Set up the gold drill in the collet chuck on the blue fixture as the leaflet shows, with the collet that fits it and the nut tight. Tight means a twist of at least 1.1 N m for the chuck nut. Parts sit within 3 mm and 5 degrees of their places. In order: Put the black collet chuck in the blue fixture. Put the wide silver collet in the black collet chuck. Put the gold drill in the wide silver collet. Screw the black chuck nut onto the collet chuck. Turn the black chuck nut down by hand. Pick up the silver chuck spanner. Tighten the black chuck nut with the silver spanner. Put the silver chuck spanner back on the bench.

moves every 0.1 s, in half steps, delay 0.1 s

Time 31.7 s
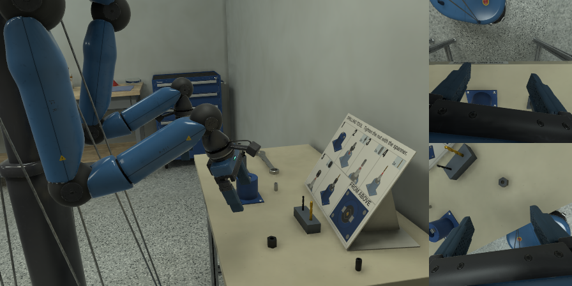C517 R512599460534592517473527407094e420570426 L471599548500600500506500600094e398566525

hold
B498503499
B494510498
B489520497
B484528496
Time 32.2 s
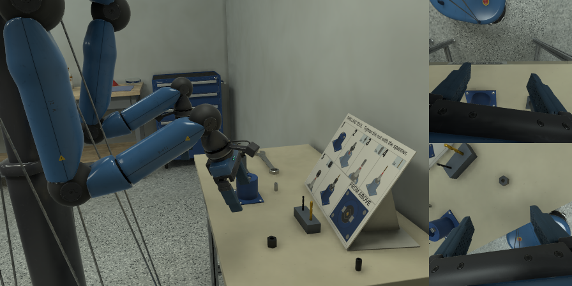C517 R511599461534593517473527408094e419570428 L470599550500600500506500600094e398566526

B481532494
B481533494
B482531495
B486526496
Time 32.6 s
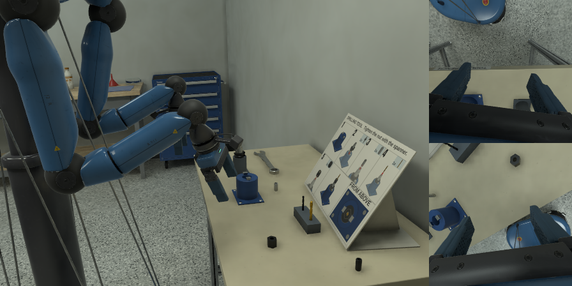C517 R503599476535592516471526408094e412570441 L463599565501600500508500600094e392566540

B490517496
B496507498
hold
hold
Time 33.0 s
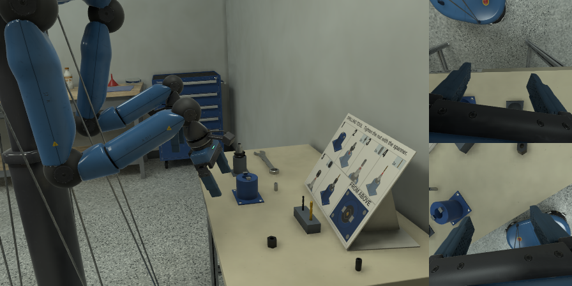C517 R500599481535593515470526408094e407570449 L461599571501600500508500600094e388566549

hold
hold
hold
hold
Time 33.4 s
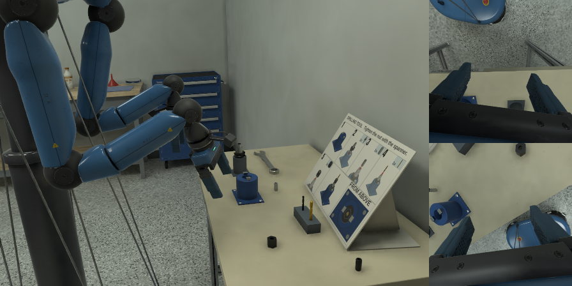C517 R500599480535593516470527408094e407570449 L461599569500600500508500600094e388566548

hold
hold
hold
L507498499499492497466
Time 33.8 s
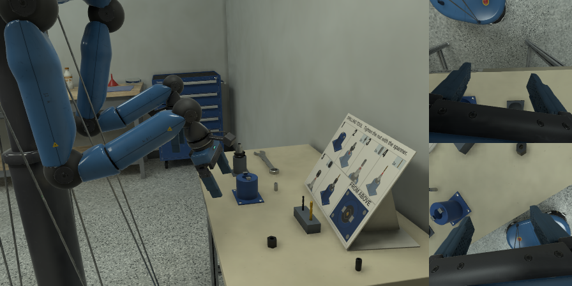C517 R500599480535593516470527408094e407570449 L461599570500600500508500600094e388566548

L513498499500482496500
L528498497499466493500
L542496495496450489500
L553494495493438486500
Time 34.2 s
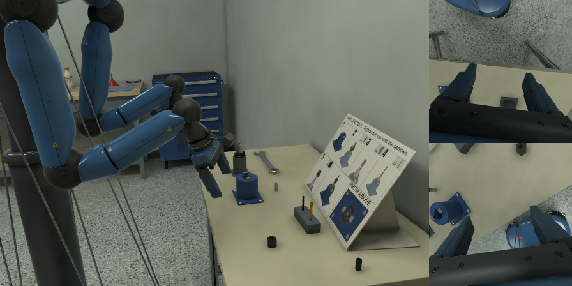C517 R500599480535592516470527408094e407570449 L466599569505600499489501599070e389566549

L557494495491432485500
L557494495489428486500
L556494497487428485500
L555492500487430485500
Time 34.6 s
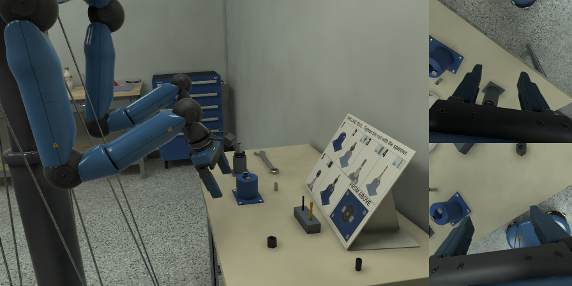C517 R500599480535593516470527408094e407570449 L478598568516599498441511580060e395568551

L554492502484430486500
L555492505481428485500
L553492508479430484500
L551492514478432486500
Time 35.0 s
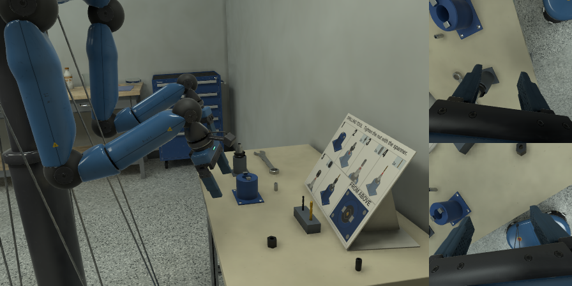C517 R500599480535593516470527408094e407570449 L490596569528596497411527537060e401569553

L549492518475432487500
L548494519473432486500
L547492523472434485500
L543492526469434486500
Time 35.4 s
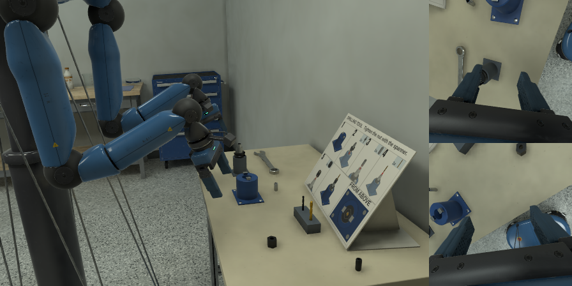C517 R500599480535593516470527408094e407570449 L502595573541591496411538476060e407570554

L542492528466434487500
L543492532464436486500
L541492536464438486500
L540490538462438487500
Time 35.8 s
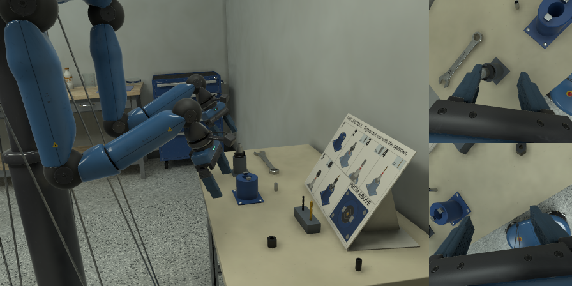C517 R500599480535593516470527408094e407570449 L511593579550586494434534433060e411570555

L539492539459440488500
L538494539461444489500
L532498536464450488500
L525512528471462491500
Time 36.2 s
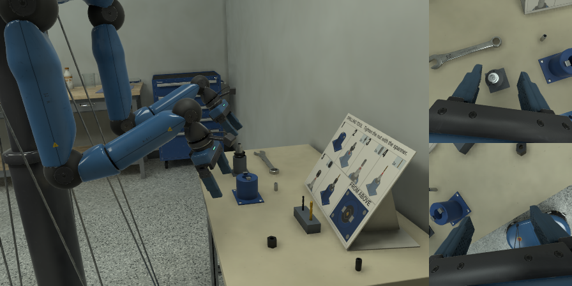C517 R500599480535593516470527408094e407570449 L519592587560580494473513405060e416570557

L517526521480472496500
L509534510488484497500
L501532503
L500520500
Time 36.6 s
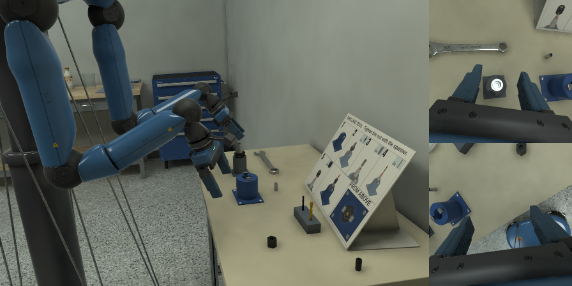C517 R500599480535593516470527408094e407570449 L523598591564577494491500400060e417570558

L500506500
hold
hold
L496512500501498498486
L494526499
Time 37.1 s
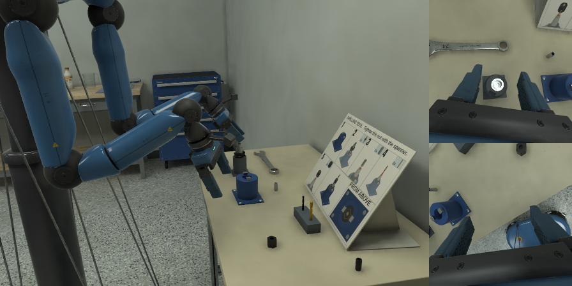C517 R500599480535593516470527408094e407570449 L523599591564577494490500400060e416570557

L494540499
L497548501
L497542501
L500528500
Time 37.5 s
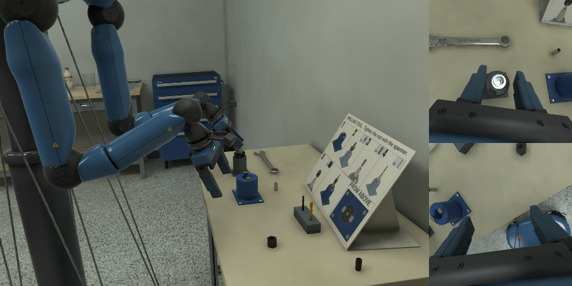C517 R500599480535593516470527408094e407570449 L522607591564576494491500400046e414570556

L500512500
L500502500
hold
L498500499500500500460
L500500500500500500460
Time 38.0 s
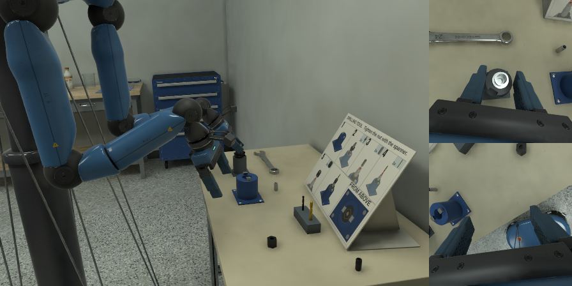C517 R500599480535593516470527408094e407570449 L522611591564576495491500400046e414570556

L500498500500500500460
L500498500500500500460
L500500500500500500473
hold
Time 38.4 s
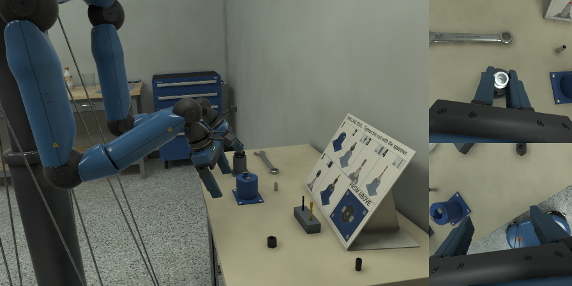C517 R500599480535593516470527408094e407570449 L522611591564576495491500400023e414570556

hold
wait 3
L500484500
L500462500
L502428501
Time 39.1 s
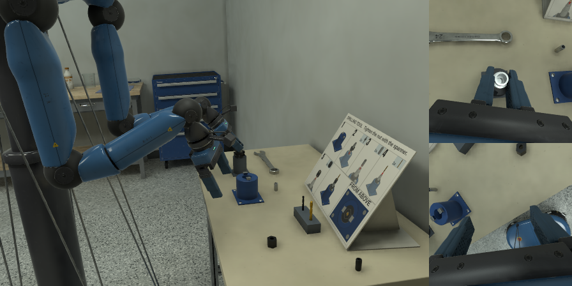C517 R500599480534593516470527408094e407570449 L521609591564577494491500400023e414570556

L499404497
L498406490500504500500
L499426478500512500500
L502452461501522498500
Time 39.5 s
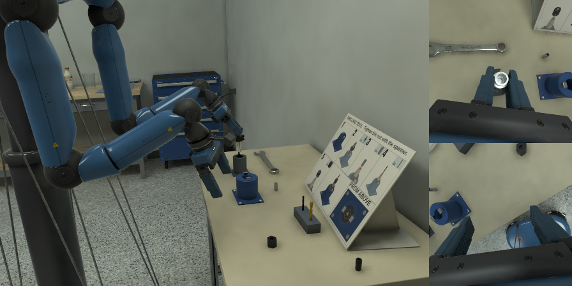C517 R500599480535593516470527408094e407570449 L521592590563577493489500401023e416570557

L501474444501530498500
L499488434500536500500
L498494431498538499500
L498498431498538499500
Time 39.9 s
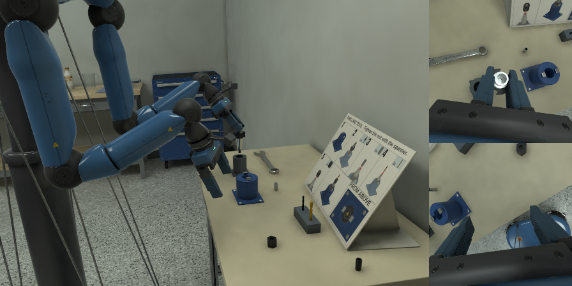C517 R500599480534593516470527408094e407570449 L521587577560577479466500406023e418570558

L497498433500538500500
L497498433501536498500
L494498434501536498500
L494498434500538500500
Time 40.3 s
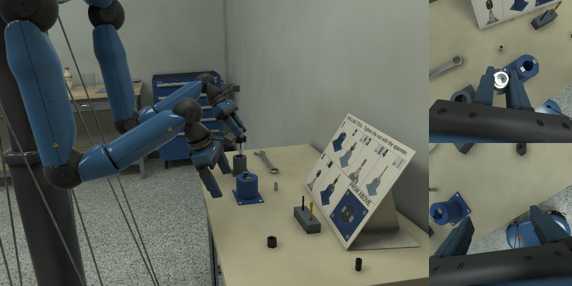C517 R500599480535593516470527408094e407570449 L521587562552577463442501419023e419570558

L494498434498538499500
L494498434498536499500
L495496438500534500500
L495498452500528500500
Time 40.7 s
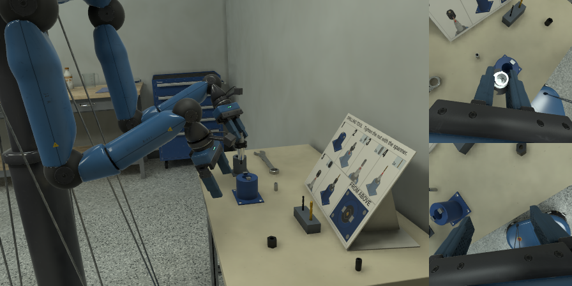C517 R500599480535593516470527408094e407570449 L520588548540577450421501438023e422569558

L495498467500520500500
L498496484500510500500
hold
hold
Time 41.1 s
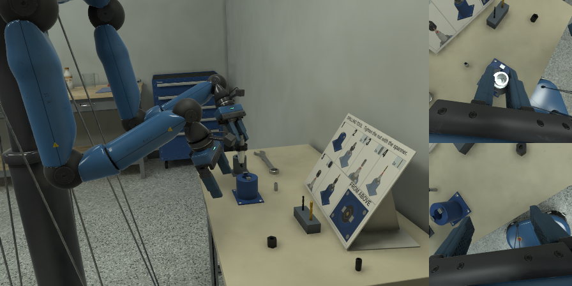C517 R500599480534593516470527408094e407570449 L519588542533577445414500449023e426569558

hold
hold
L506498487
L512498473498502499500
L515502465
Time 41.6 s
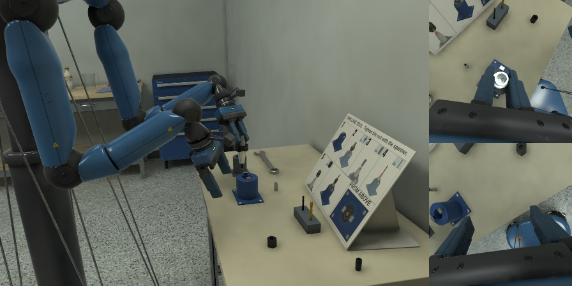C517 R500599480535593516470527408094e407570449 L520588540533577445414500449023e426569558

L516510470500502500500
L510528483
L503546493
L498560499
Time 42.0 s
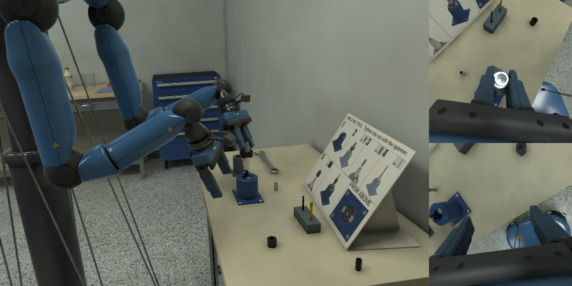C517 R500599480534593516470527408094e407570449 L523593534532577445413500450023e428569558

L497564501
L497554501
L497540501
L499526502
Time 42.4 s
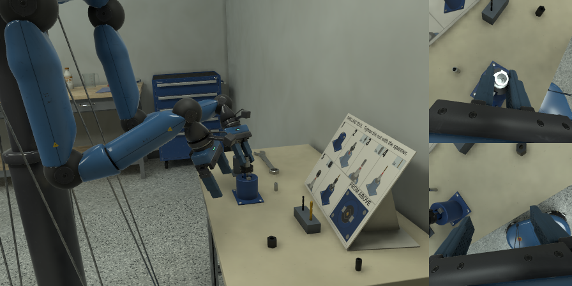C517 R500599480535593516470527408094e407570449 L523606534532577444413500450023e425569557

L499518502
L499508502
hold
hold
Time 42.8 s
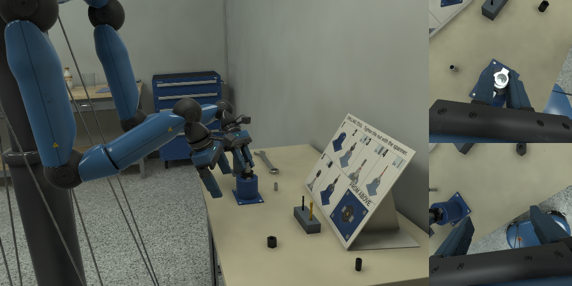C517 R500599480535593516470527408094e407570449 L523610534532577444413500450023e425569557

hold
hold
hold
L497494501
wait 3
L499502502
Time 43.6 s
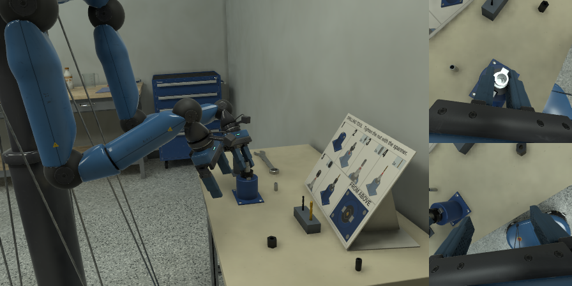C517 R500599480535593516470527408094e407570449 L523610534532577444414500450023e424569557

L500506500500500500518
L500504500
hold
hold
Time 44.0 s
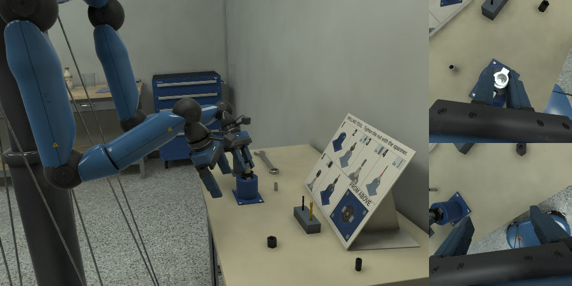C517 R500599480535593516470527408094e407570449 L523610534532576444414500450027e425569557

hold
hold
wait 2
L498484499
L500466500500500500505
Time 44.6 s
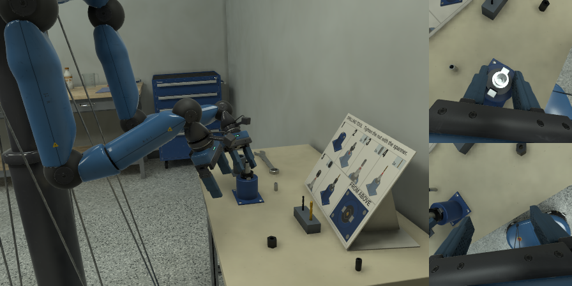C517 R500599480535593516470527408094e407570449 L523610534532577444414500450041e425569557

L502448501
L505436502
L515448505
L529470509500498500500
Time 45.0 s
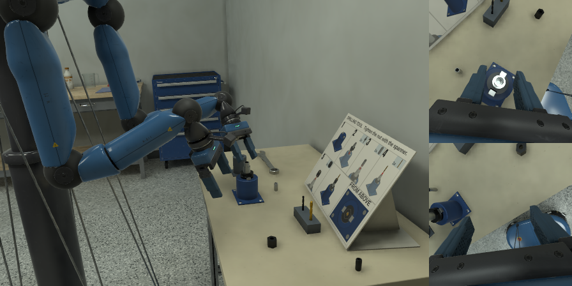C517 R500599480535593516470527408094e407570449 L523600535533577445414500450046e426569557

L548488515
L563502521500496500500
L570526525500496500500
L570550525500496500500
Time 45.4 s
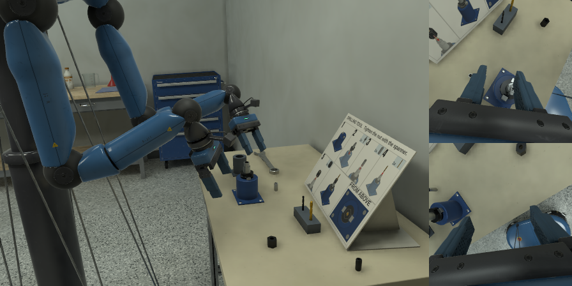C517 R500599480535592516470527408094e407570449 L533596538534577445415500448046e436567559

L563566521500496500500
L554572517500496500500
L536572514501496498500
L520568509
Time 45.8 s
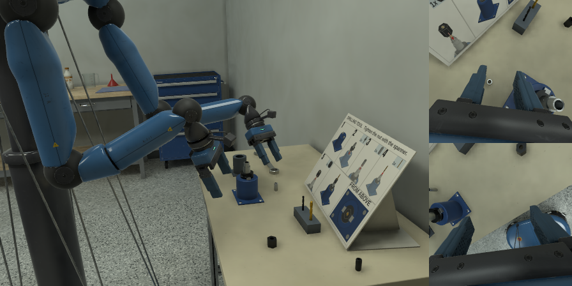C517 R500599480535593516470527408094e407570449 L547610542534576445416499446046e448563561

L509556504
L502540501
L497520501
L497506501
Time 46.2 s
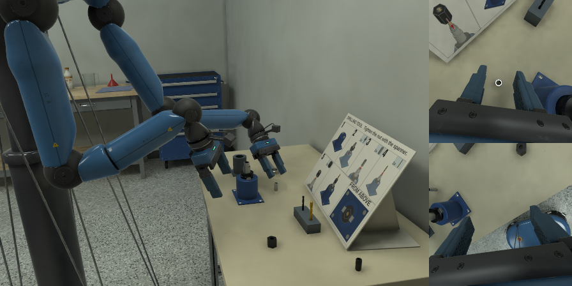C517 R500599480535593516470527408094e407570449 L550622543535576446416500445046e452561562

hold
hold
L501514498502500501486
L499528497
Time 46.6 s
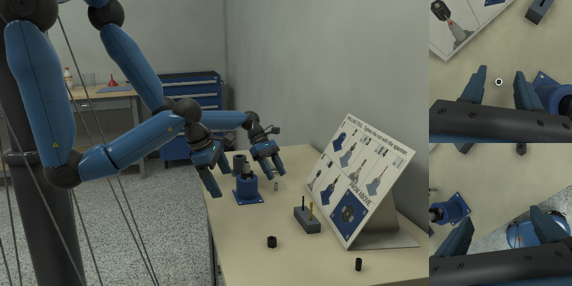C517 R500599480535593516470527408094e407570449 L550623543536577446416500445046e452561562

L498530499
L498524499
L498514499
hold
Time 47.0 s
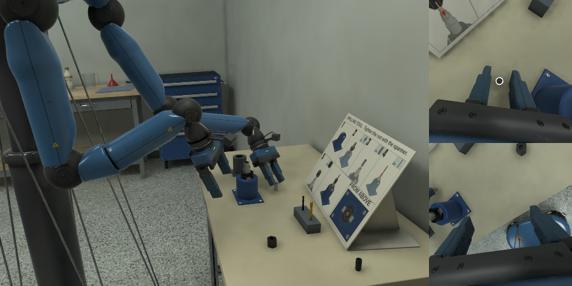C517 R500599480535593516470527408094e407570449 L550629543535577447416500445032e454560562

hold
L499498502500500500468
hold
L500500500
hold
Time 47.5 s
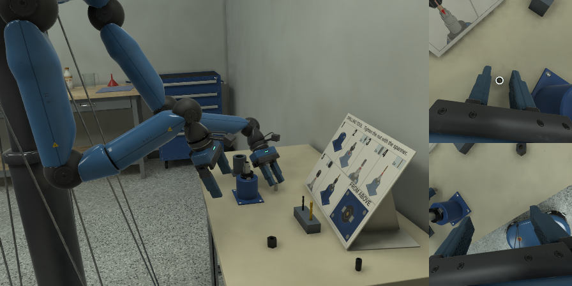C517 R500599480535593516470527408094e407570449 L550629543535577447416500445032e454560562

hold
hold
hold
hold
L500480500
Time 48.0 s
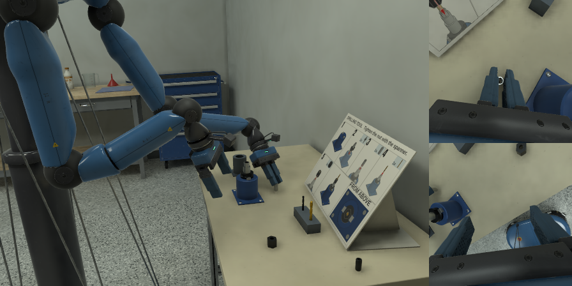C517 R500599480535593516470527408094e407570449 L550629543535577447416500445013e454560562

L496460500500498500500
L486442498500494500500
L471426496498492499500
L454414495498488499500
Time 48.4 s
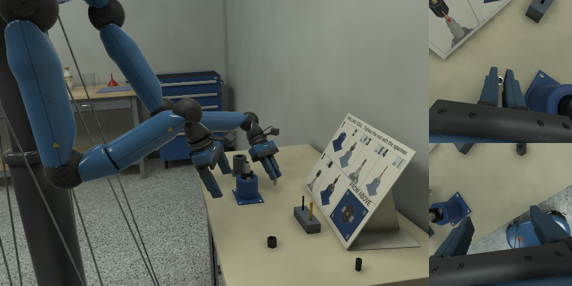C517 R500599480534593516470527408094e407570449 L549622543537577448418501443013e449562561

L440410493499484502500
L429414492499480502500
L421422491500478500500
L415442490500474500500
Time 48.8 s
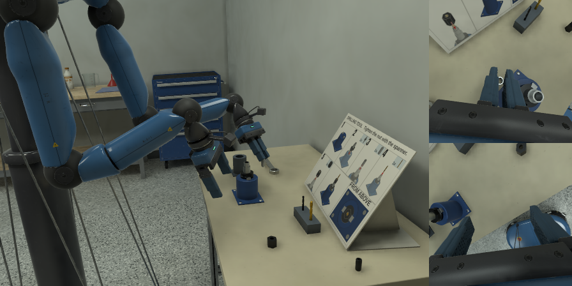C517 R500599480535593516470527408094e407570449 L536603542543577452425500434013e433568559

L412464491498474499500
L431482493498480499500
L454494495499488502500
L479500497499494502500
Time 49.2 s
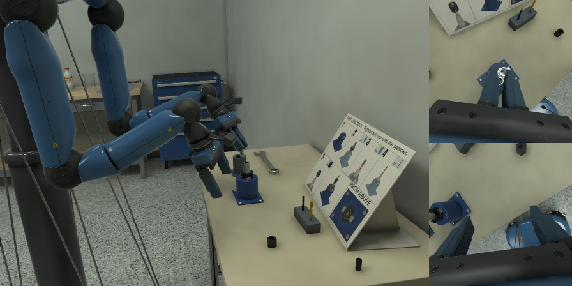C517 R500599480535593516470527408094e407570449 L519594541551577461438501421013e412570556

L496500500
hold
L500500500
hold
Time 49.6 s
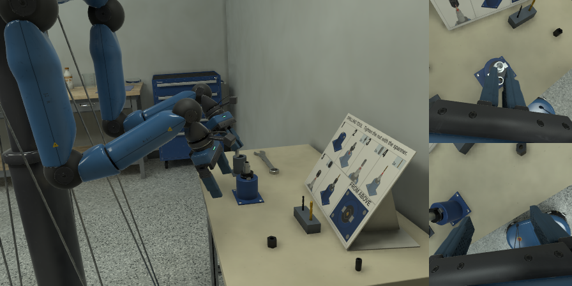C517 R500599480534593516470527408094e407570449 L516593540551577462440500420013e409570555

hold
hold
hold
hold
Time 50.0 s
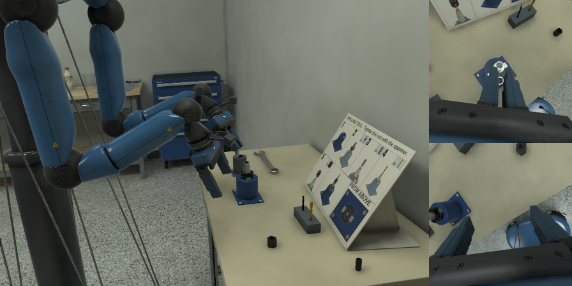C517 R500599480535593516470527408094e407570449 L516593540551577462440500420013e409570555

hold
L500500500
hold
L500500500
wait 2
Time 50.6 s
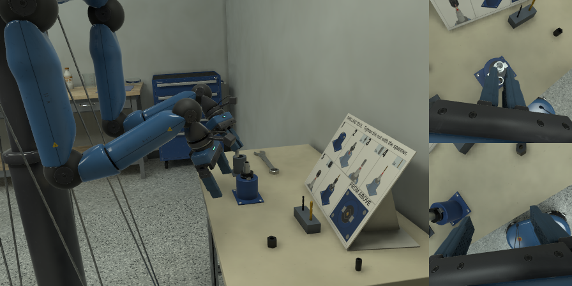C517 R500599480535593516470527408094e407570449 L516594540551577462440500420013e409570555

L513500490
L526500481
L533502475
L532504477
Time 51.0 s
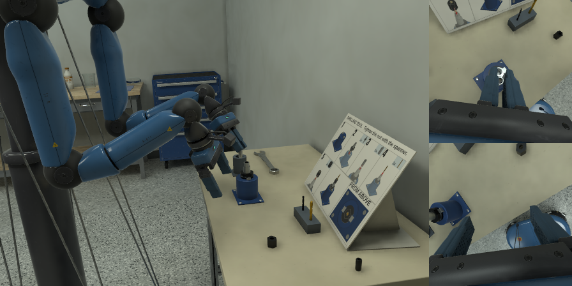C517 R500599480535593516470527408094e407570449 L520594538551577462440500420013e412570556

L522508486
L507512494
L501512498
L498512499
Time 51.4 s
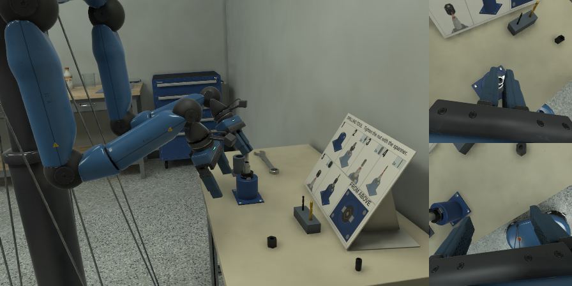C517 R500599480534593516470527408094e407570449 L524596535551577462440500420013e416570556

L498512499
L500510500
L500506500
hold
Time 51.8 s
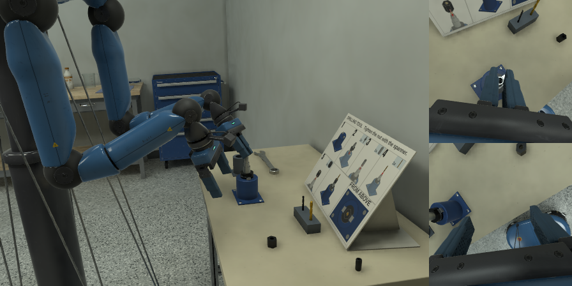C517 R500599480535593516470527408094e407570449 L524599535551577462440500420013e415570556

hold
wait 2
L500508500
L500516500
L500516500
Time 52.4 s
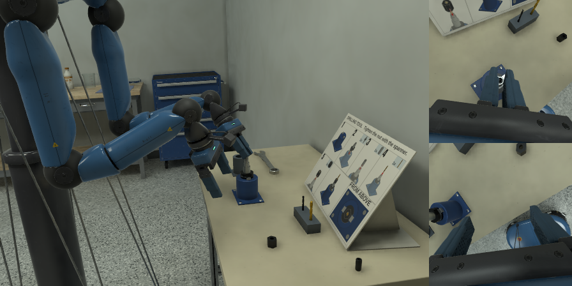C517 R500599480535593516470527408094e407570449 L524599535551577462440500420013e415570556

L500512500500500500518
L500508500
hold
hold
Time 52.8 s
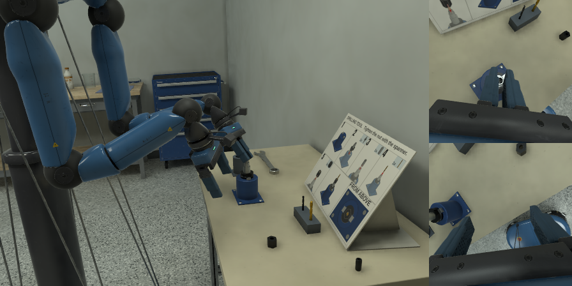C517 R500599480535593516470527408094e407570449 L524602535551577462440500420013e415570556

hold
hold
hold
hold
L501484498
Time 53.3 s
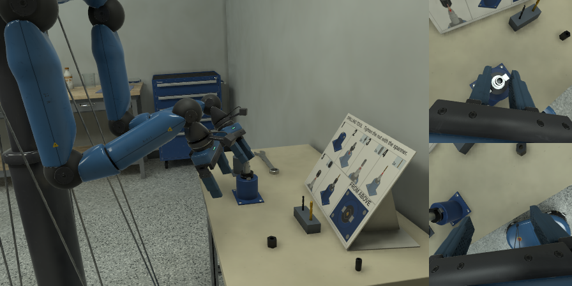C517 R500599480535593516470527408094e407570449 L524603535551577462440500420031e415570556

L502468495500500500511
L512464483500502500500
L524470467
L540484445500504500500
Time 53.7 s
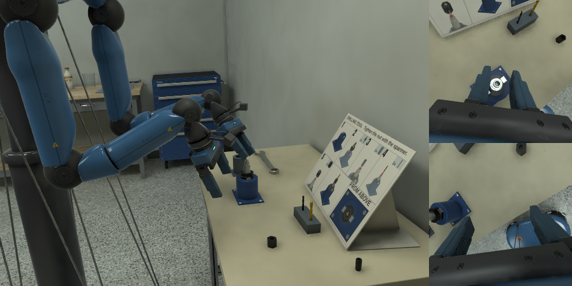C517 R500599480535593516470527408094e407570449 L525597533551577461440500420041e417570556

L550498426500508500500
L558504414500508500500
L561508411500508500500
L561508411500508500500
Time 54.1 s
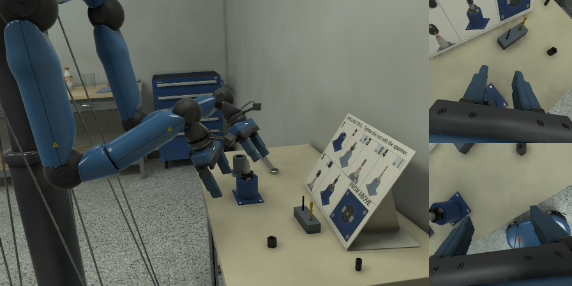C517 R500599480535593516470527408094e407570449 L535596518549577459437500423042e429568554

L561506411500508500500
L561506411499508497500
L561508411499508497500
L558510414500508500500
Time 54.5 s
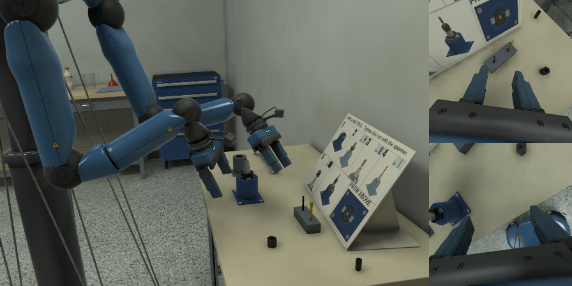C517 R500599480535593516470527408094e407570449 L549598498547577456432500427042e445564547

L555510421500508500500
L542522440
L529534460500504500500
L515538481
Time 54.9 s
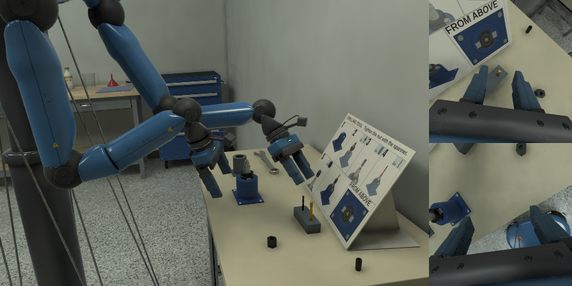C517 R500599480535593516470527408094e407570449 L560601481544577454428500430042e459555538

L505534494
L500522500
L499506502
hold
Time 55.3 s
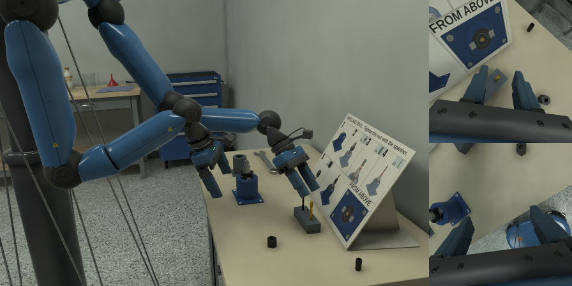C517 R500599480535593516470527408094e407570449 L562608478544577454427500431042e463553536

hold
hold
L500512500500500500486
L500526500
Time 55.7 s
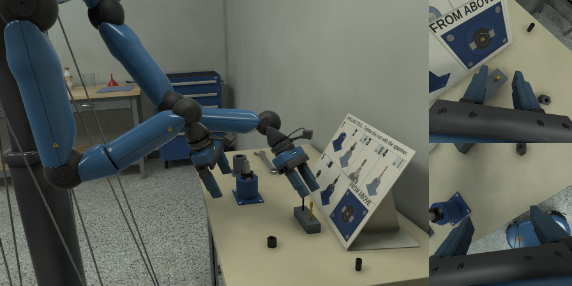C517 R500599480535593516470527408094e407570449 L562608479544577454427500431042e463553536

L502542501
L503548499
L500540500
L500526500
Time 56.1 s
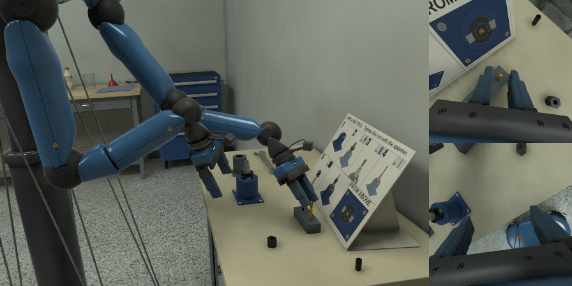C517 R500599480535593516470527408094e407570449 L562618478544577454427500431028e465551535

hold
L497502501
hold
L500500500500500500472
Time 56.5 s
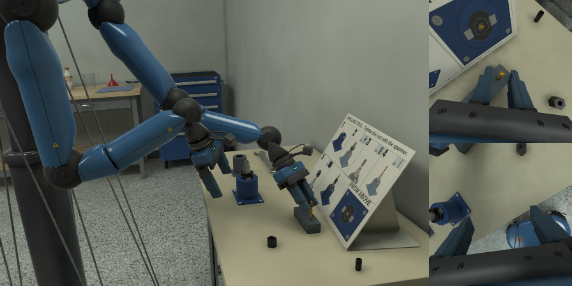C517 R500599480535593516470527408094e407570449 L562620479544577454427500431028e466550535

L500500500
hold
hold
hold
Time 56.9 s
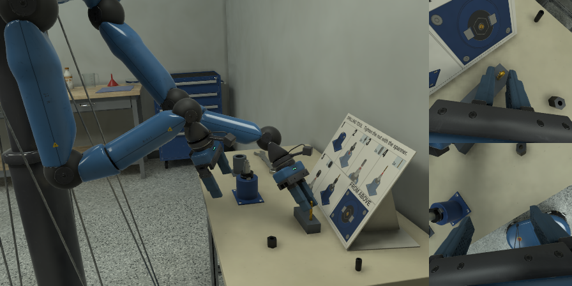C517 R500599480535593516470527408094e407570449 L562620479544577454427500431015e466550535

hold
hold
hold
R510506493498502504462 L500484500
R522514486497504507500 L500466500
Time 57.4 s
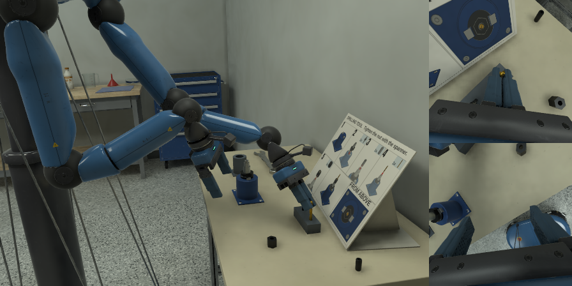C517 R500599480535593516470527408094e407570449 L562620479544577454427500431006e466550535

R543528473496508514500 L496444505
R563538462493510521500 L490428513498498499500
R572544456491512525500 L479434528
R576548453489514524500 L469444541500496500500
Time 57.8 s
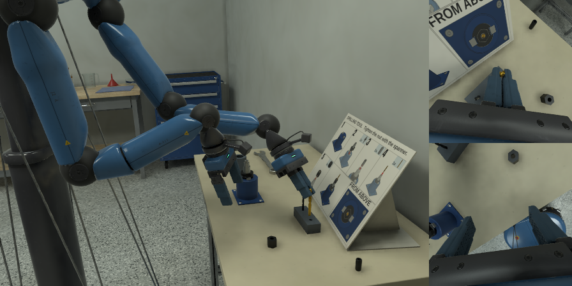C517 R511606473523597510462519409075e425567452 L560607481545576454428500431006e459556538

R577548451489514526500 L457448557500496500500
R571548453491512525500 L448448569500494500500
R556550464492510518500 L443450573500494500500
R540554474494508513500 L442452575500494500500
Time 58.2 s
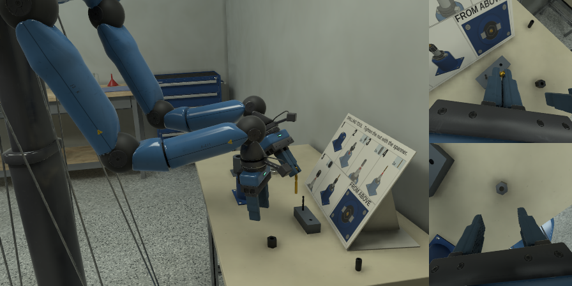C517 R527617463504600502451504413056e447559453 L551595494547576455431500428006e446563546

R522548486 L441456579499494502500
R509536495497502501500 L438464580499494502500
R500520500 L435470583502494501500
R499506502 L437478583502494501500
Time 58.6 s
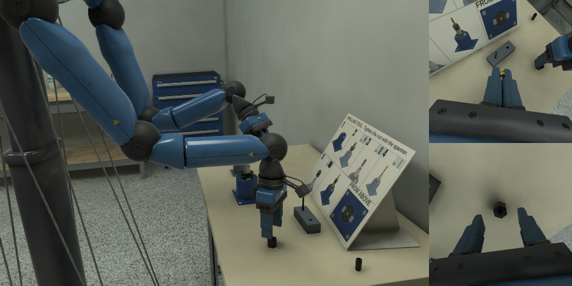C517 R531626460499600500448500414056e453556453 L540587509548576457434500425006e437567551

L437486583500494500500
L436492585500494500500
L437498583500494500500
L442502575500494500500
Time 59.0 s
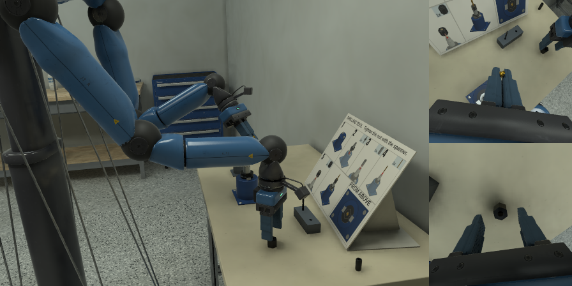C517 R531627460500600500448500414056e453556453 L526583527550576460437500422006e422569555

L455504557502494501500
L473502536
L487502518
hold
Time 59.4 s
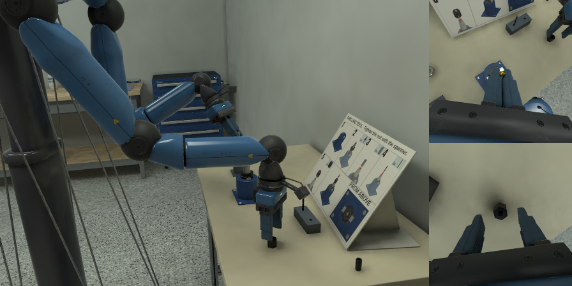C517 R531627460500600500448500414056e453556453 L516584540552577462440501420006e412570556

hold
hold
hold
hold
hold
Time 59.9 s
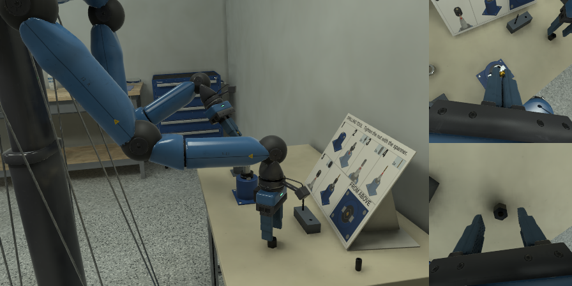C517 R531627460500600500448500414056e453556453 L515584541552577462440501420006e412570556

L512500492
L525500483
L529502478
L526504481
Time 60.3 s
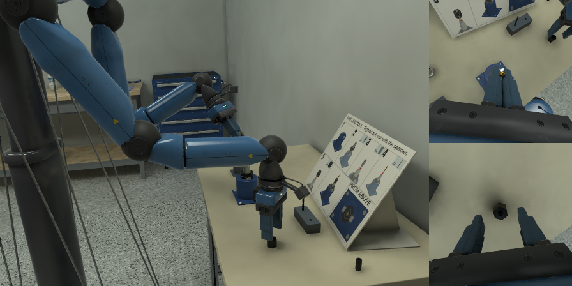C517 R531627460500600500448500414056e453556453 L518584539552577462440501420006e414570556

L516508489
L506512496498500499500
L500514500
L498512499
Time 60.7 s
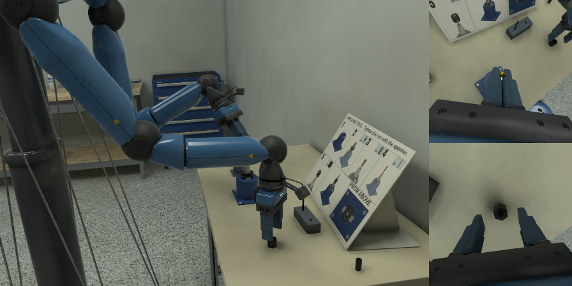C517 R532627460500600500448500414056e453556453 L522586536552577462440500420006e417570556

L500510500
L500510500
hold
hold
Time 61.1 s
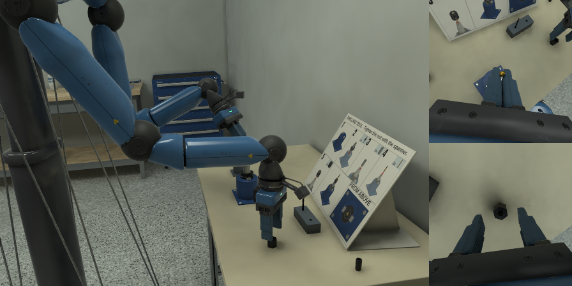C517 R531627460500600500448500414056e453556453 L522589536552577462440500420006e416570556

hold
hold
hold
hold
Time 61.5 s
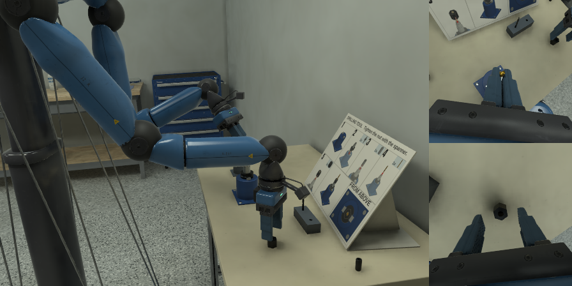C517 R531627460500600500448500414056e453556453 L522589536552577462440500420006e416570556

hold
R500518500500500500486 L500510500
R500534500 L500522500
R500536500 L501530498
R500530500503500499500 L501534498
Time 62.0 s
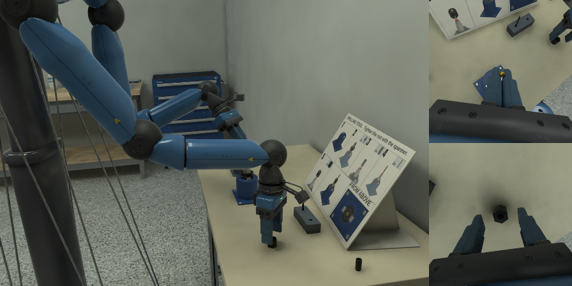C517 R531631460500600500448499414056e454555453 L522591536552576462440500420006e415570556

R500518500 L498530499
L498520499500500500518
L500508500
L500502500
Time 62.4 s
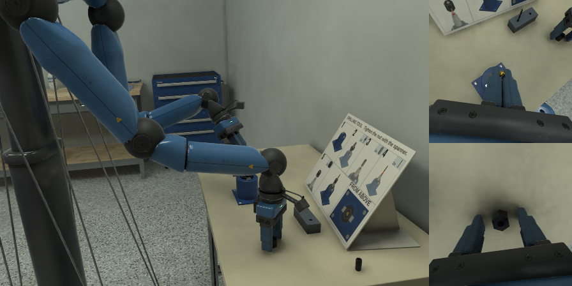C517 R531635460500600501448501414056e455554453 L522598536552577462440500420006e414570556

R500498500500500500460
R500498500500500500460
R500500500500500500472
hold
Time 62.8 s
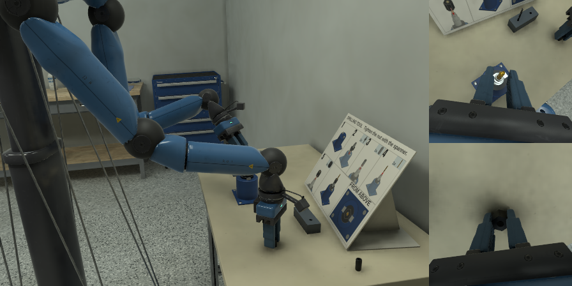C517 R531635460500600501448501414024e455554453 L522598536551577462440500420024e414570556

hold
hold
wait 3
R499484502 L500484500
R498468504500498500500 L500468500
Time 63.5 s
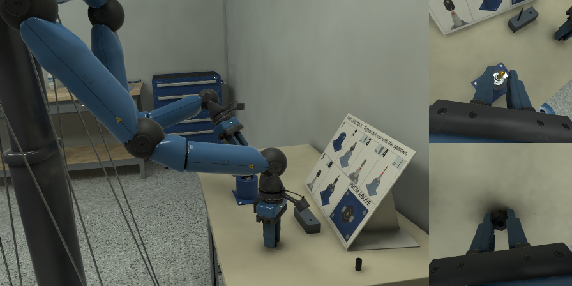C517 R531635460500600501448501414023e455554453 L522598536551577462440500420024e414570556

R497450516500494500500 L498452505500498500500
R493436534500490500500 L493448515500494500536
R491430555499486502500 L490464533500488500500
R491432570499482502500 L484486550499482502500
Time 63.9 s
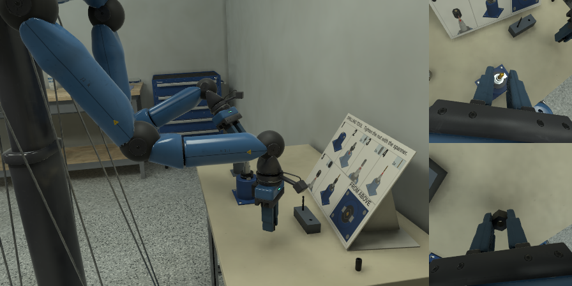C517 R531623466501600501453501412023e452556454 L521588538553577464443500418024e415570556

R489434578500480500500 L476508573501476503500
R490436581500478500500 L470522592501470503500
R489438583500478500500 L465528598501466503500
R489438585500478500500 L465526598502464501500
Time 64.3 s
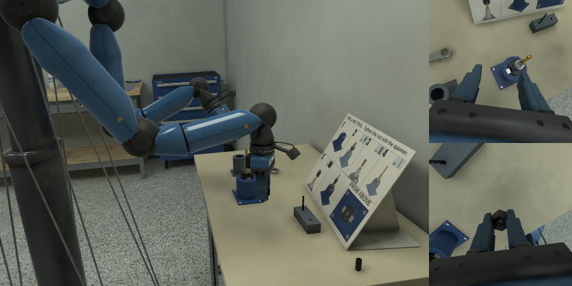C517 R529609483500600500468500405023e451556461 L516590556557578474460499408060e409570555

R487444588502476501500 L468526595502466501500
R488448591502476501500 L472524586502470501500
R488454591500476500500 L479518563501478503500
R487460593499474502500 L487510540501486503500
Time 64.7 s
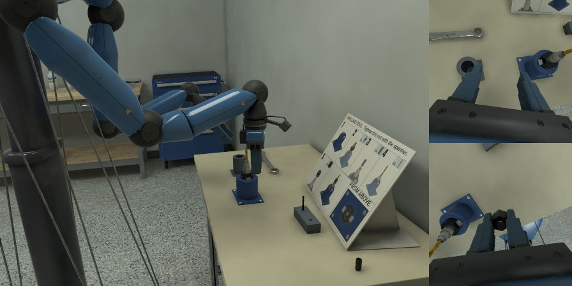C517 R526597502501600500485500401023e453553469 L509595575561578489483499402060e402569551

R487466597499474502500 L494506519502492501500
R486470599500474500500 L498502505
R486476595503476499500
R488480586502478501500
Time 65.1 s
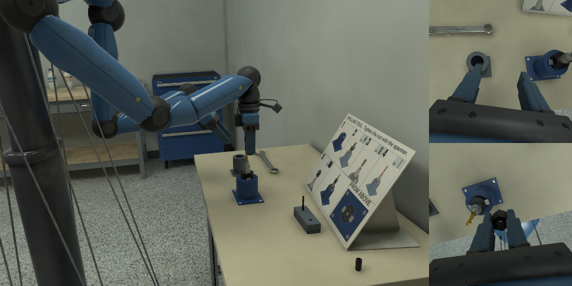C517 R523590524500600500505500400023e457546480 L508596579561579492487500401060e402569550

R491486564500482500500
R494490539501488498500
R497496516
hold
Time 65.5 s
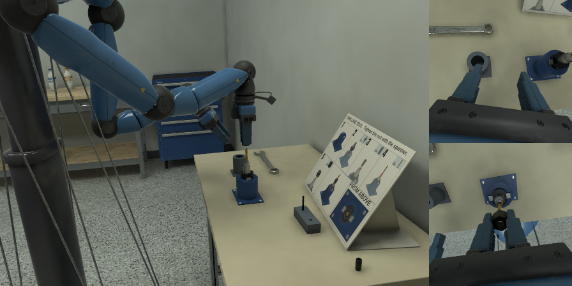C517 R522587536500600500516500401023e458540488 L508596579561579492488500401060e402569550

hold
hold
hold
hold
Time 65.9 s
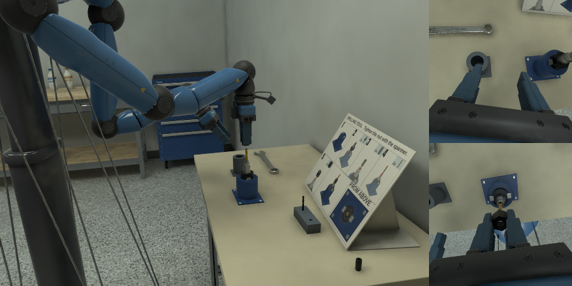C517 R522587536500600500516500401023e458540489 L508596578561579492487500401060e402569550

hold
R500508500500498500500
R502518501
R502530501
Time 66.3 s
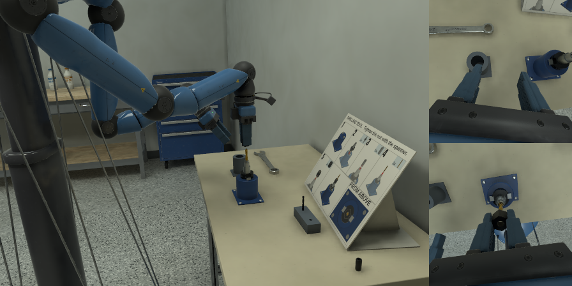C517 R522589536500600500517500401023e458540489 L508596579561579492487500401060e402569550

R500536500
R498536499
R500534500
R500536500
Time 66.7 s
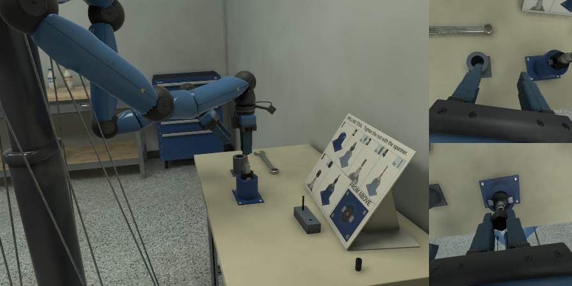C517 R522596536500600500517500401023e458541488 L508596579561579492487500401060e402569550

R500534500
R500528500
R500516500
R498506499
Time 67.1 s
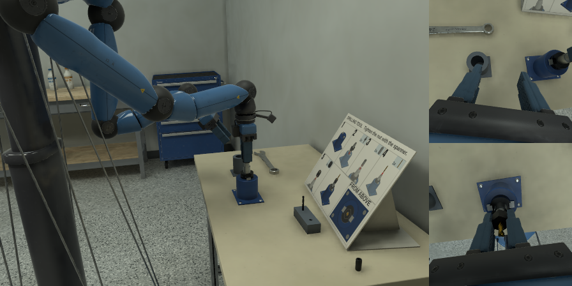C517 R522603536500600500517500401023e458541488 L508596579561579492487500401060e402569550

hold
hold
hold
R500502500
R500506500
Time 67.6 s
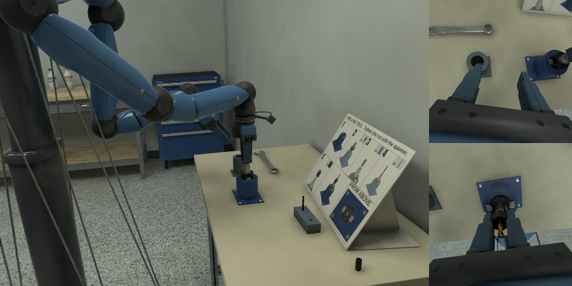C517 R522604536500600500517500401023e458541488 L508596579561579492487500401060e402569550

hold
R500502500500502500500
R500502500500514500500
R500502500500534500500
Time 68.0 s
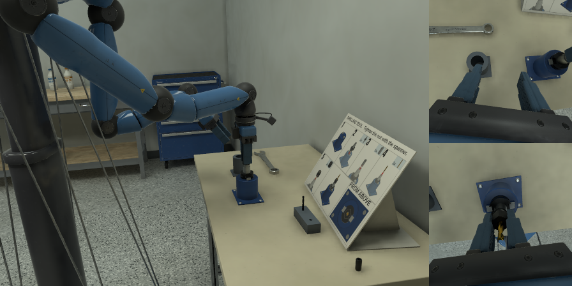C517 R522604536500600500515500401023e458541488 L508596579561579492487500401060e402569550

R500504500500566500500
R500502500500592500500
R500502500500604500500
R500502500500606500500
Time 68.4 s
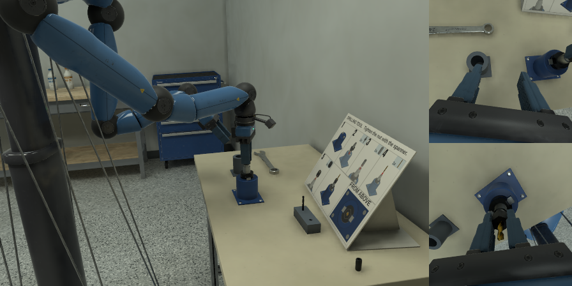C517 R522604536500600501462501408023e458541488 L508596579561579492487500401060e402569550

R500502500500606500500
R500502500500606500500
R500502500500606500500
R500502500500606500500
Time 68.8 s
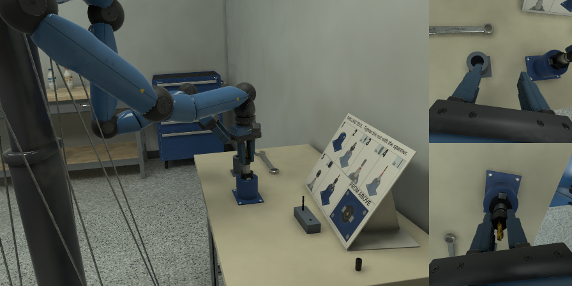C517 R522604536501600500407501463023e458541488 L508596579561579492487500401060e402569550

R500502500500608500500
R500502500502608501500
R500502500502606501500
R500502500502606501500
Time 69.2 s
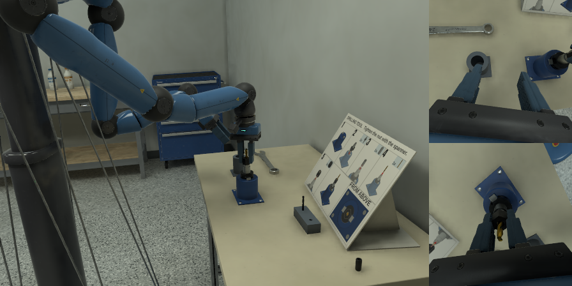C517 R522604536501600500409500542023e458541488 L508596579561579492487500401060e402569550

R502502501500606500500
R502502501502606501500
R500502500502606501500
R500502500502606501500
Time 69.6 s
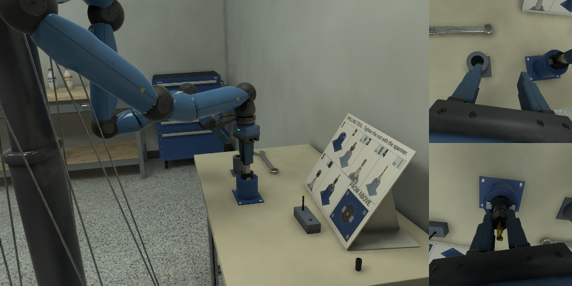C517 R522604536500600500468500595023e458541488 L508596579561579492487500401060e402569550

R500502500500606500500
R500502500500606500500
R500502500503606499500
R500502500503608499500
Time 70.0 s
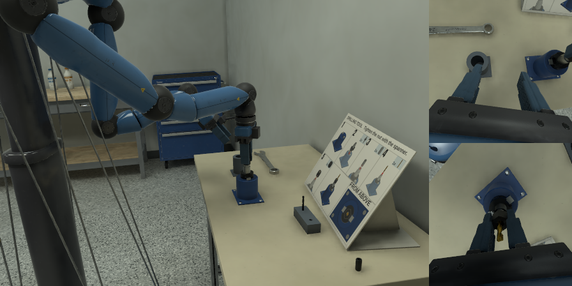C517 R522605536500600500546500589023e458540489 L508596579561579492487500401060e402569550

R500502500500606500500
R500502500500606500500
R500502500501606498500
R500500500501606498500
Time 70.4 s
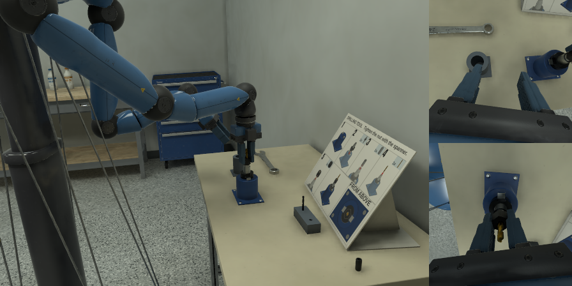C517 R522605536500600500596500529023e458540489 L508596579561579492487500401060e402569550

R500500500500606500500
R500500500500604500500
R500500500501590498500
R500500500500570500512
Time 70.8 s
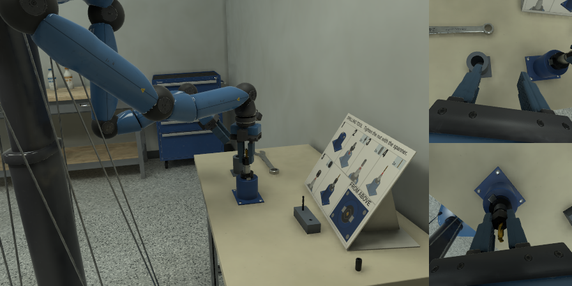C517 R522605536500600500588500453023e458540488 L508596579561579492487500401060e402569550

R500500500500540500500
hold
hold
R500500500
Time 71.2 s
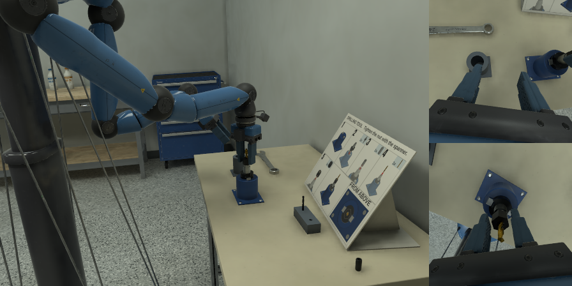C517 R522605536500600500574500432035e458541488 L508596579561579492487500401060e402569550

hold
hold
R500500500500484500500
R500500500500464500500
R500498500500434500500
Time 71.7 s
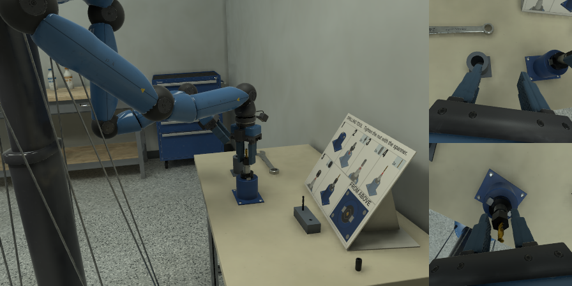C517 R522605536500600500579500439035e458541488 L508596579561579492487500401060e402569550

R500498500500408500500
R500500500500396500500
R500500500500394500500
R500498500500394500500
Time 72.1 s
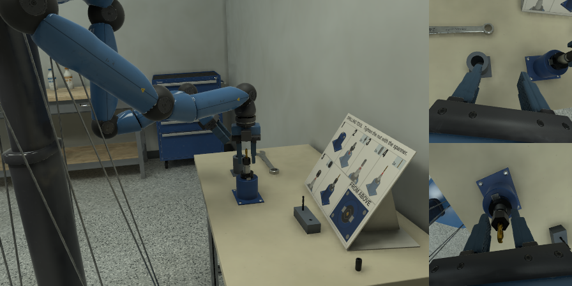C517 R522605536500600500600500503035e458540489 L508596579561579492487500401060e402569550

R500498500500394500500
R500500500500394500500
R500500500500394500500
R498500499500394500500
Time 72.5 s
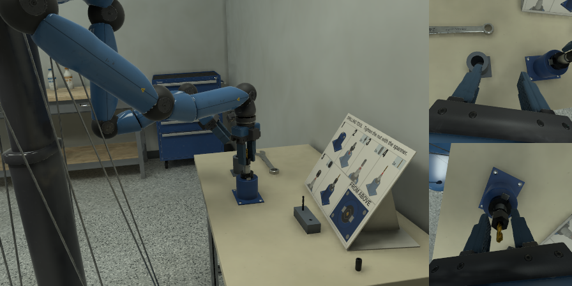C517 R522605536500600500567500575035e458540489 L508596579561579492487500401060e402569550

R498500499500394500500
R500500500500394500500
R500500500500394500500
R500498500500394500500
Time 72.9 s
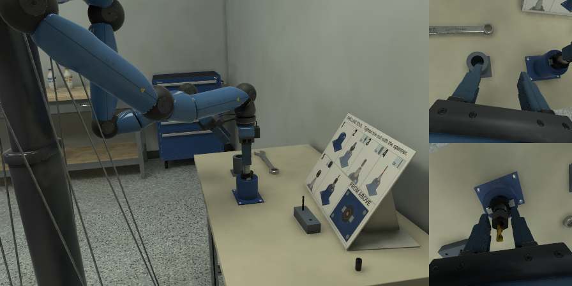C517 R522605536500600500492500600035e458541488 L508596579561579492487500401060e402569550

R500500500500394500500
R500500500500394500500
R498500499500394500500
R500498500500394500500
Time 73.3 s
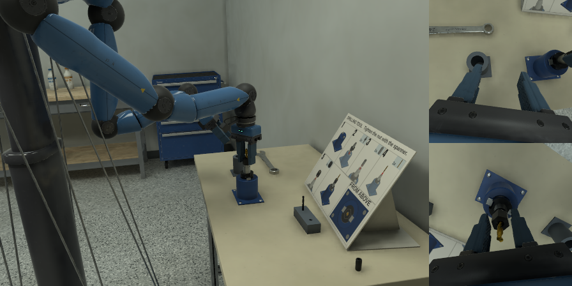C517 R522605536500600500423500563035e458541488 L508596579561579492487500401060e402569550

R500500500500394500500
R500500500500394500500
R500500500500394500500
R500498500501394498500
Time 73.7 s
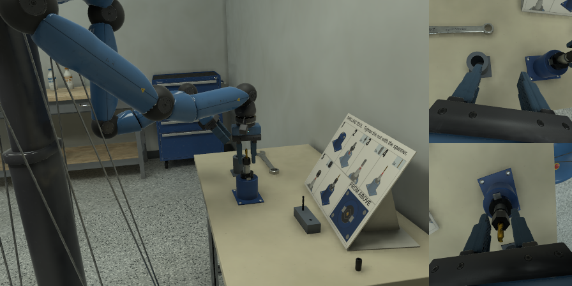C517 R522605536500600500401500488035e458540488 L508596579561579492487500401060e402569550

R500498500501392498500
R498500499500392500500
R498500499500396500500
R500500500500412500500
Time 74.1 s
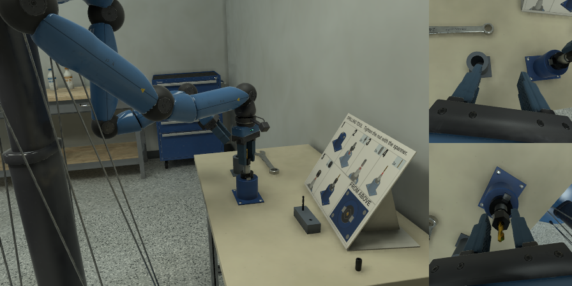C517 R522605536500600501440500420035e458541488 L508596579561579492487500401060e402569550

R500500500500432500500
R500498500500460500500
hold
hold
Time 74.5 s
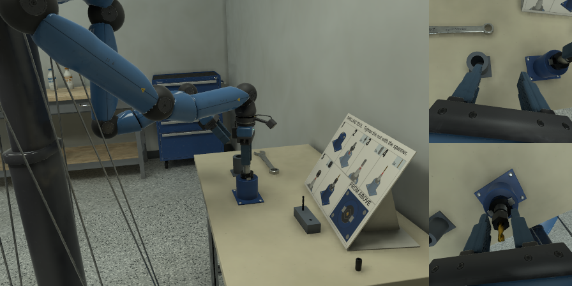C517 R522605536499600500479500402035e458540488 L508596579561579492487500401060e402569550

R500500500501500498480
hold
hold
hold
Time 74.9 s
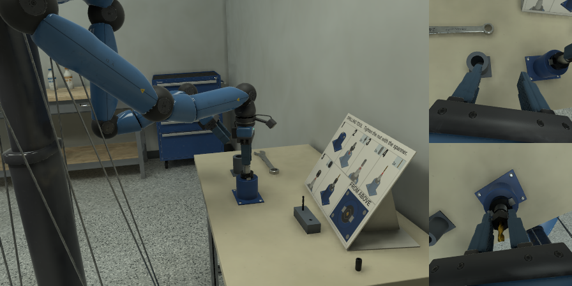C517 R522605536500600501479501402024e458541488 L508596579561579492487500401060e402569550

R500500500500504500500
R500500500500516500500
R500502500500534500500
R500502500500566500500
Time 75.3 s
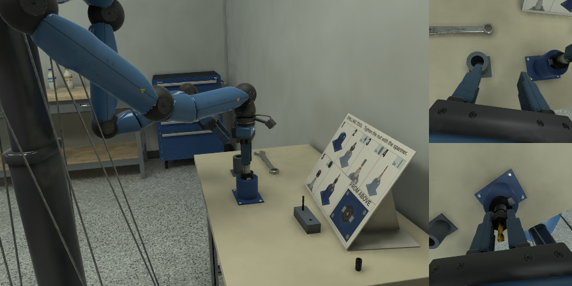C517 R522605536500600500470500404024e458541488 L508596579561579492487500401060e402569550

R500502500500592500500
R500502500500604500500
R500502500500606500500
R499502502500606500500
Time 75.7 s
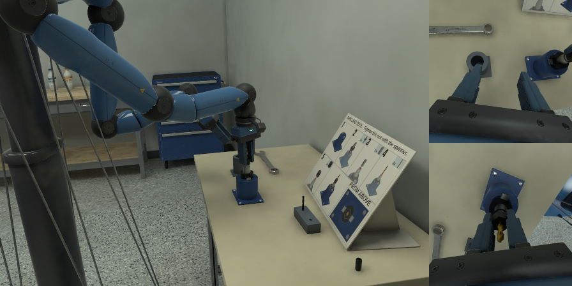C517 R522605536500600500416500445024e458541488 L508596579561579492487500401060e402569550

R499502502502606501500
R500502500502606501500
R502502501502606501500
R502502501500606500500
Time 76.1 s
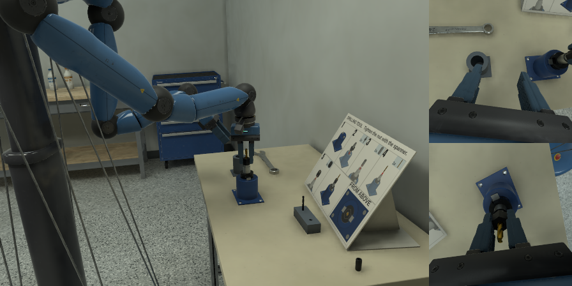C517 R522605536500600500403500523024e458541488 L508596578561579492487500401060e402569550

R502502501500606500500
R502500501502606501500
R502500501502606501500
R502500501500606500500
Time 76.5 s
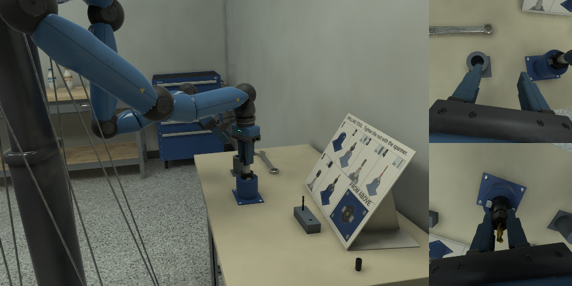C517 R522605536500600500458500591023e458541488 L508596579561579492487500401060e402569550

R502500501500608500500
R502500501500608500500
R502500501500606500500
R502500501500606500500
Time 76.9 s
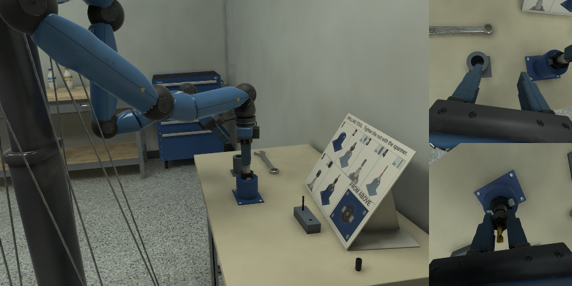C517 R522605536500600500527500596023e458540489 L508596579561579492487500401060e402569550

R502500501501606498500
R503500499501606498500
R503500499500606500500
R501500498500606500500
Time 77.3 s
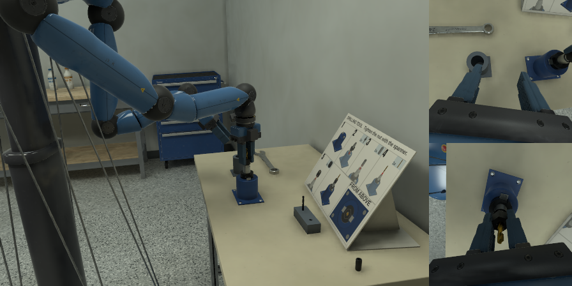C517 R522605536500600500588500547023e458540489 L508596579561579492487500401060e402569550

R501500498501606498500
R500500500501606498500
R500500500500604500500
R500500500500590500500
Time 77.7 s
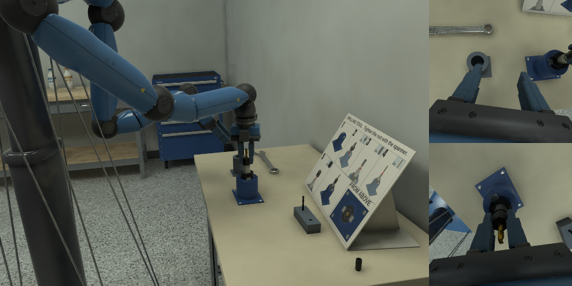C517 R522605536500600500595500469023e458541488 L508596579561579492487500401060e402569550

R500500500500570500511
R500500500500540500500
hold
hold
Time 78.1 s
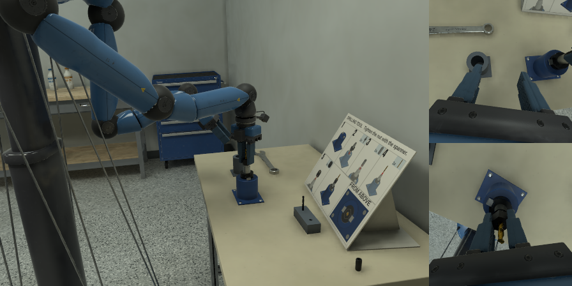C517 R522605536500600500573500432024e458540489 L508596579561579492487500401060e402569550

hold
hold
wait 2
R500498500500484500500
R500498500500464500500
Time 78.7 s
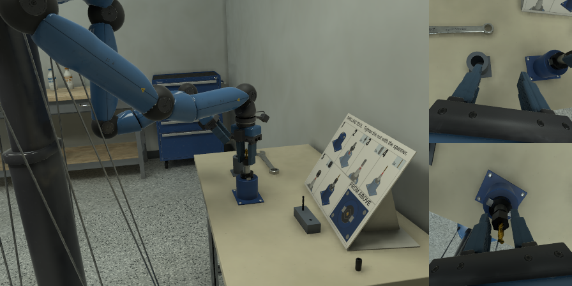C517 R522605536500600500574500432034e458540489 L508596579561579492487500401060e402569550

R500500500501438498500
R500500500501414498500
R498500499500402500500
R498500499500400500500
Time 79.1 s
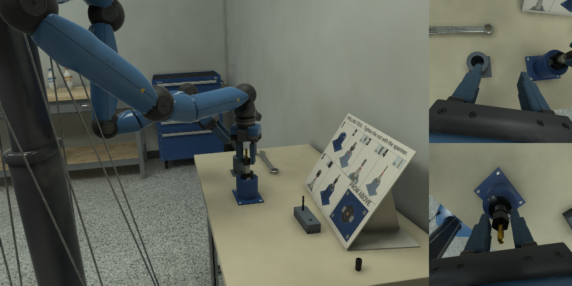C517 R522605536500600500596500471034e458541488 L508596579561579492487500401060e402569550

R500500500500400500500
R500500500500400500500
R500498500500400500500
R501500498500400500500
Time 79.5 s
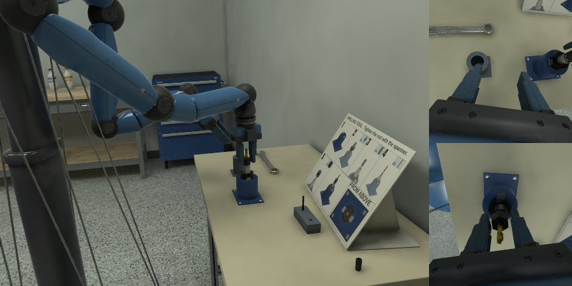C517 R522605536500600501584500554034e458541488 L508596579561579492487500401060e402569550

R500500500500400500500
R500498500500400500500
R500498500500400500500
R500500500500402500500
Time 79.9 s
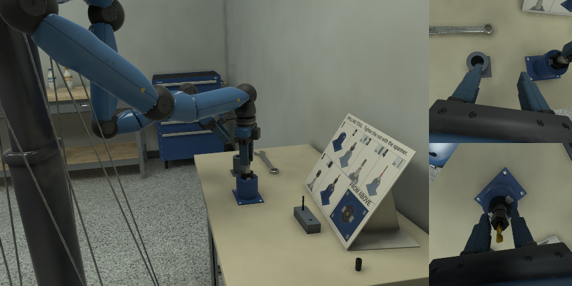C517 R522605536500600500533500594034e458540488 L508596579561579492487500401060e402569550

R498500499501400498500
R498498499501400498500
R498500499498400499500
R500500500498400499500
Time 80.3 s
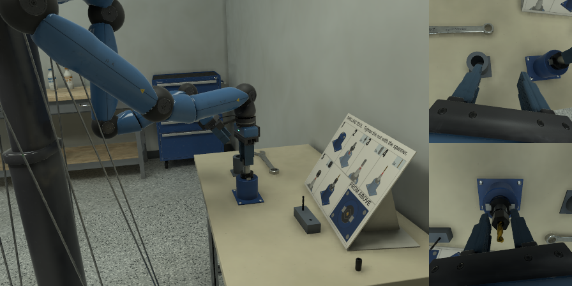C517 R522605536500600501459499591034e458541488 L508596579561579492487500401060e402569550

R500500500500400500500
R500500500500400500500
R500500500500400500500
R500498500500402500500
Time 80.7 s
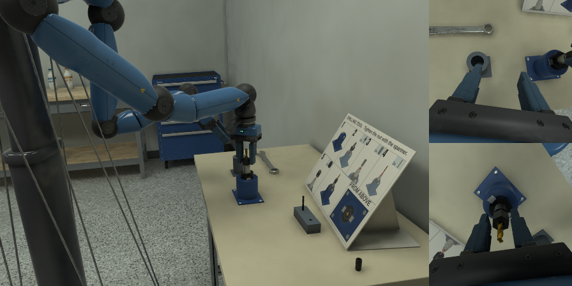C517 R522605536500600500408500538034e458541488 L508596579561579492487500401060e402569550

R500498500500414500500
R500500500500432500500
R500500500500462500500
hold
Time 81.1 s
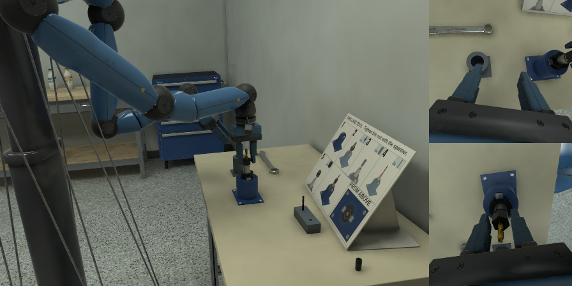C517 R522605536500600500404500472034e458540488 L508596579561579492487500401060e402569550

hold
R500500500500500500481
hold
hold
hold
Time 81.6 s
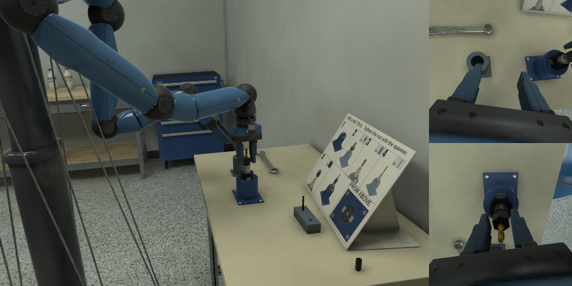C517 R522605536500600500405500470034e458540489 L508596579561579492487500401060e402569550

R500498500
hold
R500498500500502500500
R500500500500516500500
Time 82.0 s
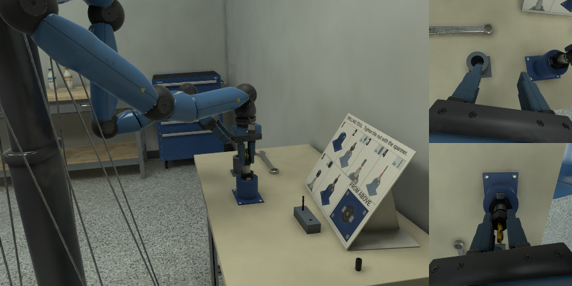C517 R522605536500600500405500470024e458540488 L508596579561579492487500401060e402569550

R500500500500534500500
R500500500500562500500
R500500500500588500500
R500500500500598500500
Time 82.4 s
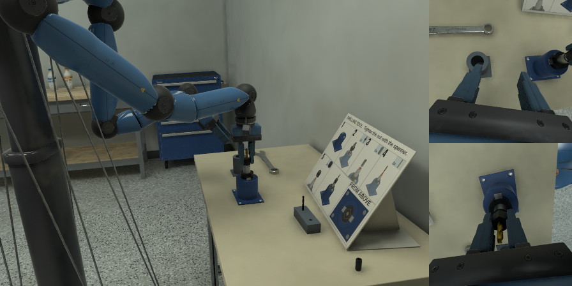C517 R522605536500600500400500496023e458540488 L508596579561579492487500401060e402569550

R500500500500600500500
R500500500500600500500
R500500500500600500500
R500500500500600500500
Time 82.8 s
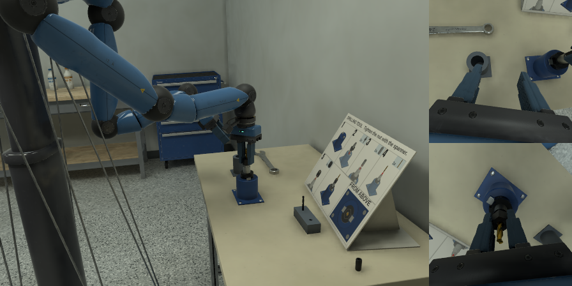C517 R522605536500600500425500566023e458541488 L508596579561579492487500401060e402569550

R500500500502600501500
R500500500502600501500
R500500500502600501500
R500500500502600501500
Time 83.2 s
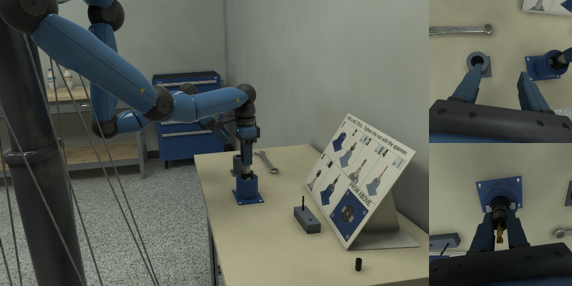C517 R522605536500600500490500600023e458541488 L508596579561579492487500401060e402569550

R500500500502600501500
R500500500502600501500
R500500500500600500500
R500500500500600500500
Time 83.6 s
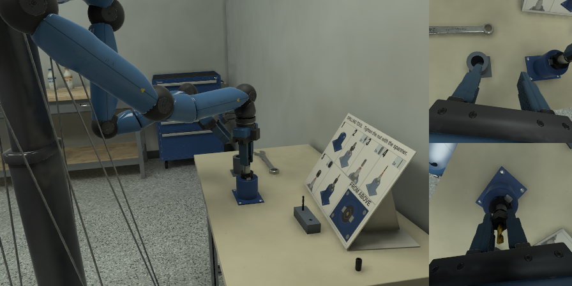C517 R522605536500600500569500573023e458540489 L508596579561579492487500401060e402569550

R500498500500600500500
R500498500502600501500
R500498500503600499500
R500498500501600498500
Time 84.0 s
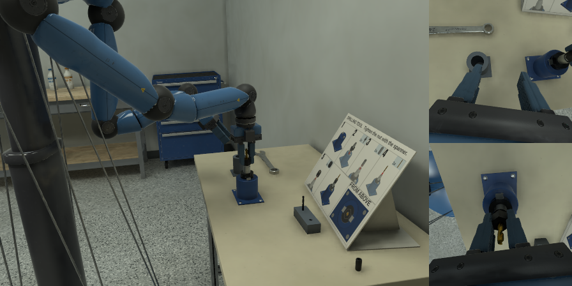C517 R522605536500600500599500515023e458540488 L508596579561579492487500401060e402569550

R502498501500598500500
R502498501500586500500
R500498500501568498511
R500498500501538498500
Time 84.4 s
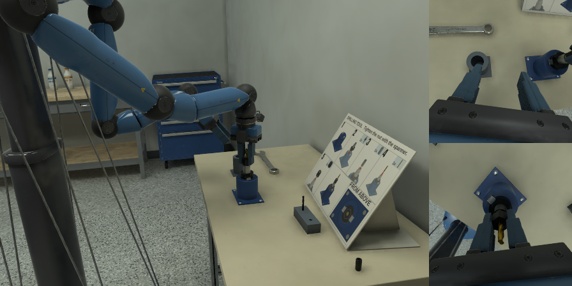C517 R522606536499600500584501446023e458540488 L508596579561579492487500401060e402569550

hold
R502498501500502500500
hold
hold
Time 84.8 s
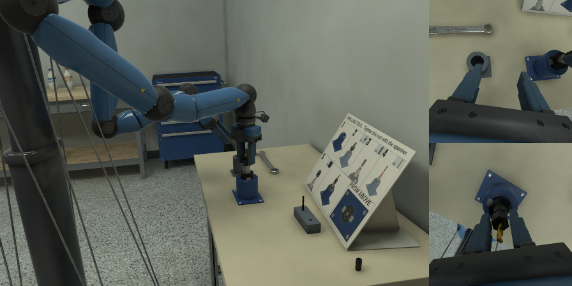C517 R522605536500600500574500432035e458540488 L508596579561579492487500401060e402569550

hold
hold
R498500499500484500500
R498500499500464500500
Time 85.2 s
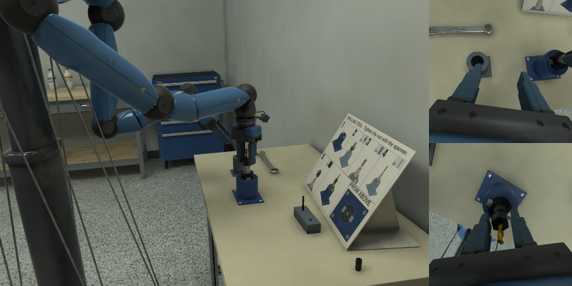C517 R522605536500600500575500434034e458540488 L508596579561579492487500401060e402569550

R500500500500438500500
R500500500500414500500
R500498500500402500500
R500498500500400500500
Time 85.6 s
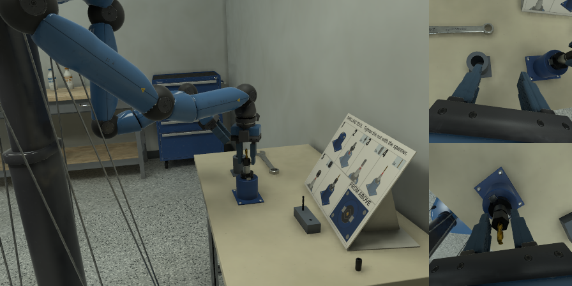C517 R522605536500600500598500480034e458540489 L508596579561579492487500401060e402569550

R500500500501400498500
R498500499501400498500
R498500499500400500500
R500500500500400500500
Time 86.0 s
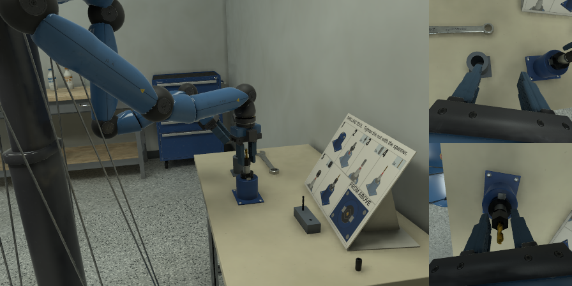C517 R522605536500600500579500561034e458541488 L508596579561579492487500401060e402569550

R500500500500400500500
R500500500500400500500
R500498500500400500500
R500498500500400500500
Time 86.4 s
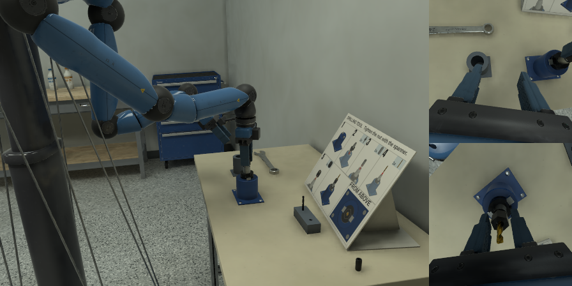C517 R522606536500600501524499597034e458541488 L508596579561579492487500401060e402569550

R500500500500400500500
R500500500500400500500
R500498500500400500500
R498498499500400500500
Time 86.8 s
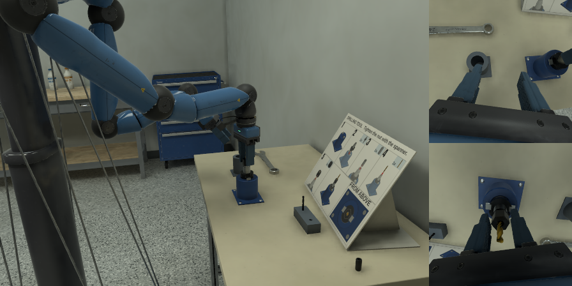C517 R522605536500600501443499582034e458540488 L508596579561579492487500401060e402569550

R498500499501400498500
R500500500501400498500
R500500500498400499500
R500500500498404499500
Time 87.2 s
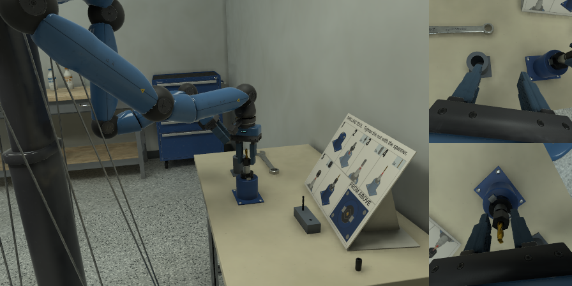C517 R522605536500600501404500529034e458541488 L508596579561579492487500401060e402569550

R499500502500416500500
R500498500500432500500
R500498500500460500500
hold
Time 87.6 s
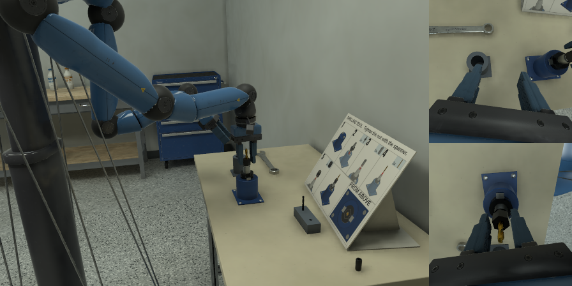C517 R522605536500600500404500472034e458540489 L508596579561579492487500401060e402569550

hold
R500500500500500500481
hold
hold
hold
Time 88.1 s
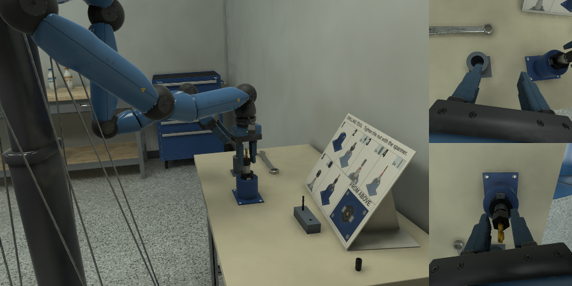C517 R522605536500600500405500469024e458540489 L508596579561579492487500401060e402569550

hold
hold
R500500500500504500500
R500500500500516500500
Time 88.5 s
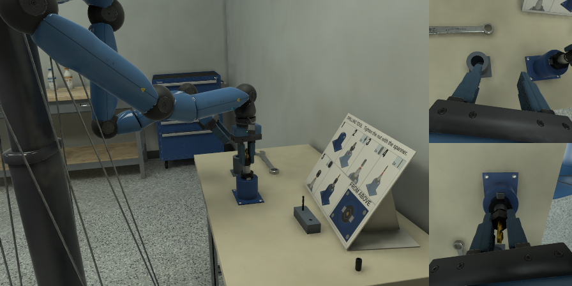C517 R522605536500600500405500470024e458540489 L508596579561579492487500401060e402569550

R500500500500534500500
R500500500500562500500
R500500500500588500500
R500500500500600500500
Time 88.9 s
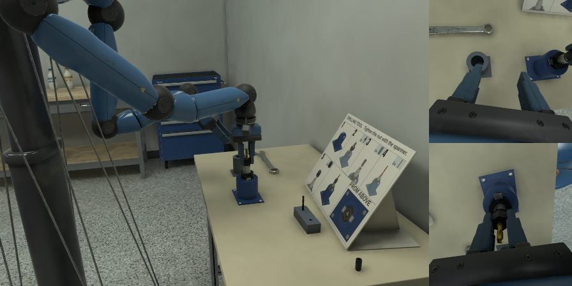C517 R522605536500600500400500497024e458540489 L508596579561579492487500401060e402569550

R500500500500602500500
R500500500500600500500
R500500500500602500500
R500500500502602501500
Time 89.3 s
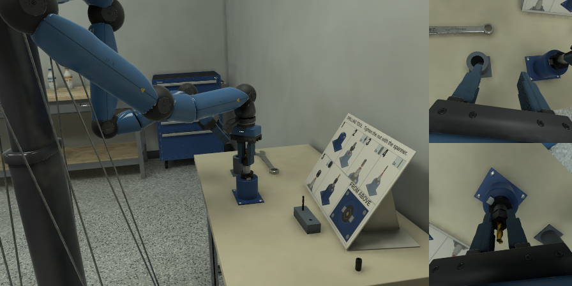C517 R522606536500600500432500573024e458540489 L508596579561579492487500401060e402569550

R500500500502602501500
R500500500500602500500
R500500500500600500500
R500500500502602501500
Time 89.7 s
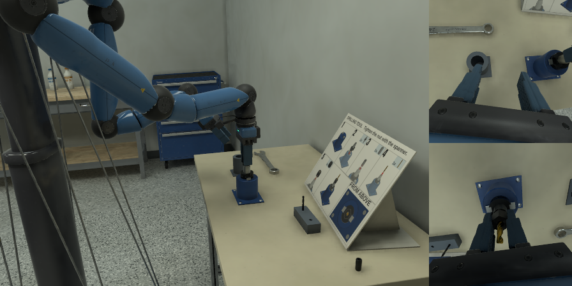C517 R522606536500600500493500600024e458540489 L508596579561579492487500401060e402569550

R500500500502602501500
R499500502500602500500
R499500502500602500500
R499500502502600501490
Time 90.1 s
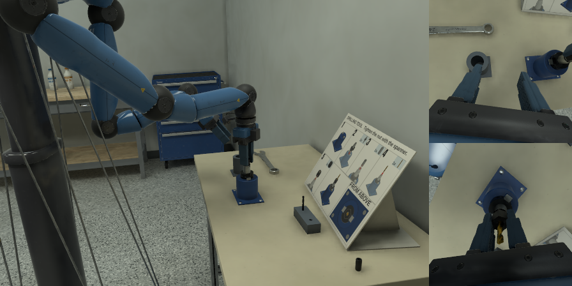C517 R522606536500600500564500576023e458540489 L508596579561579492487500401060e402569550

R500498500502598501500
R500498500500588500500
R502498501500570500511
R502498501501538498500
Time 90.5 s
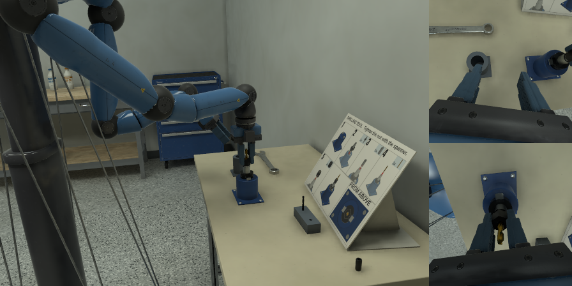C517 R522606536500600500599500515023e458540489 L508596579561579492487500401060e402569550

R502498501501514498500
hold
R500500500
hold
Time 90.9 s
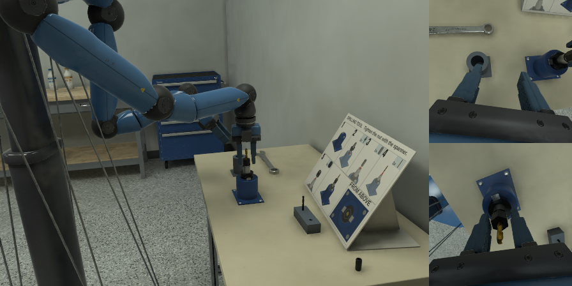C517 R522605536500600500600500497034e458540489 L508596579561579492487500401060e402569550

hold
hold
R498484499 L505500504503508503496
R498466499 L510502511510516507500
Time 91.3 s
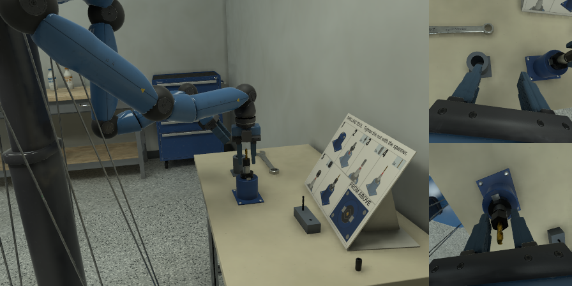C517 R522605536500600500600500497034e458541488 L508596579561579492487500401060e402569550

R499446497 L520506520518528514500
R499434493500502500525 L527510527526542520500
R496442480503508497500 L536512538531552525500
R492462464504514495500 L538512543533558528500
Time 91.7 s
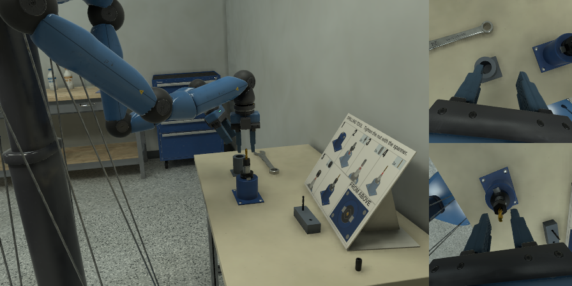C517 R522593535501600501600499496035e457542488 L513598584549587491461512409056e412570555

R485486441505520494500 L539510541533562530500
R481500426507528490500 L539508541528564530500
R478506416508532488500 L539508541522566529500
R479508414508532486500 L537508540517566530500
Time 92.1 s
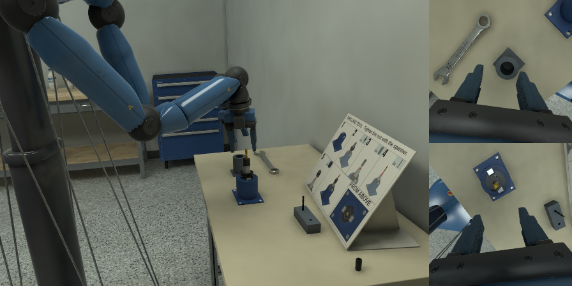C517 R518590522509599505597493478059e450552479 L522601593525597494421517441056e434567565

R477510413508532486500 L533508539514562528500
R478508416508532486500 L530506535511552525500
R479508414508532488500 L521502527510538517500
R479508414508532488500 L512500516507524510500
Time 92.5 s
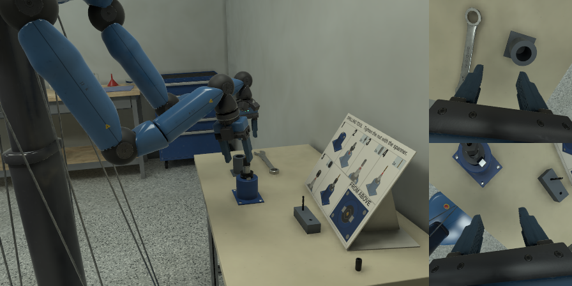C517 R513591503521597508588485455059e436562465 L529603601503600498402502481056e453559572

R477506413508532486500 L504500506503510503500
R477506415508530486500
R477508415512530488500
R478508416516528489500
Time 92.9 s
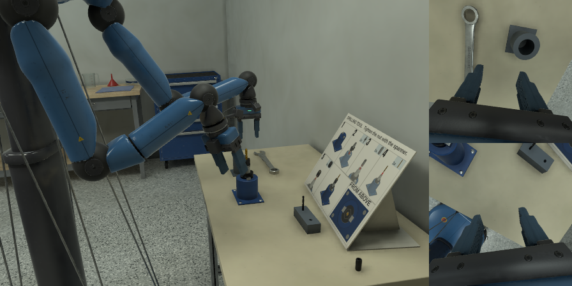C517 R508593482534594510571481432059e418569453 L530603602500600500401500489056e457557573

R480506417518528488500
R480506417518528488500
R478506416516528488500
R478506416516528488500
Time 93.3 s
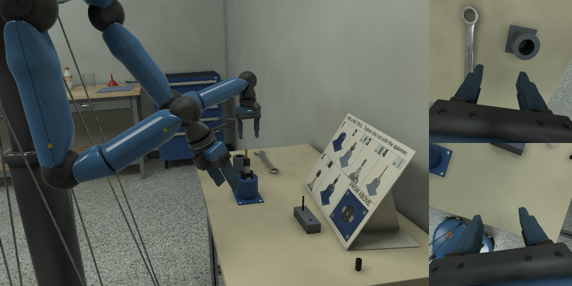C517 R504594466543589514556486418059e406570449 L530603603500600500401500488056e457557573

R477506415518528488500
R478506416517528490500
R479506419516528489500
R481504424516526489500
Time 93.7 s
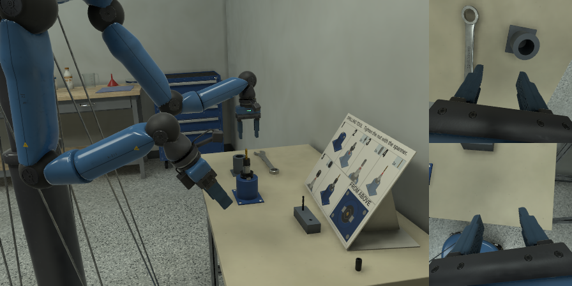C517 R499596447553583516536494407059e393569450 L530603603500600500401500488056e457557573

R486504443512520492500
R492502464506512496500
R497502483501506498500
hold
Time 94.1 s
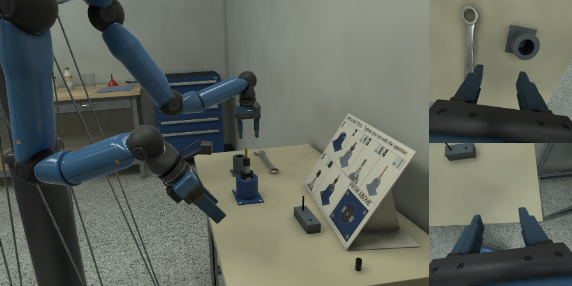C517 R496596436560579515524500403059e388568454 L530603603500600500401500488056e457557573

R500500500500500500500
hold
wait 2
B505505500
B513514499
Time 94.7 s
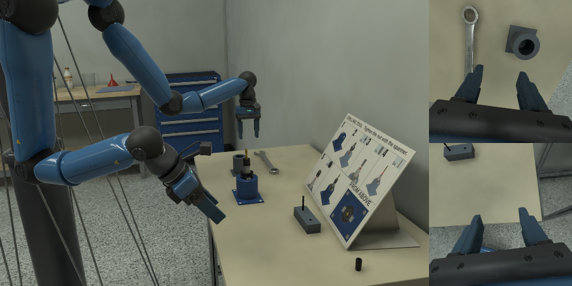C517 R496596436560579515523500403059e388568455 L530603603500600500401500488056e457557573

B521522498
B526527498
R508502508 B528529498
B526527498
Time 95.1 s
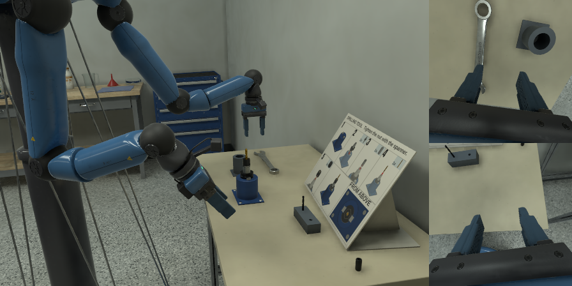C517 R504596443560579514523500403059e396568462 L539602609500600500401500489056e466557581

B520521499
B511512499
hold
hold
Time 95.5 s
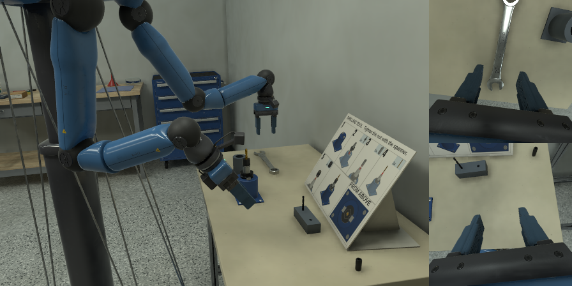C517 R515597452559579514522500403059e406568471 L551604618500600499401499489056e476557589

hold
hold
hold
hold
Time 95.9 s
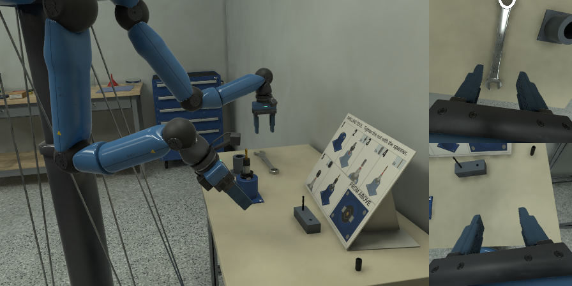C517 R513596450560579514522500403059e405568471 L549602617500600500401500489056e476557589

hold
hold
hold
L499508497
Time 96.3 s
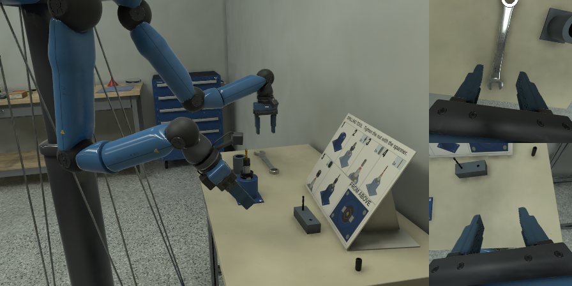C517 R514597451560579514522500403059e406568471 L550603618500600500401500489056e476557589

L504524500
L506542502
L504552502
L500544500
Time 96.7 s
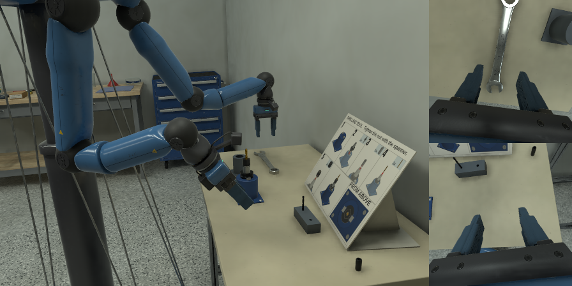C517 R514597451560579514522500403059e406568471 L550609617500600500401500489056e476557589

L498528499
L500512500
hold
hold
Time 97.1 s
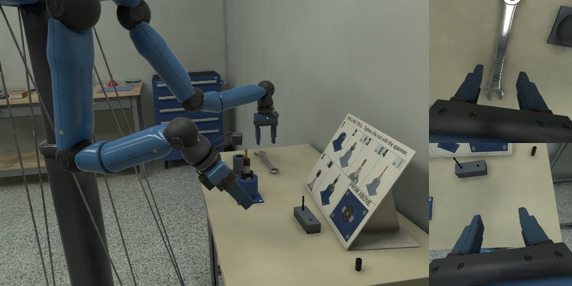C517 R514597451560579514522500403059e406568471 L550615617500600500401500489056e476557588

hold
hold
hold
hold
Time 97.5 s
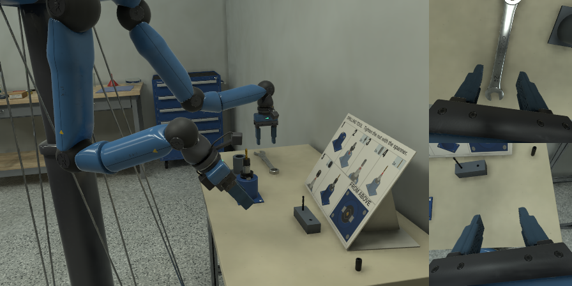C517 R514597451560579514522500403059e406568471 L550615617500600500401500489056e476557588

L500514500500500500486
L500532500
L500550500
L502562501
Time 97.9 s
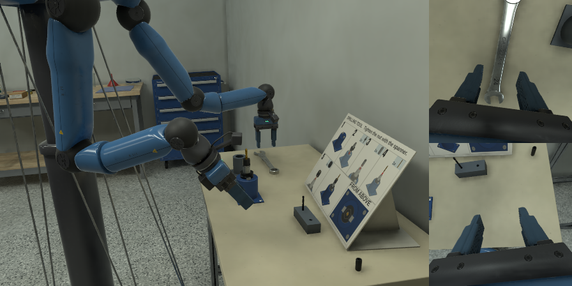C517 R514597451560579514522500403059e406568471 L550620617500600500401500489056e476557589

L501568503503498499500
L499562502
L500546500
L500528500
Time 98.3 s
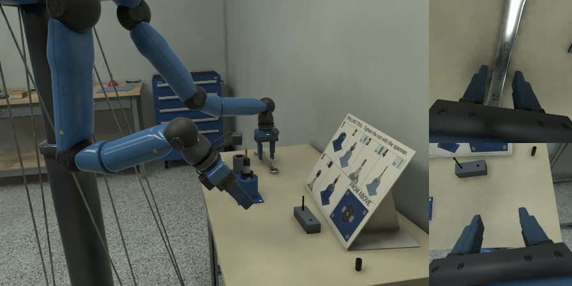C517 R514597451560579514522500403059e406568471 L550635618500600501401500488042e478555589

L498514499
hold
hold
L500498500500500500460
L500498500500500500460
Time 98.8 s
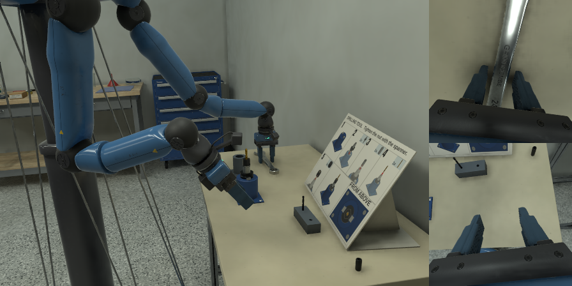C517 R514597451560579514522500403059e406568471 L550637618500600501401500488042e479555590

L500498500500500500460
L500500500500500500463
hold
hold
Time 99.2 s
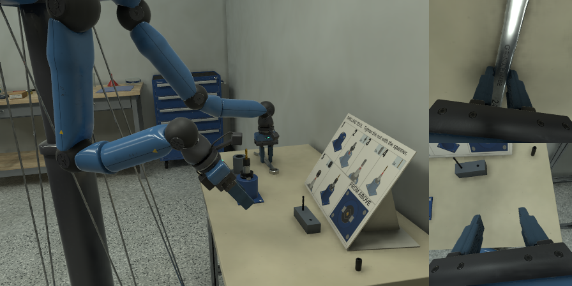C517 R514597451560579514522500403059e406568471 L550636618500600501401500488025e479555590

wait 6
L502502501
hold
hold
hold
L501486503
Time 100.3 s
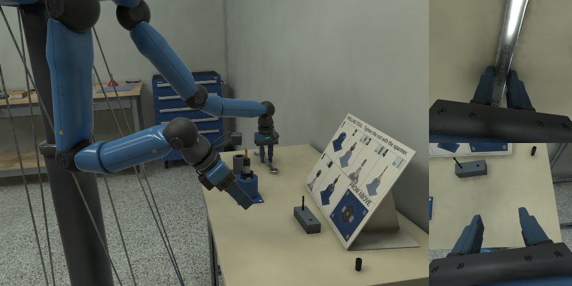C517 R513597451560579514522500403059e406568471 L550636618500600501401500488025e479555590

L500468500
L503448488500498500500
L501440472500496500500
L503448449500492500500
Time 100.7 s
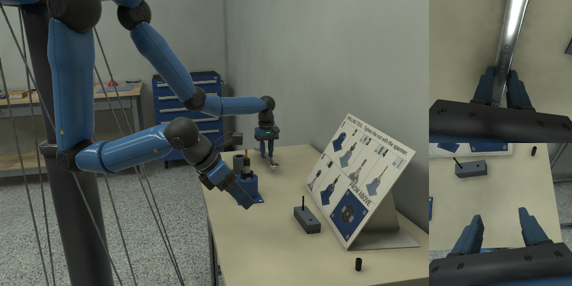C517 R514597451560579514522500403059e406568471 L551629616500600501401500487025e477556589

L505466424500488500500
L508474406500484500500
L511480396500482500500
L510480391498482499500
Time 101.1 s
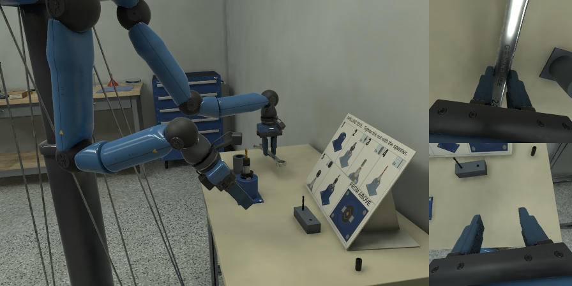C517 R514597451560579514522500403059e406568471 L552622599500600501403501477025e474559582

L508480390498484499500
L508478392500484500500
L510478393500482500500
L510480391498482499500
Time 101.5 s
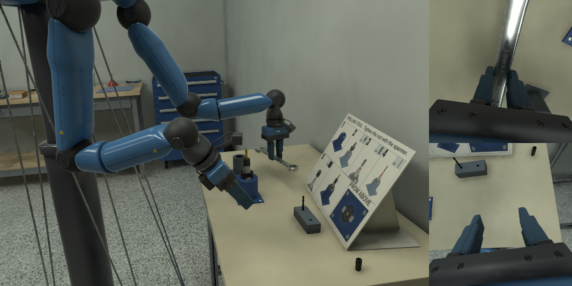C517 R514597451560579514522500403059e406568471 L554618575500600501407501464025e473560573

L510480391498482499500
L508480390499482502500
L508478390499482502500
L510478391498482499500
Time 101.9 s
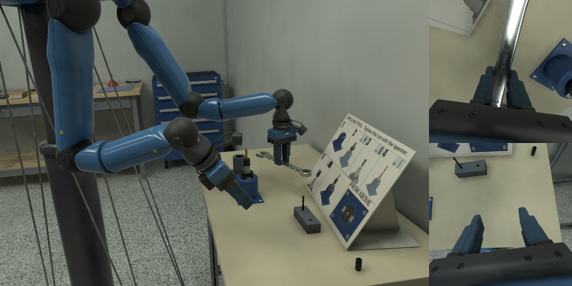C517 R514597451560579514522500403059e406568471 L556614550500600501413500451025e476558565

L510478393499484497500
L508480392500484500500
L508478392500482500500
L507478398498484499500
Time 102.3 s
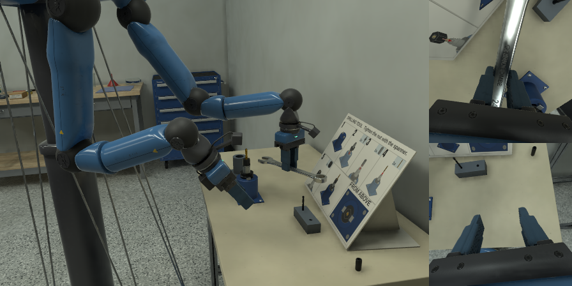C517 R514597451560579514522500403059e406568471 L558609524500600501421501438025e483552552

L504482410498486499500
L492486438500488500500
L478488466500492500500
L469492495498496499500
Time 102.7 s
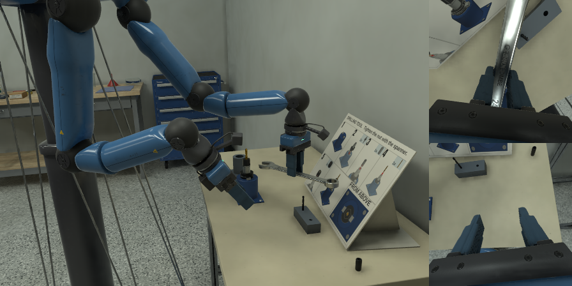C517 R514597451560579514522500403059e406568471 L557607510500600501427501432025e486548545

L467496510
L480496511
hold
L500498500
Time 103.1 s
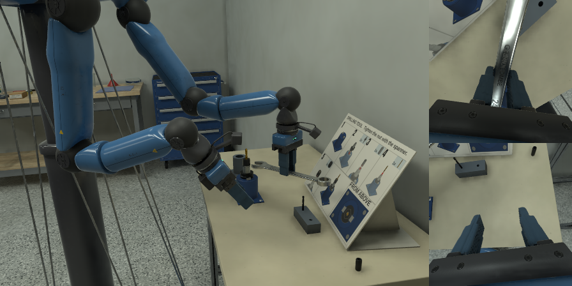C517 R513596451560579514522500403059e406568471 L552606511501600500428500431025e481552547

hold
hold
hold
L497496501
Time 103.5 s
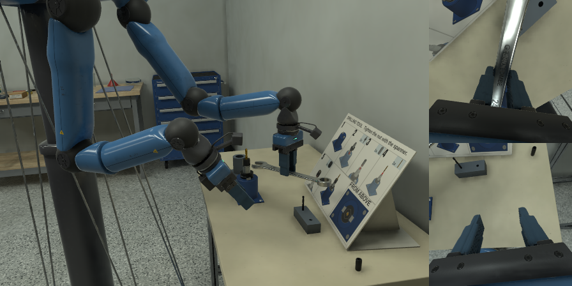C517 R514597451560579514522500403059e406568471 L552606510500600500428500431025e481552547

hold
hold
hold
L489496506
L479494513
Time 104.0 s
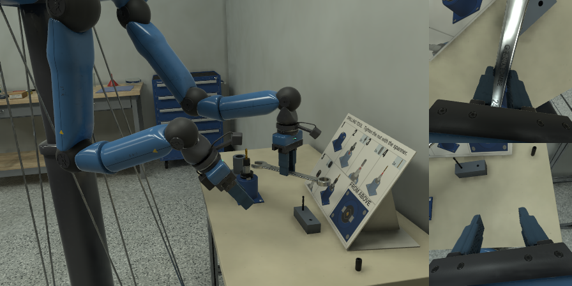C517 R514597451560579514522500403059e406568471 L552606511500600500428500431025e481552547

L478496515500498500500
L482496512
L485498509
L486500507
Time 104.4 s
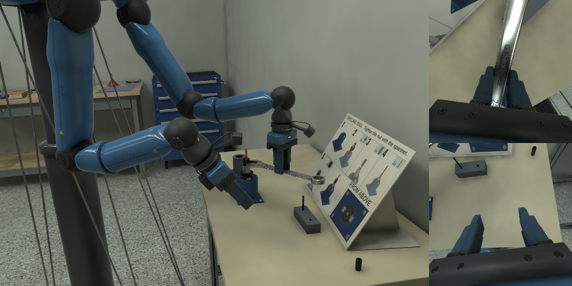C517 R514597451560579514522500403059e406568471 L548605513500600500428500431025e477555549

L491498505
hold
hold
hold
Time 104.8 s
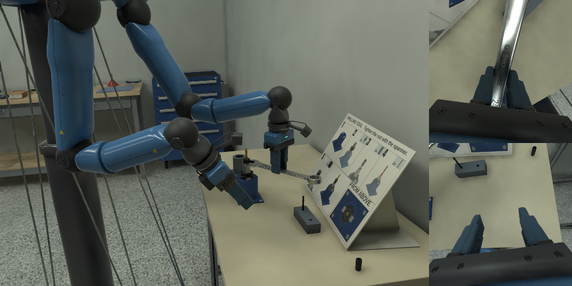C517 R514597451560579514522500403059e406568471 L546605514500600500428500430025e475556550

L492496503
L486496507
L483498510
L483498508500502500500
L483498499500508500500
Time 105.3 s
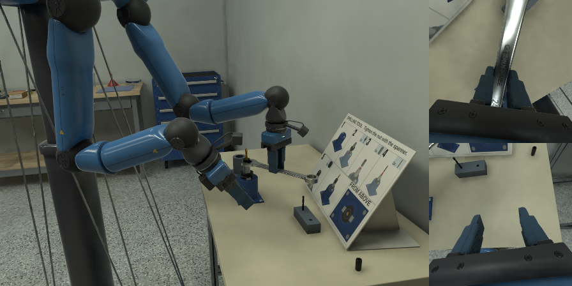C517 R514597451560579514522500403059e406568471 L544605516500600500428500430025e473558551

L484498491500516500500
L480500485499522502500
L473500482499530502500
L469500480499534502500
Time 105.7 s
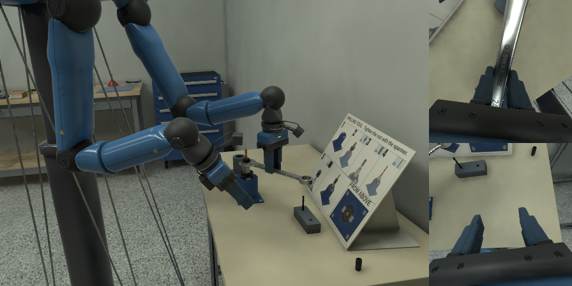C517 R514597451560579514522500403059e406568471 L540605514501600500420501440025e470559551

L467500481499534502500
L466498483499534502500
L465498485499534502500
L474498491500526500500
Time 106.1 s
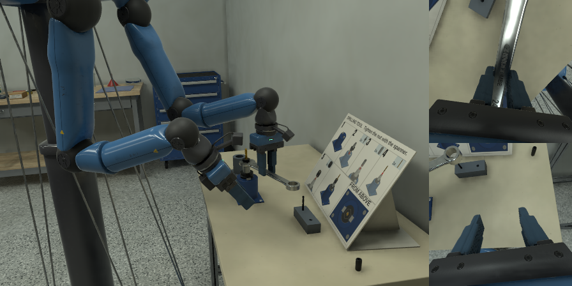C517 R514597451560579514522500403059e406568471 L534605510500600500408500462025e466561551

L479498493502518501500
L488498497501510503500
hold
hold
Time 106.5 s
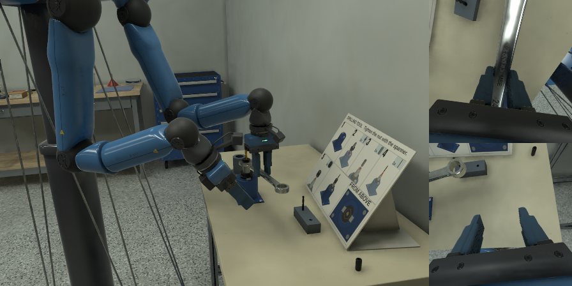C517 R514597451560579514522500403059e406568471 L532605509501600500405501470025e464561551

hold
L492498499499502502500
L496498500499500502500
L497498501499498502500
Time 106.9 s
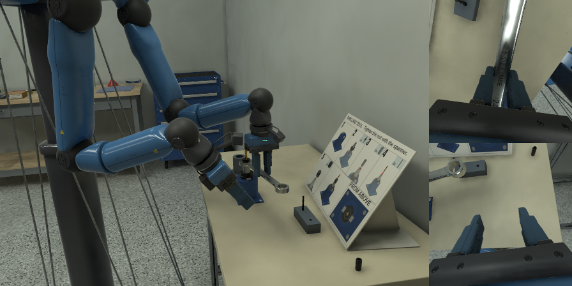C517 R514597451560579514522500403059e406568471 L532605509501600500404501470025e465561551

L500498500499496502500
L507498490499496502500
L515498476
L526496461
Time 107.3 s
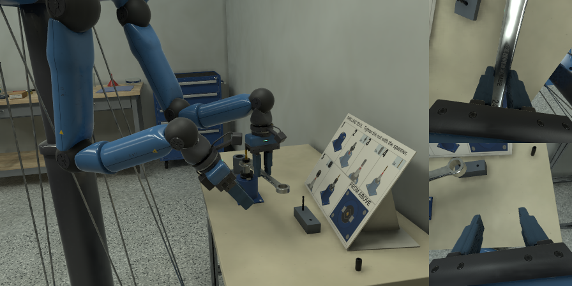C517 R514597451560579514522500403059e406568471 L532606509500600500405500468025e466561551

L535496450
L538498447
L538496453
L534494482
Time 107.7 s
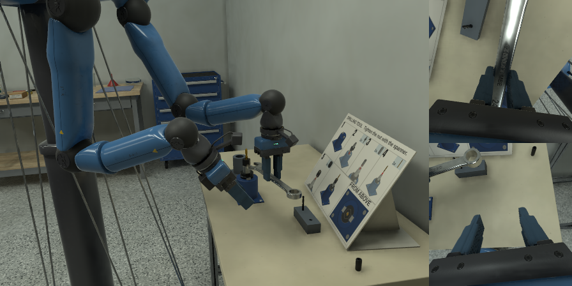C517 R514597451560579514522500403059e406568471 L539606499500600500405500468025e473555544

L530494517500502500500
L528494556
L529492584500504500500
L529494600501504498500
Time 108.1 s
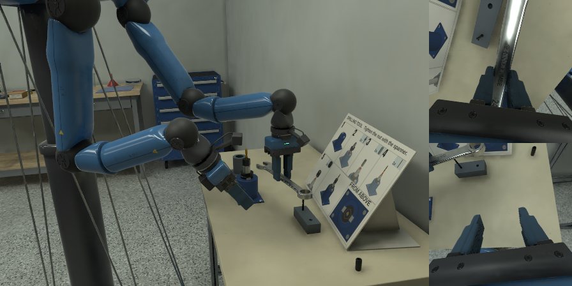C517 R514597451560579514522500403059e406568471 L546605501500600500405500469025e479552543

L529494604501504498500
L526498605500504500500
L526498605500506500500
L521502607502506501500
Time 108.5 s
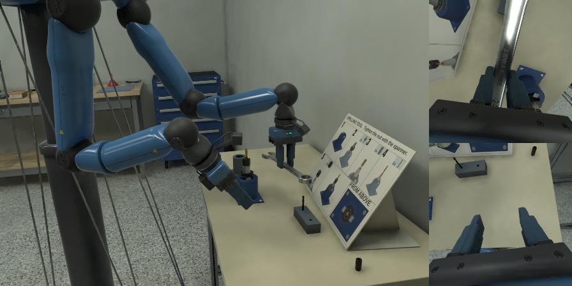C517 R514597451560579514522500403059e406568471 L553604524500600500404500472025e479555553

L516504607502504501500
L514508609500504500500
L509510609500504500500
L503514608503506499500
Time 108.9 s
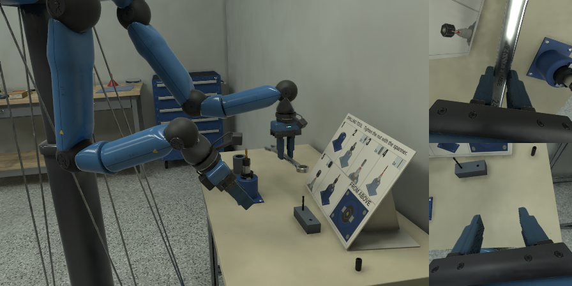C517 R514597451560579514522500403059e406568471 L557606548500600500403500477025e479556563

L499518607503506499500
L498522606500504500500
L493524606500504500500
L489526606500504500500
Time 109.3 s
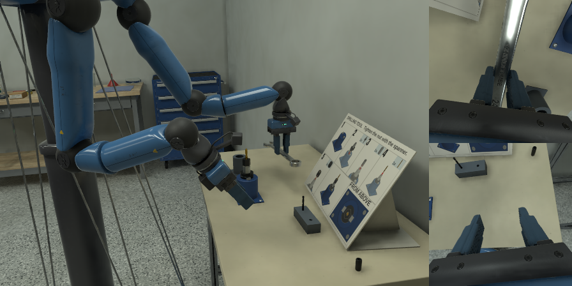C517 R514597451560579514522500403059e406568471 L558610571500600500402500481025e478558572

L486528603502504501500
L482530601503504499500
L480530600501504498500
L478532600500504500500
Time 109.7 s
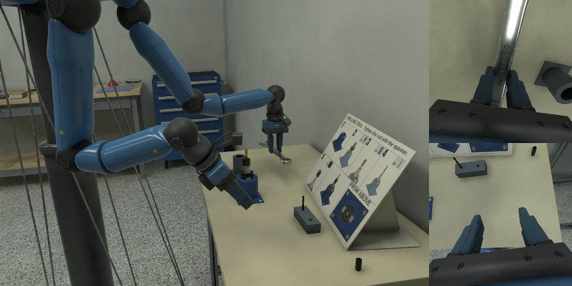C517 R514597451560579514522500403059e406568471 L555617594500600500401500484025e476558580

L480534596502504501500
L483538575502504501500
L489542550
L494544524
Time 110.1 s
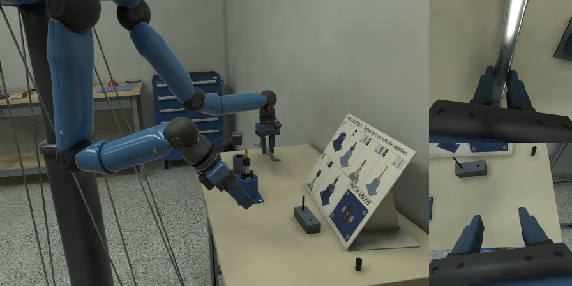C517 R514597451560579514522500403059e406568471 L551626614500600500401500487025e476557588

L498540506
L500530500
L501520498
L499510497
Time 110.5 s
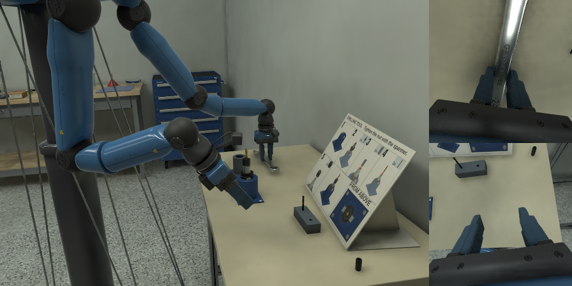C517 R514597451560579514522500403059e406568471 L550635618500600500401500487025e479555590

hold
hold
L500500500500502500523
hold
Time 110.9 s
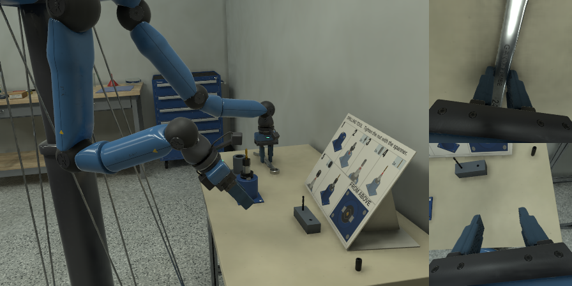C517 R514597451560579514522500403059e406568471 L550636618500600500401500487025e479555590

L498500499500500500500
hold
hold
hold
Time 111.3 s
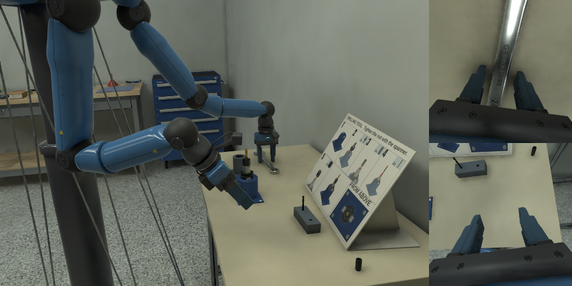C517 R514597451560579514522500403059e406568471 L550636617500600500401500488048e479555590

L500490500
L500472500
L496450498502500494540
L489430495506500487540
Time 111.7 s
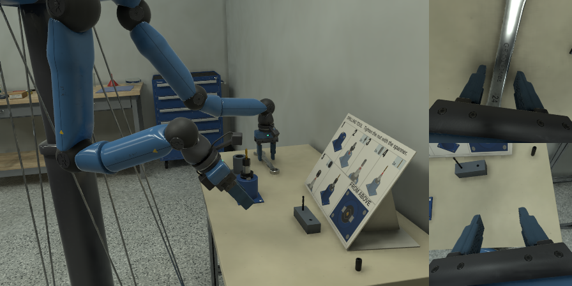C517 R514597451560579514522500403059e406568471 L550632617500600501401501488048e478556589

L479424493507500479540
L472430490510500472540
L466438487514500467540
L465440485515500465528
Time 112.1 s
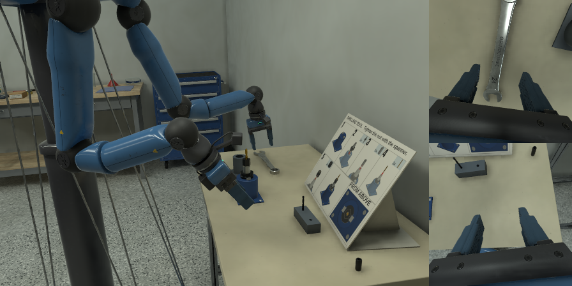C517 R514597451560579514522500403059e406568471 L546617616518598507403519489073e463564584

L469446486512500468500
L478460490508500477500
L486476496506500485500
L496490498
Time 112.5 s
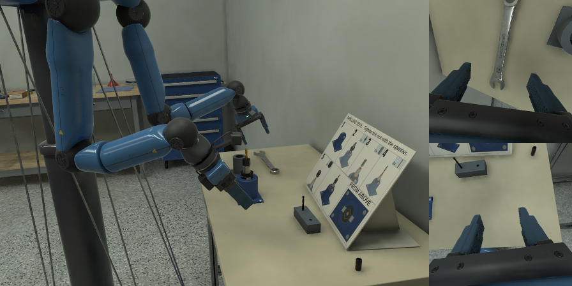C517 R513596451560579514522500403059e406568471 L539606613539591515409541491094e444569576

hold
hold
hold
hold
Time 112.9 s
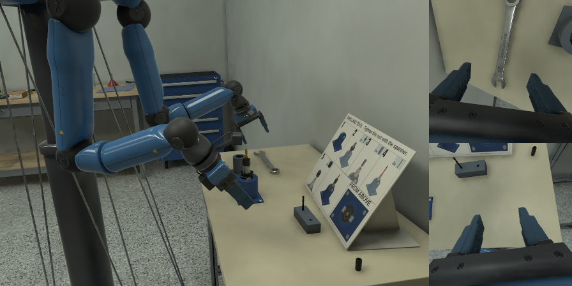C517 R514597451560579514522500403059e406568471 L539606613539591516409541491094e443569576

hold
hold
hold
hold
hold
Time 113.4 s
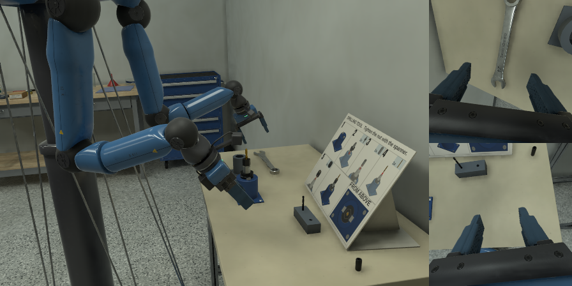C517 R514597451560579514522500403059e406568471 L539606613539591516409541491094e443569576

hold
hold
hold
hold
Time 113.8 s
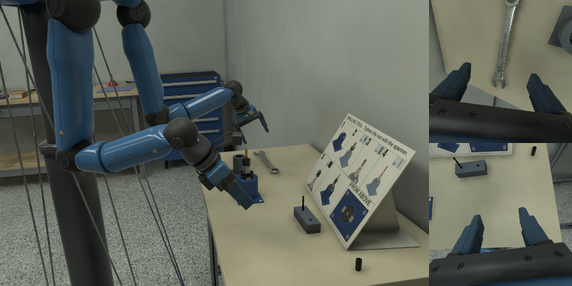C517 R514597451560579514522500403059e406568471 L539606613539591516409541491094e443569576

done
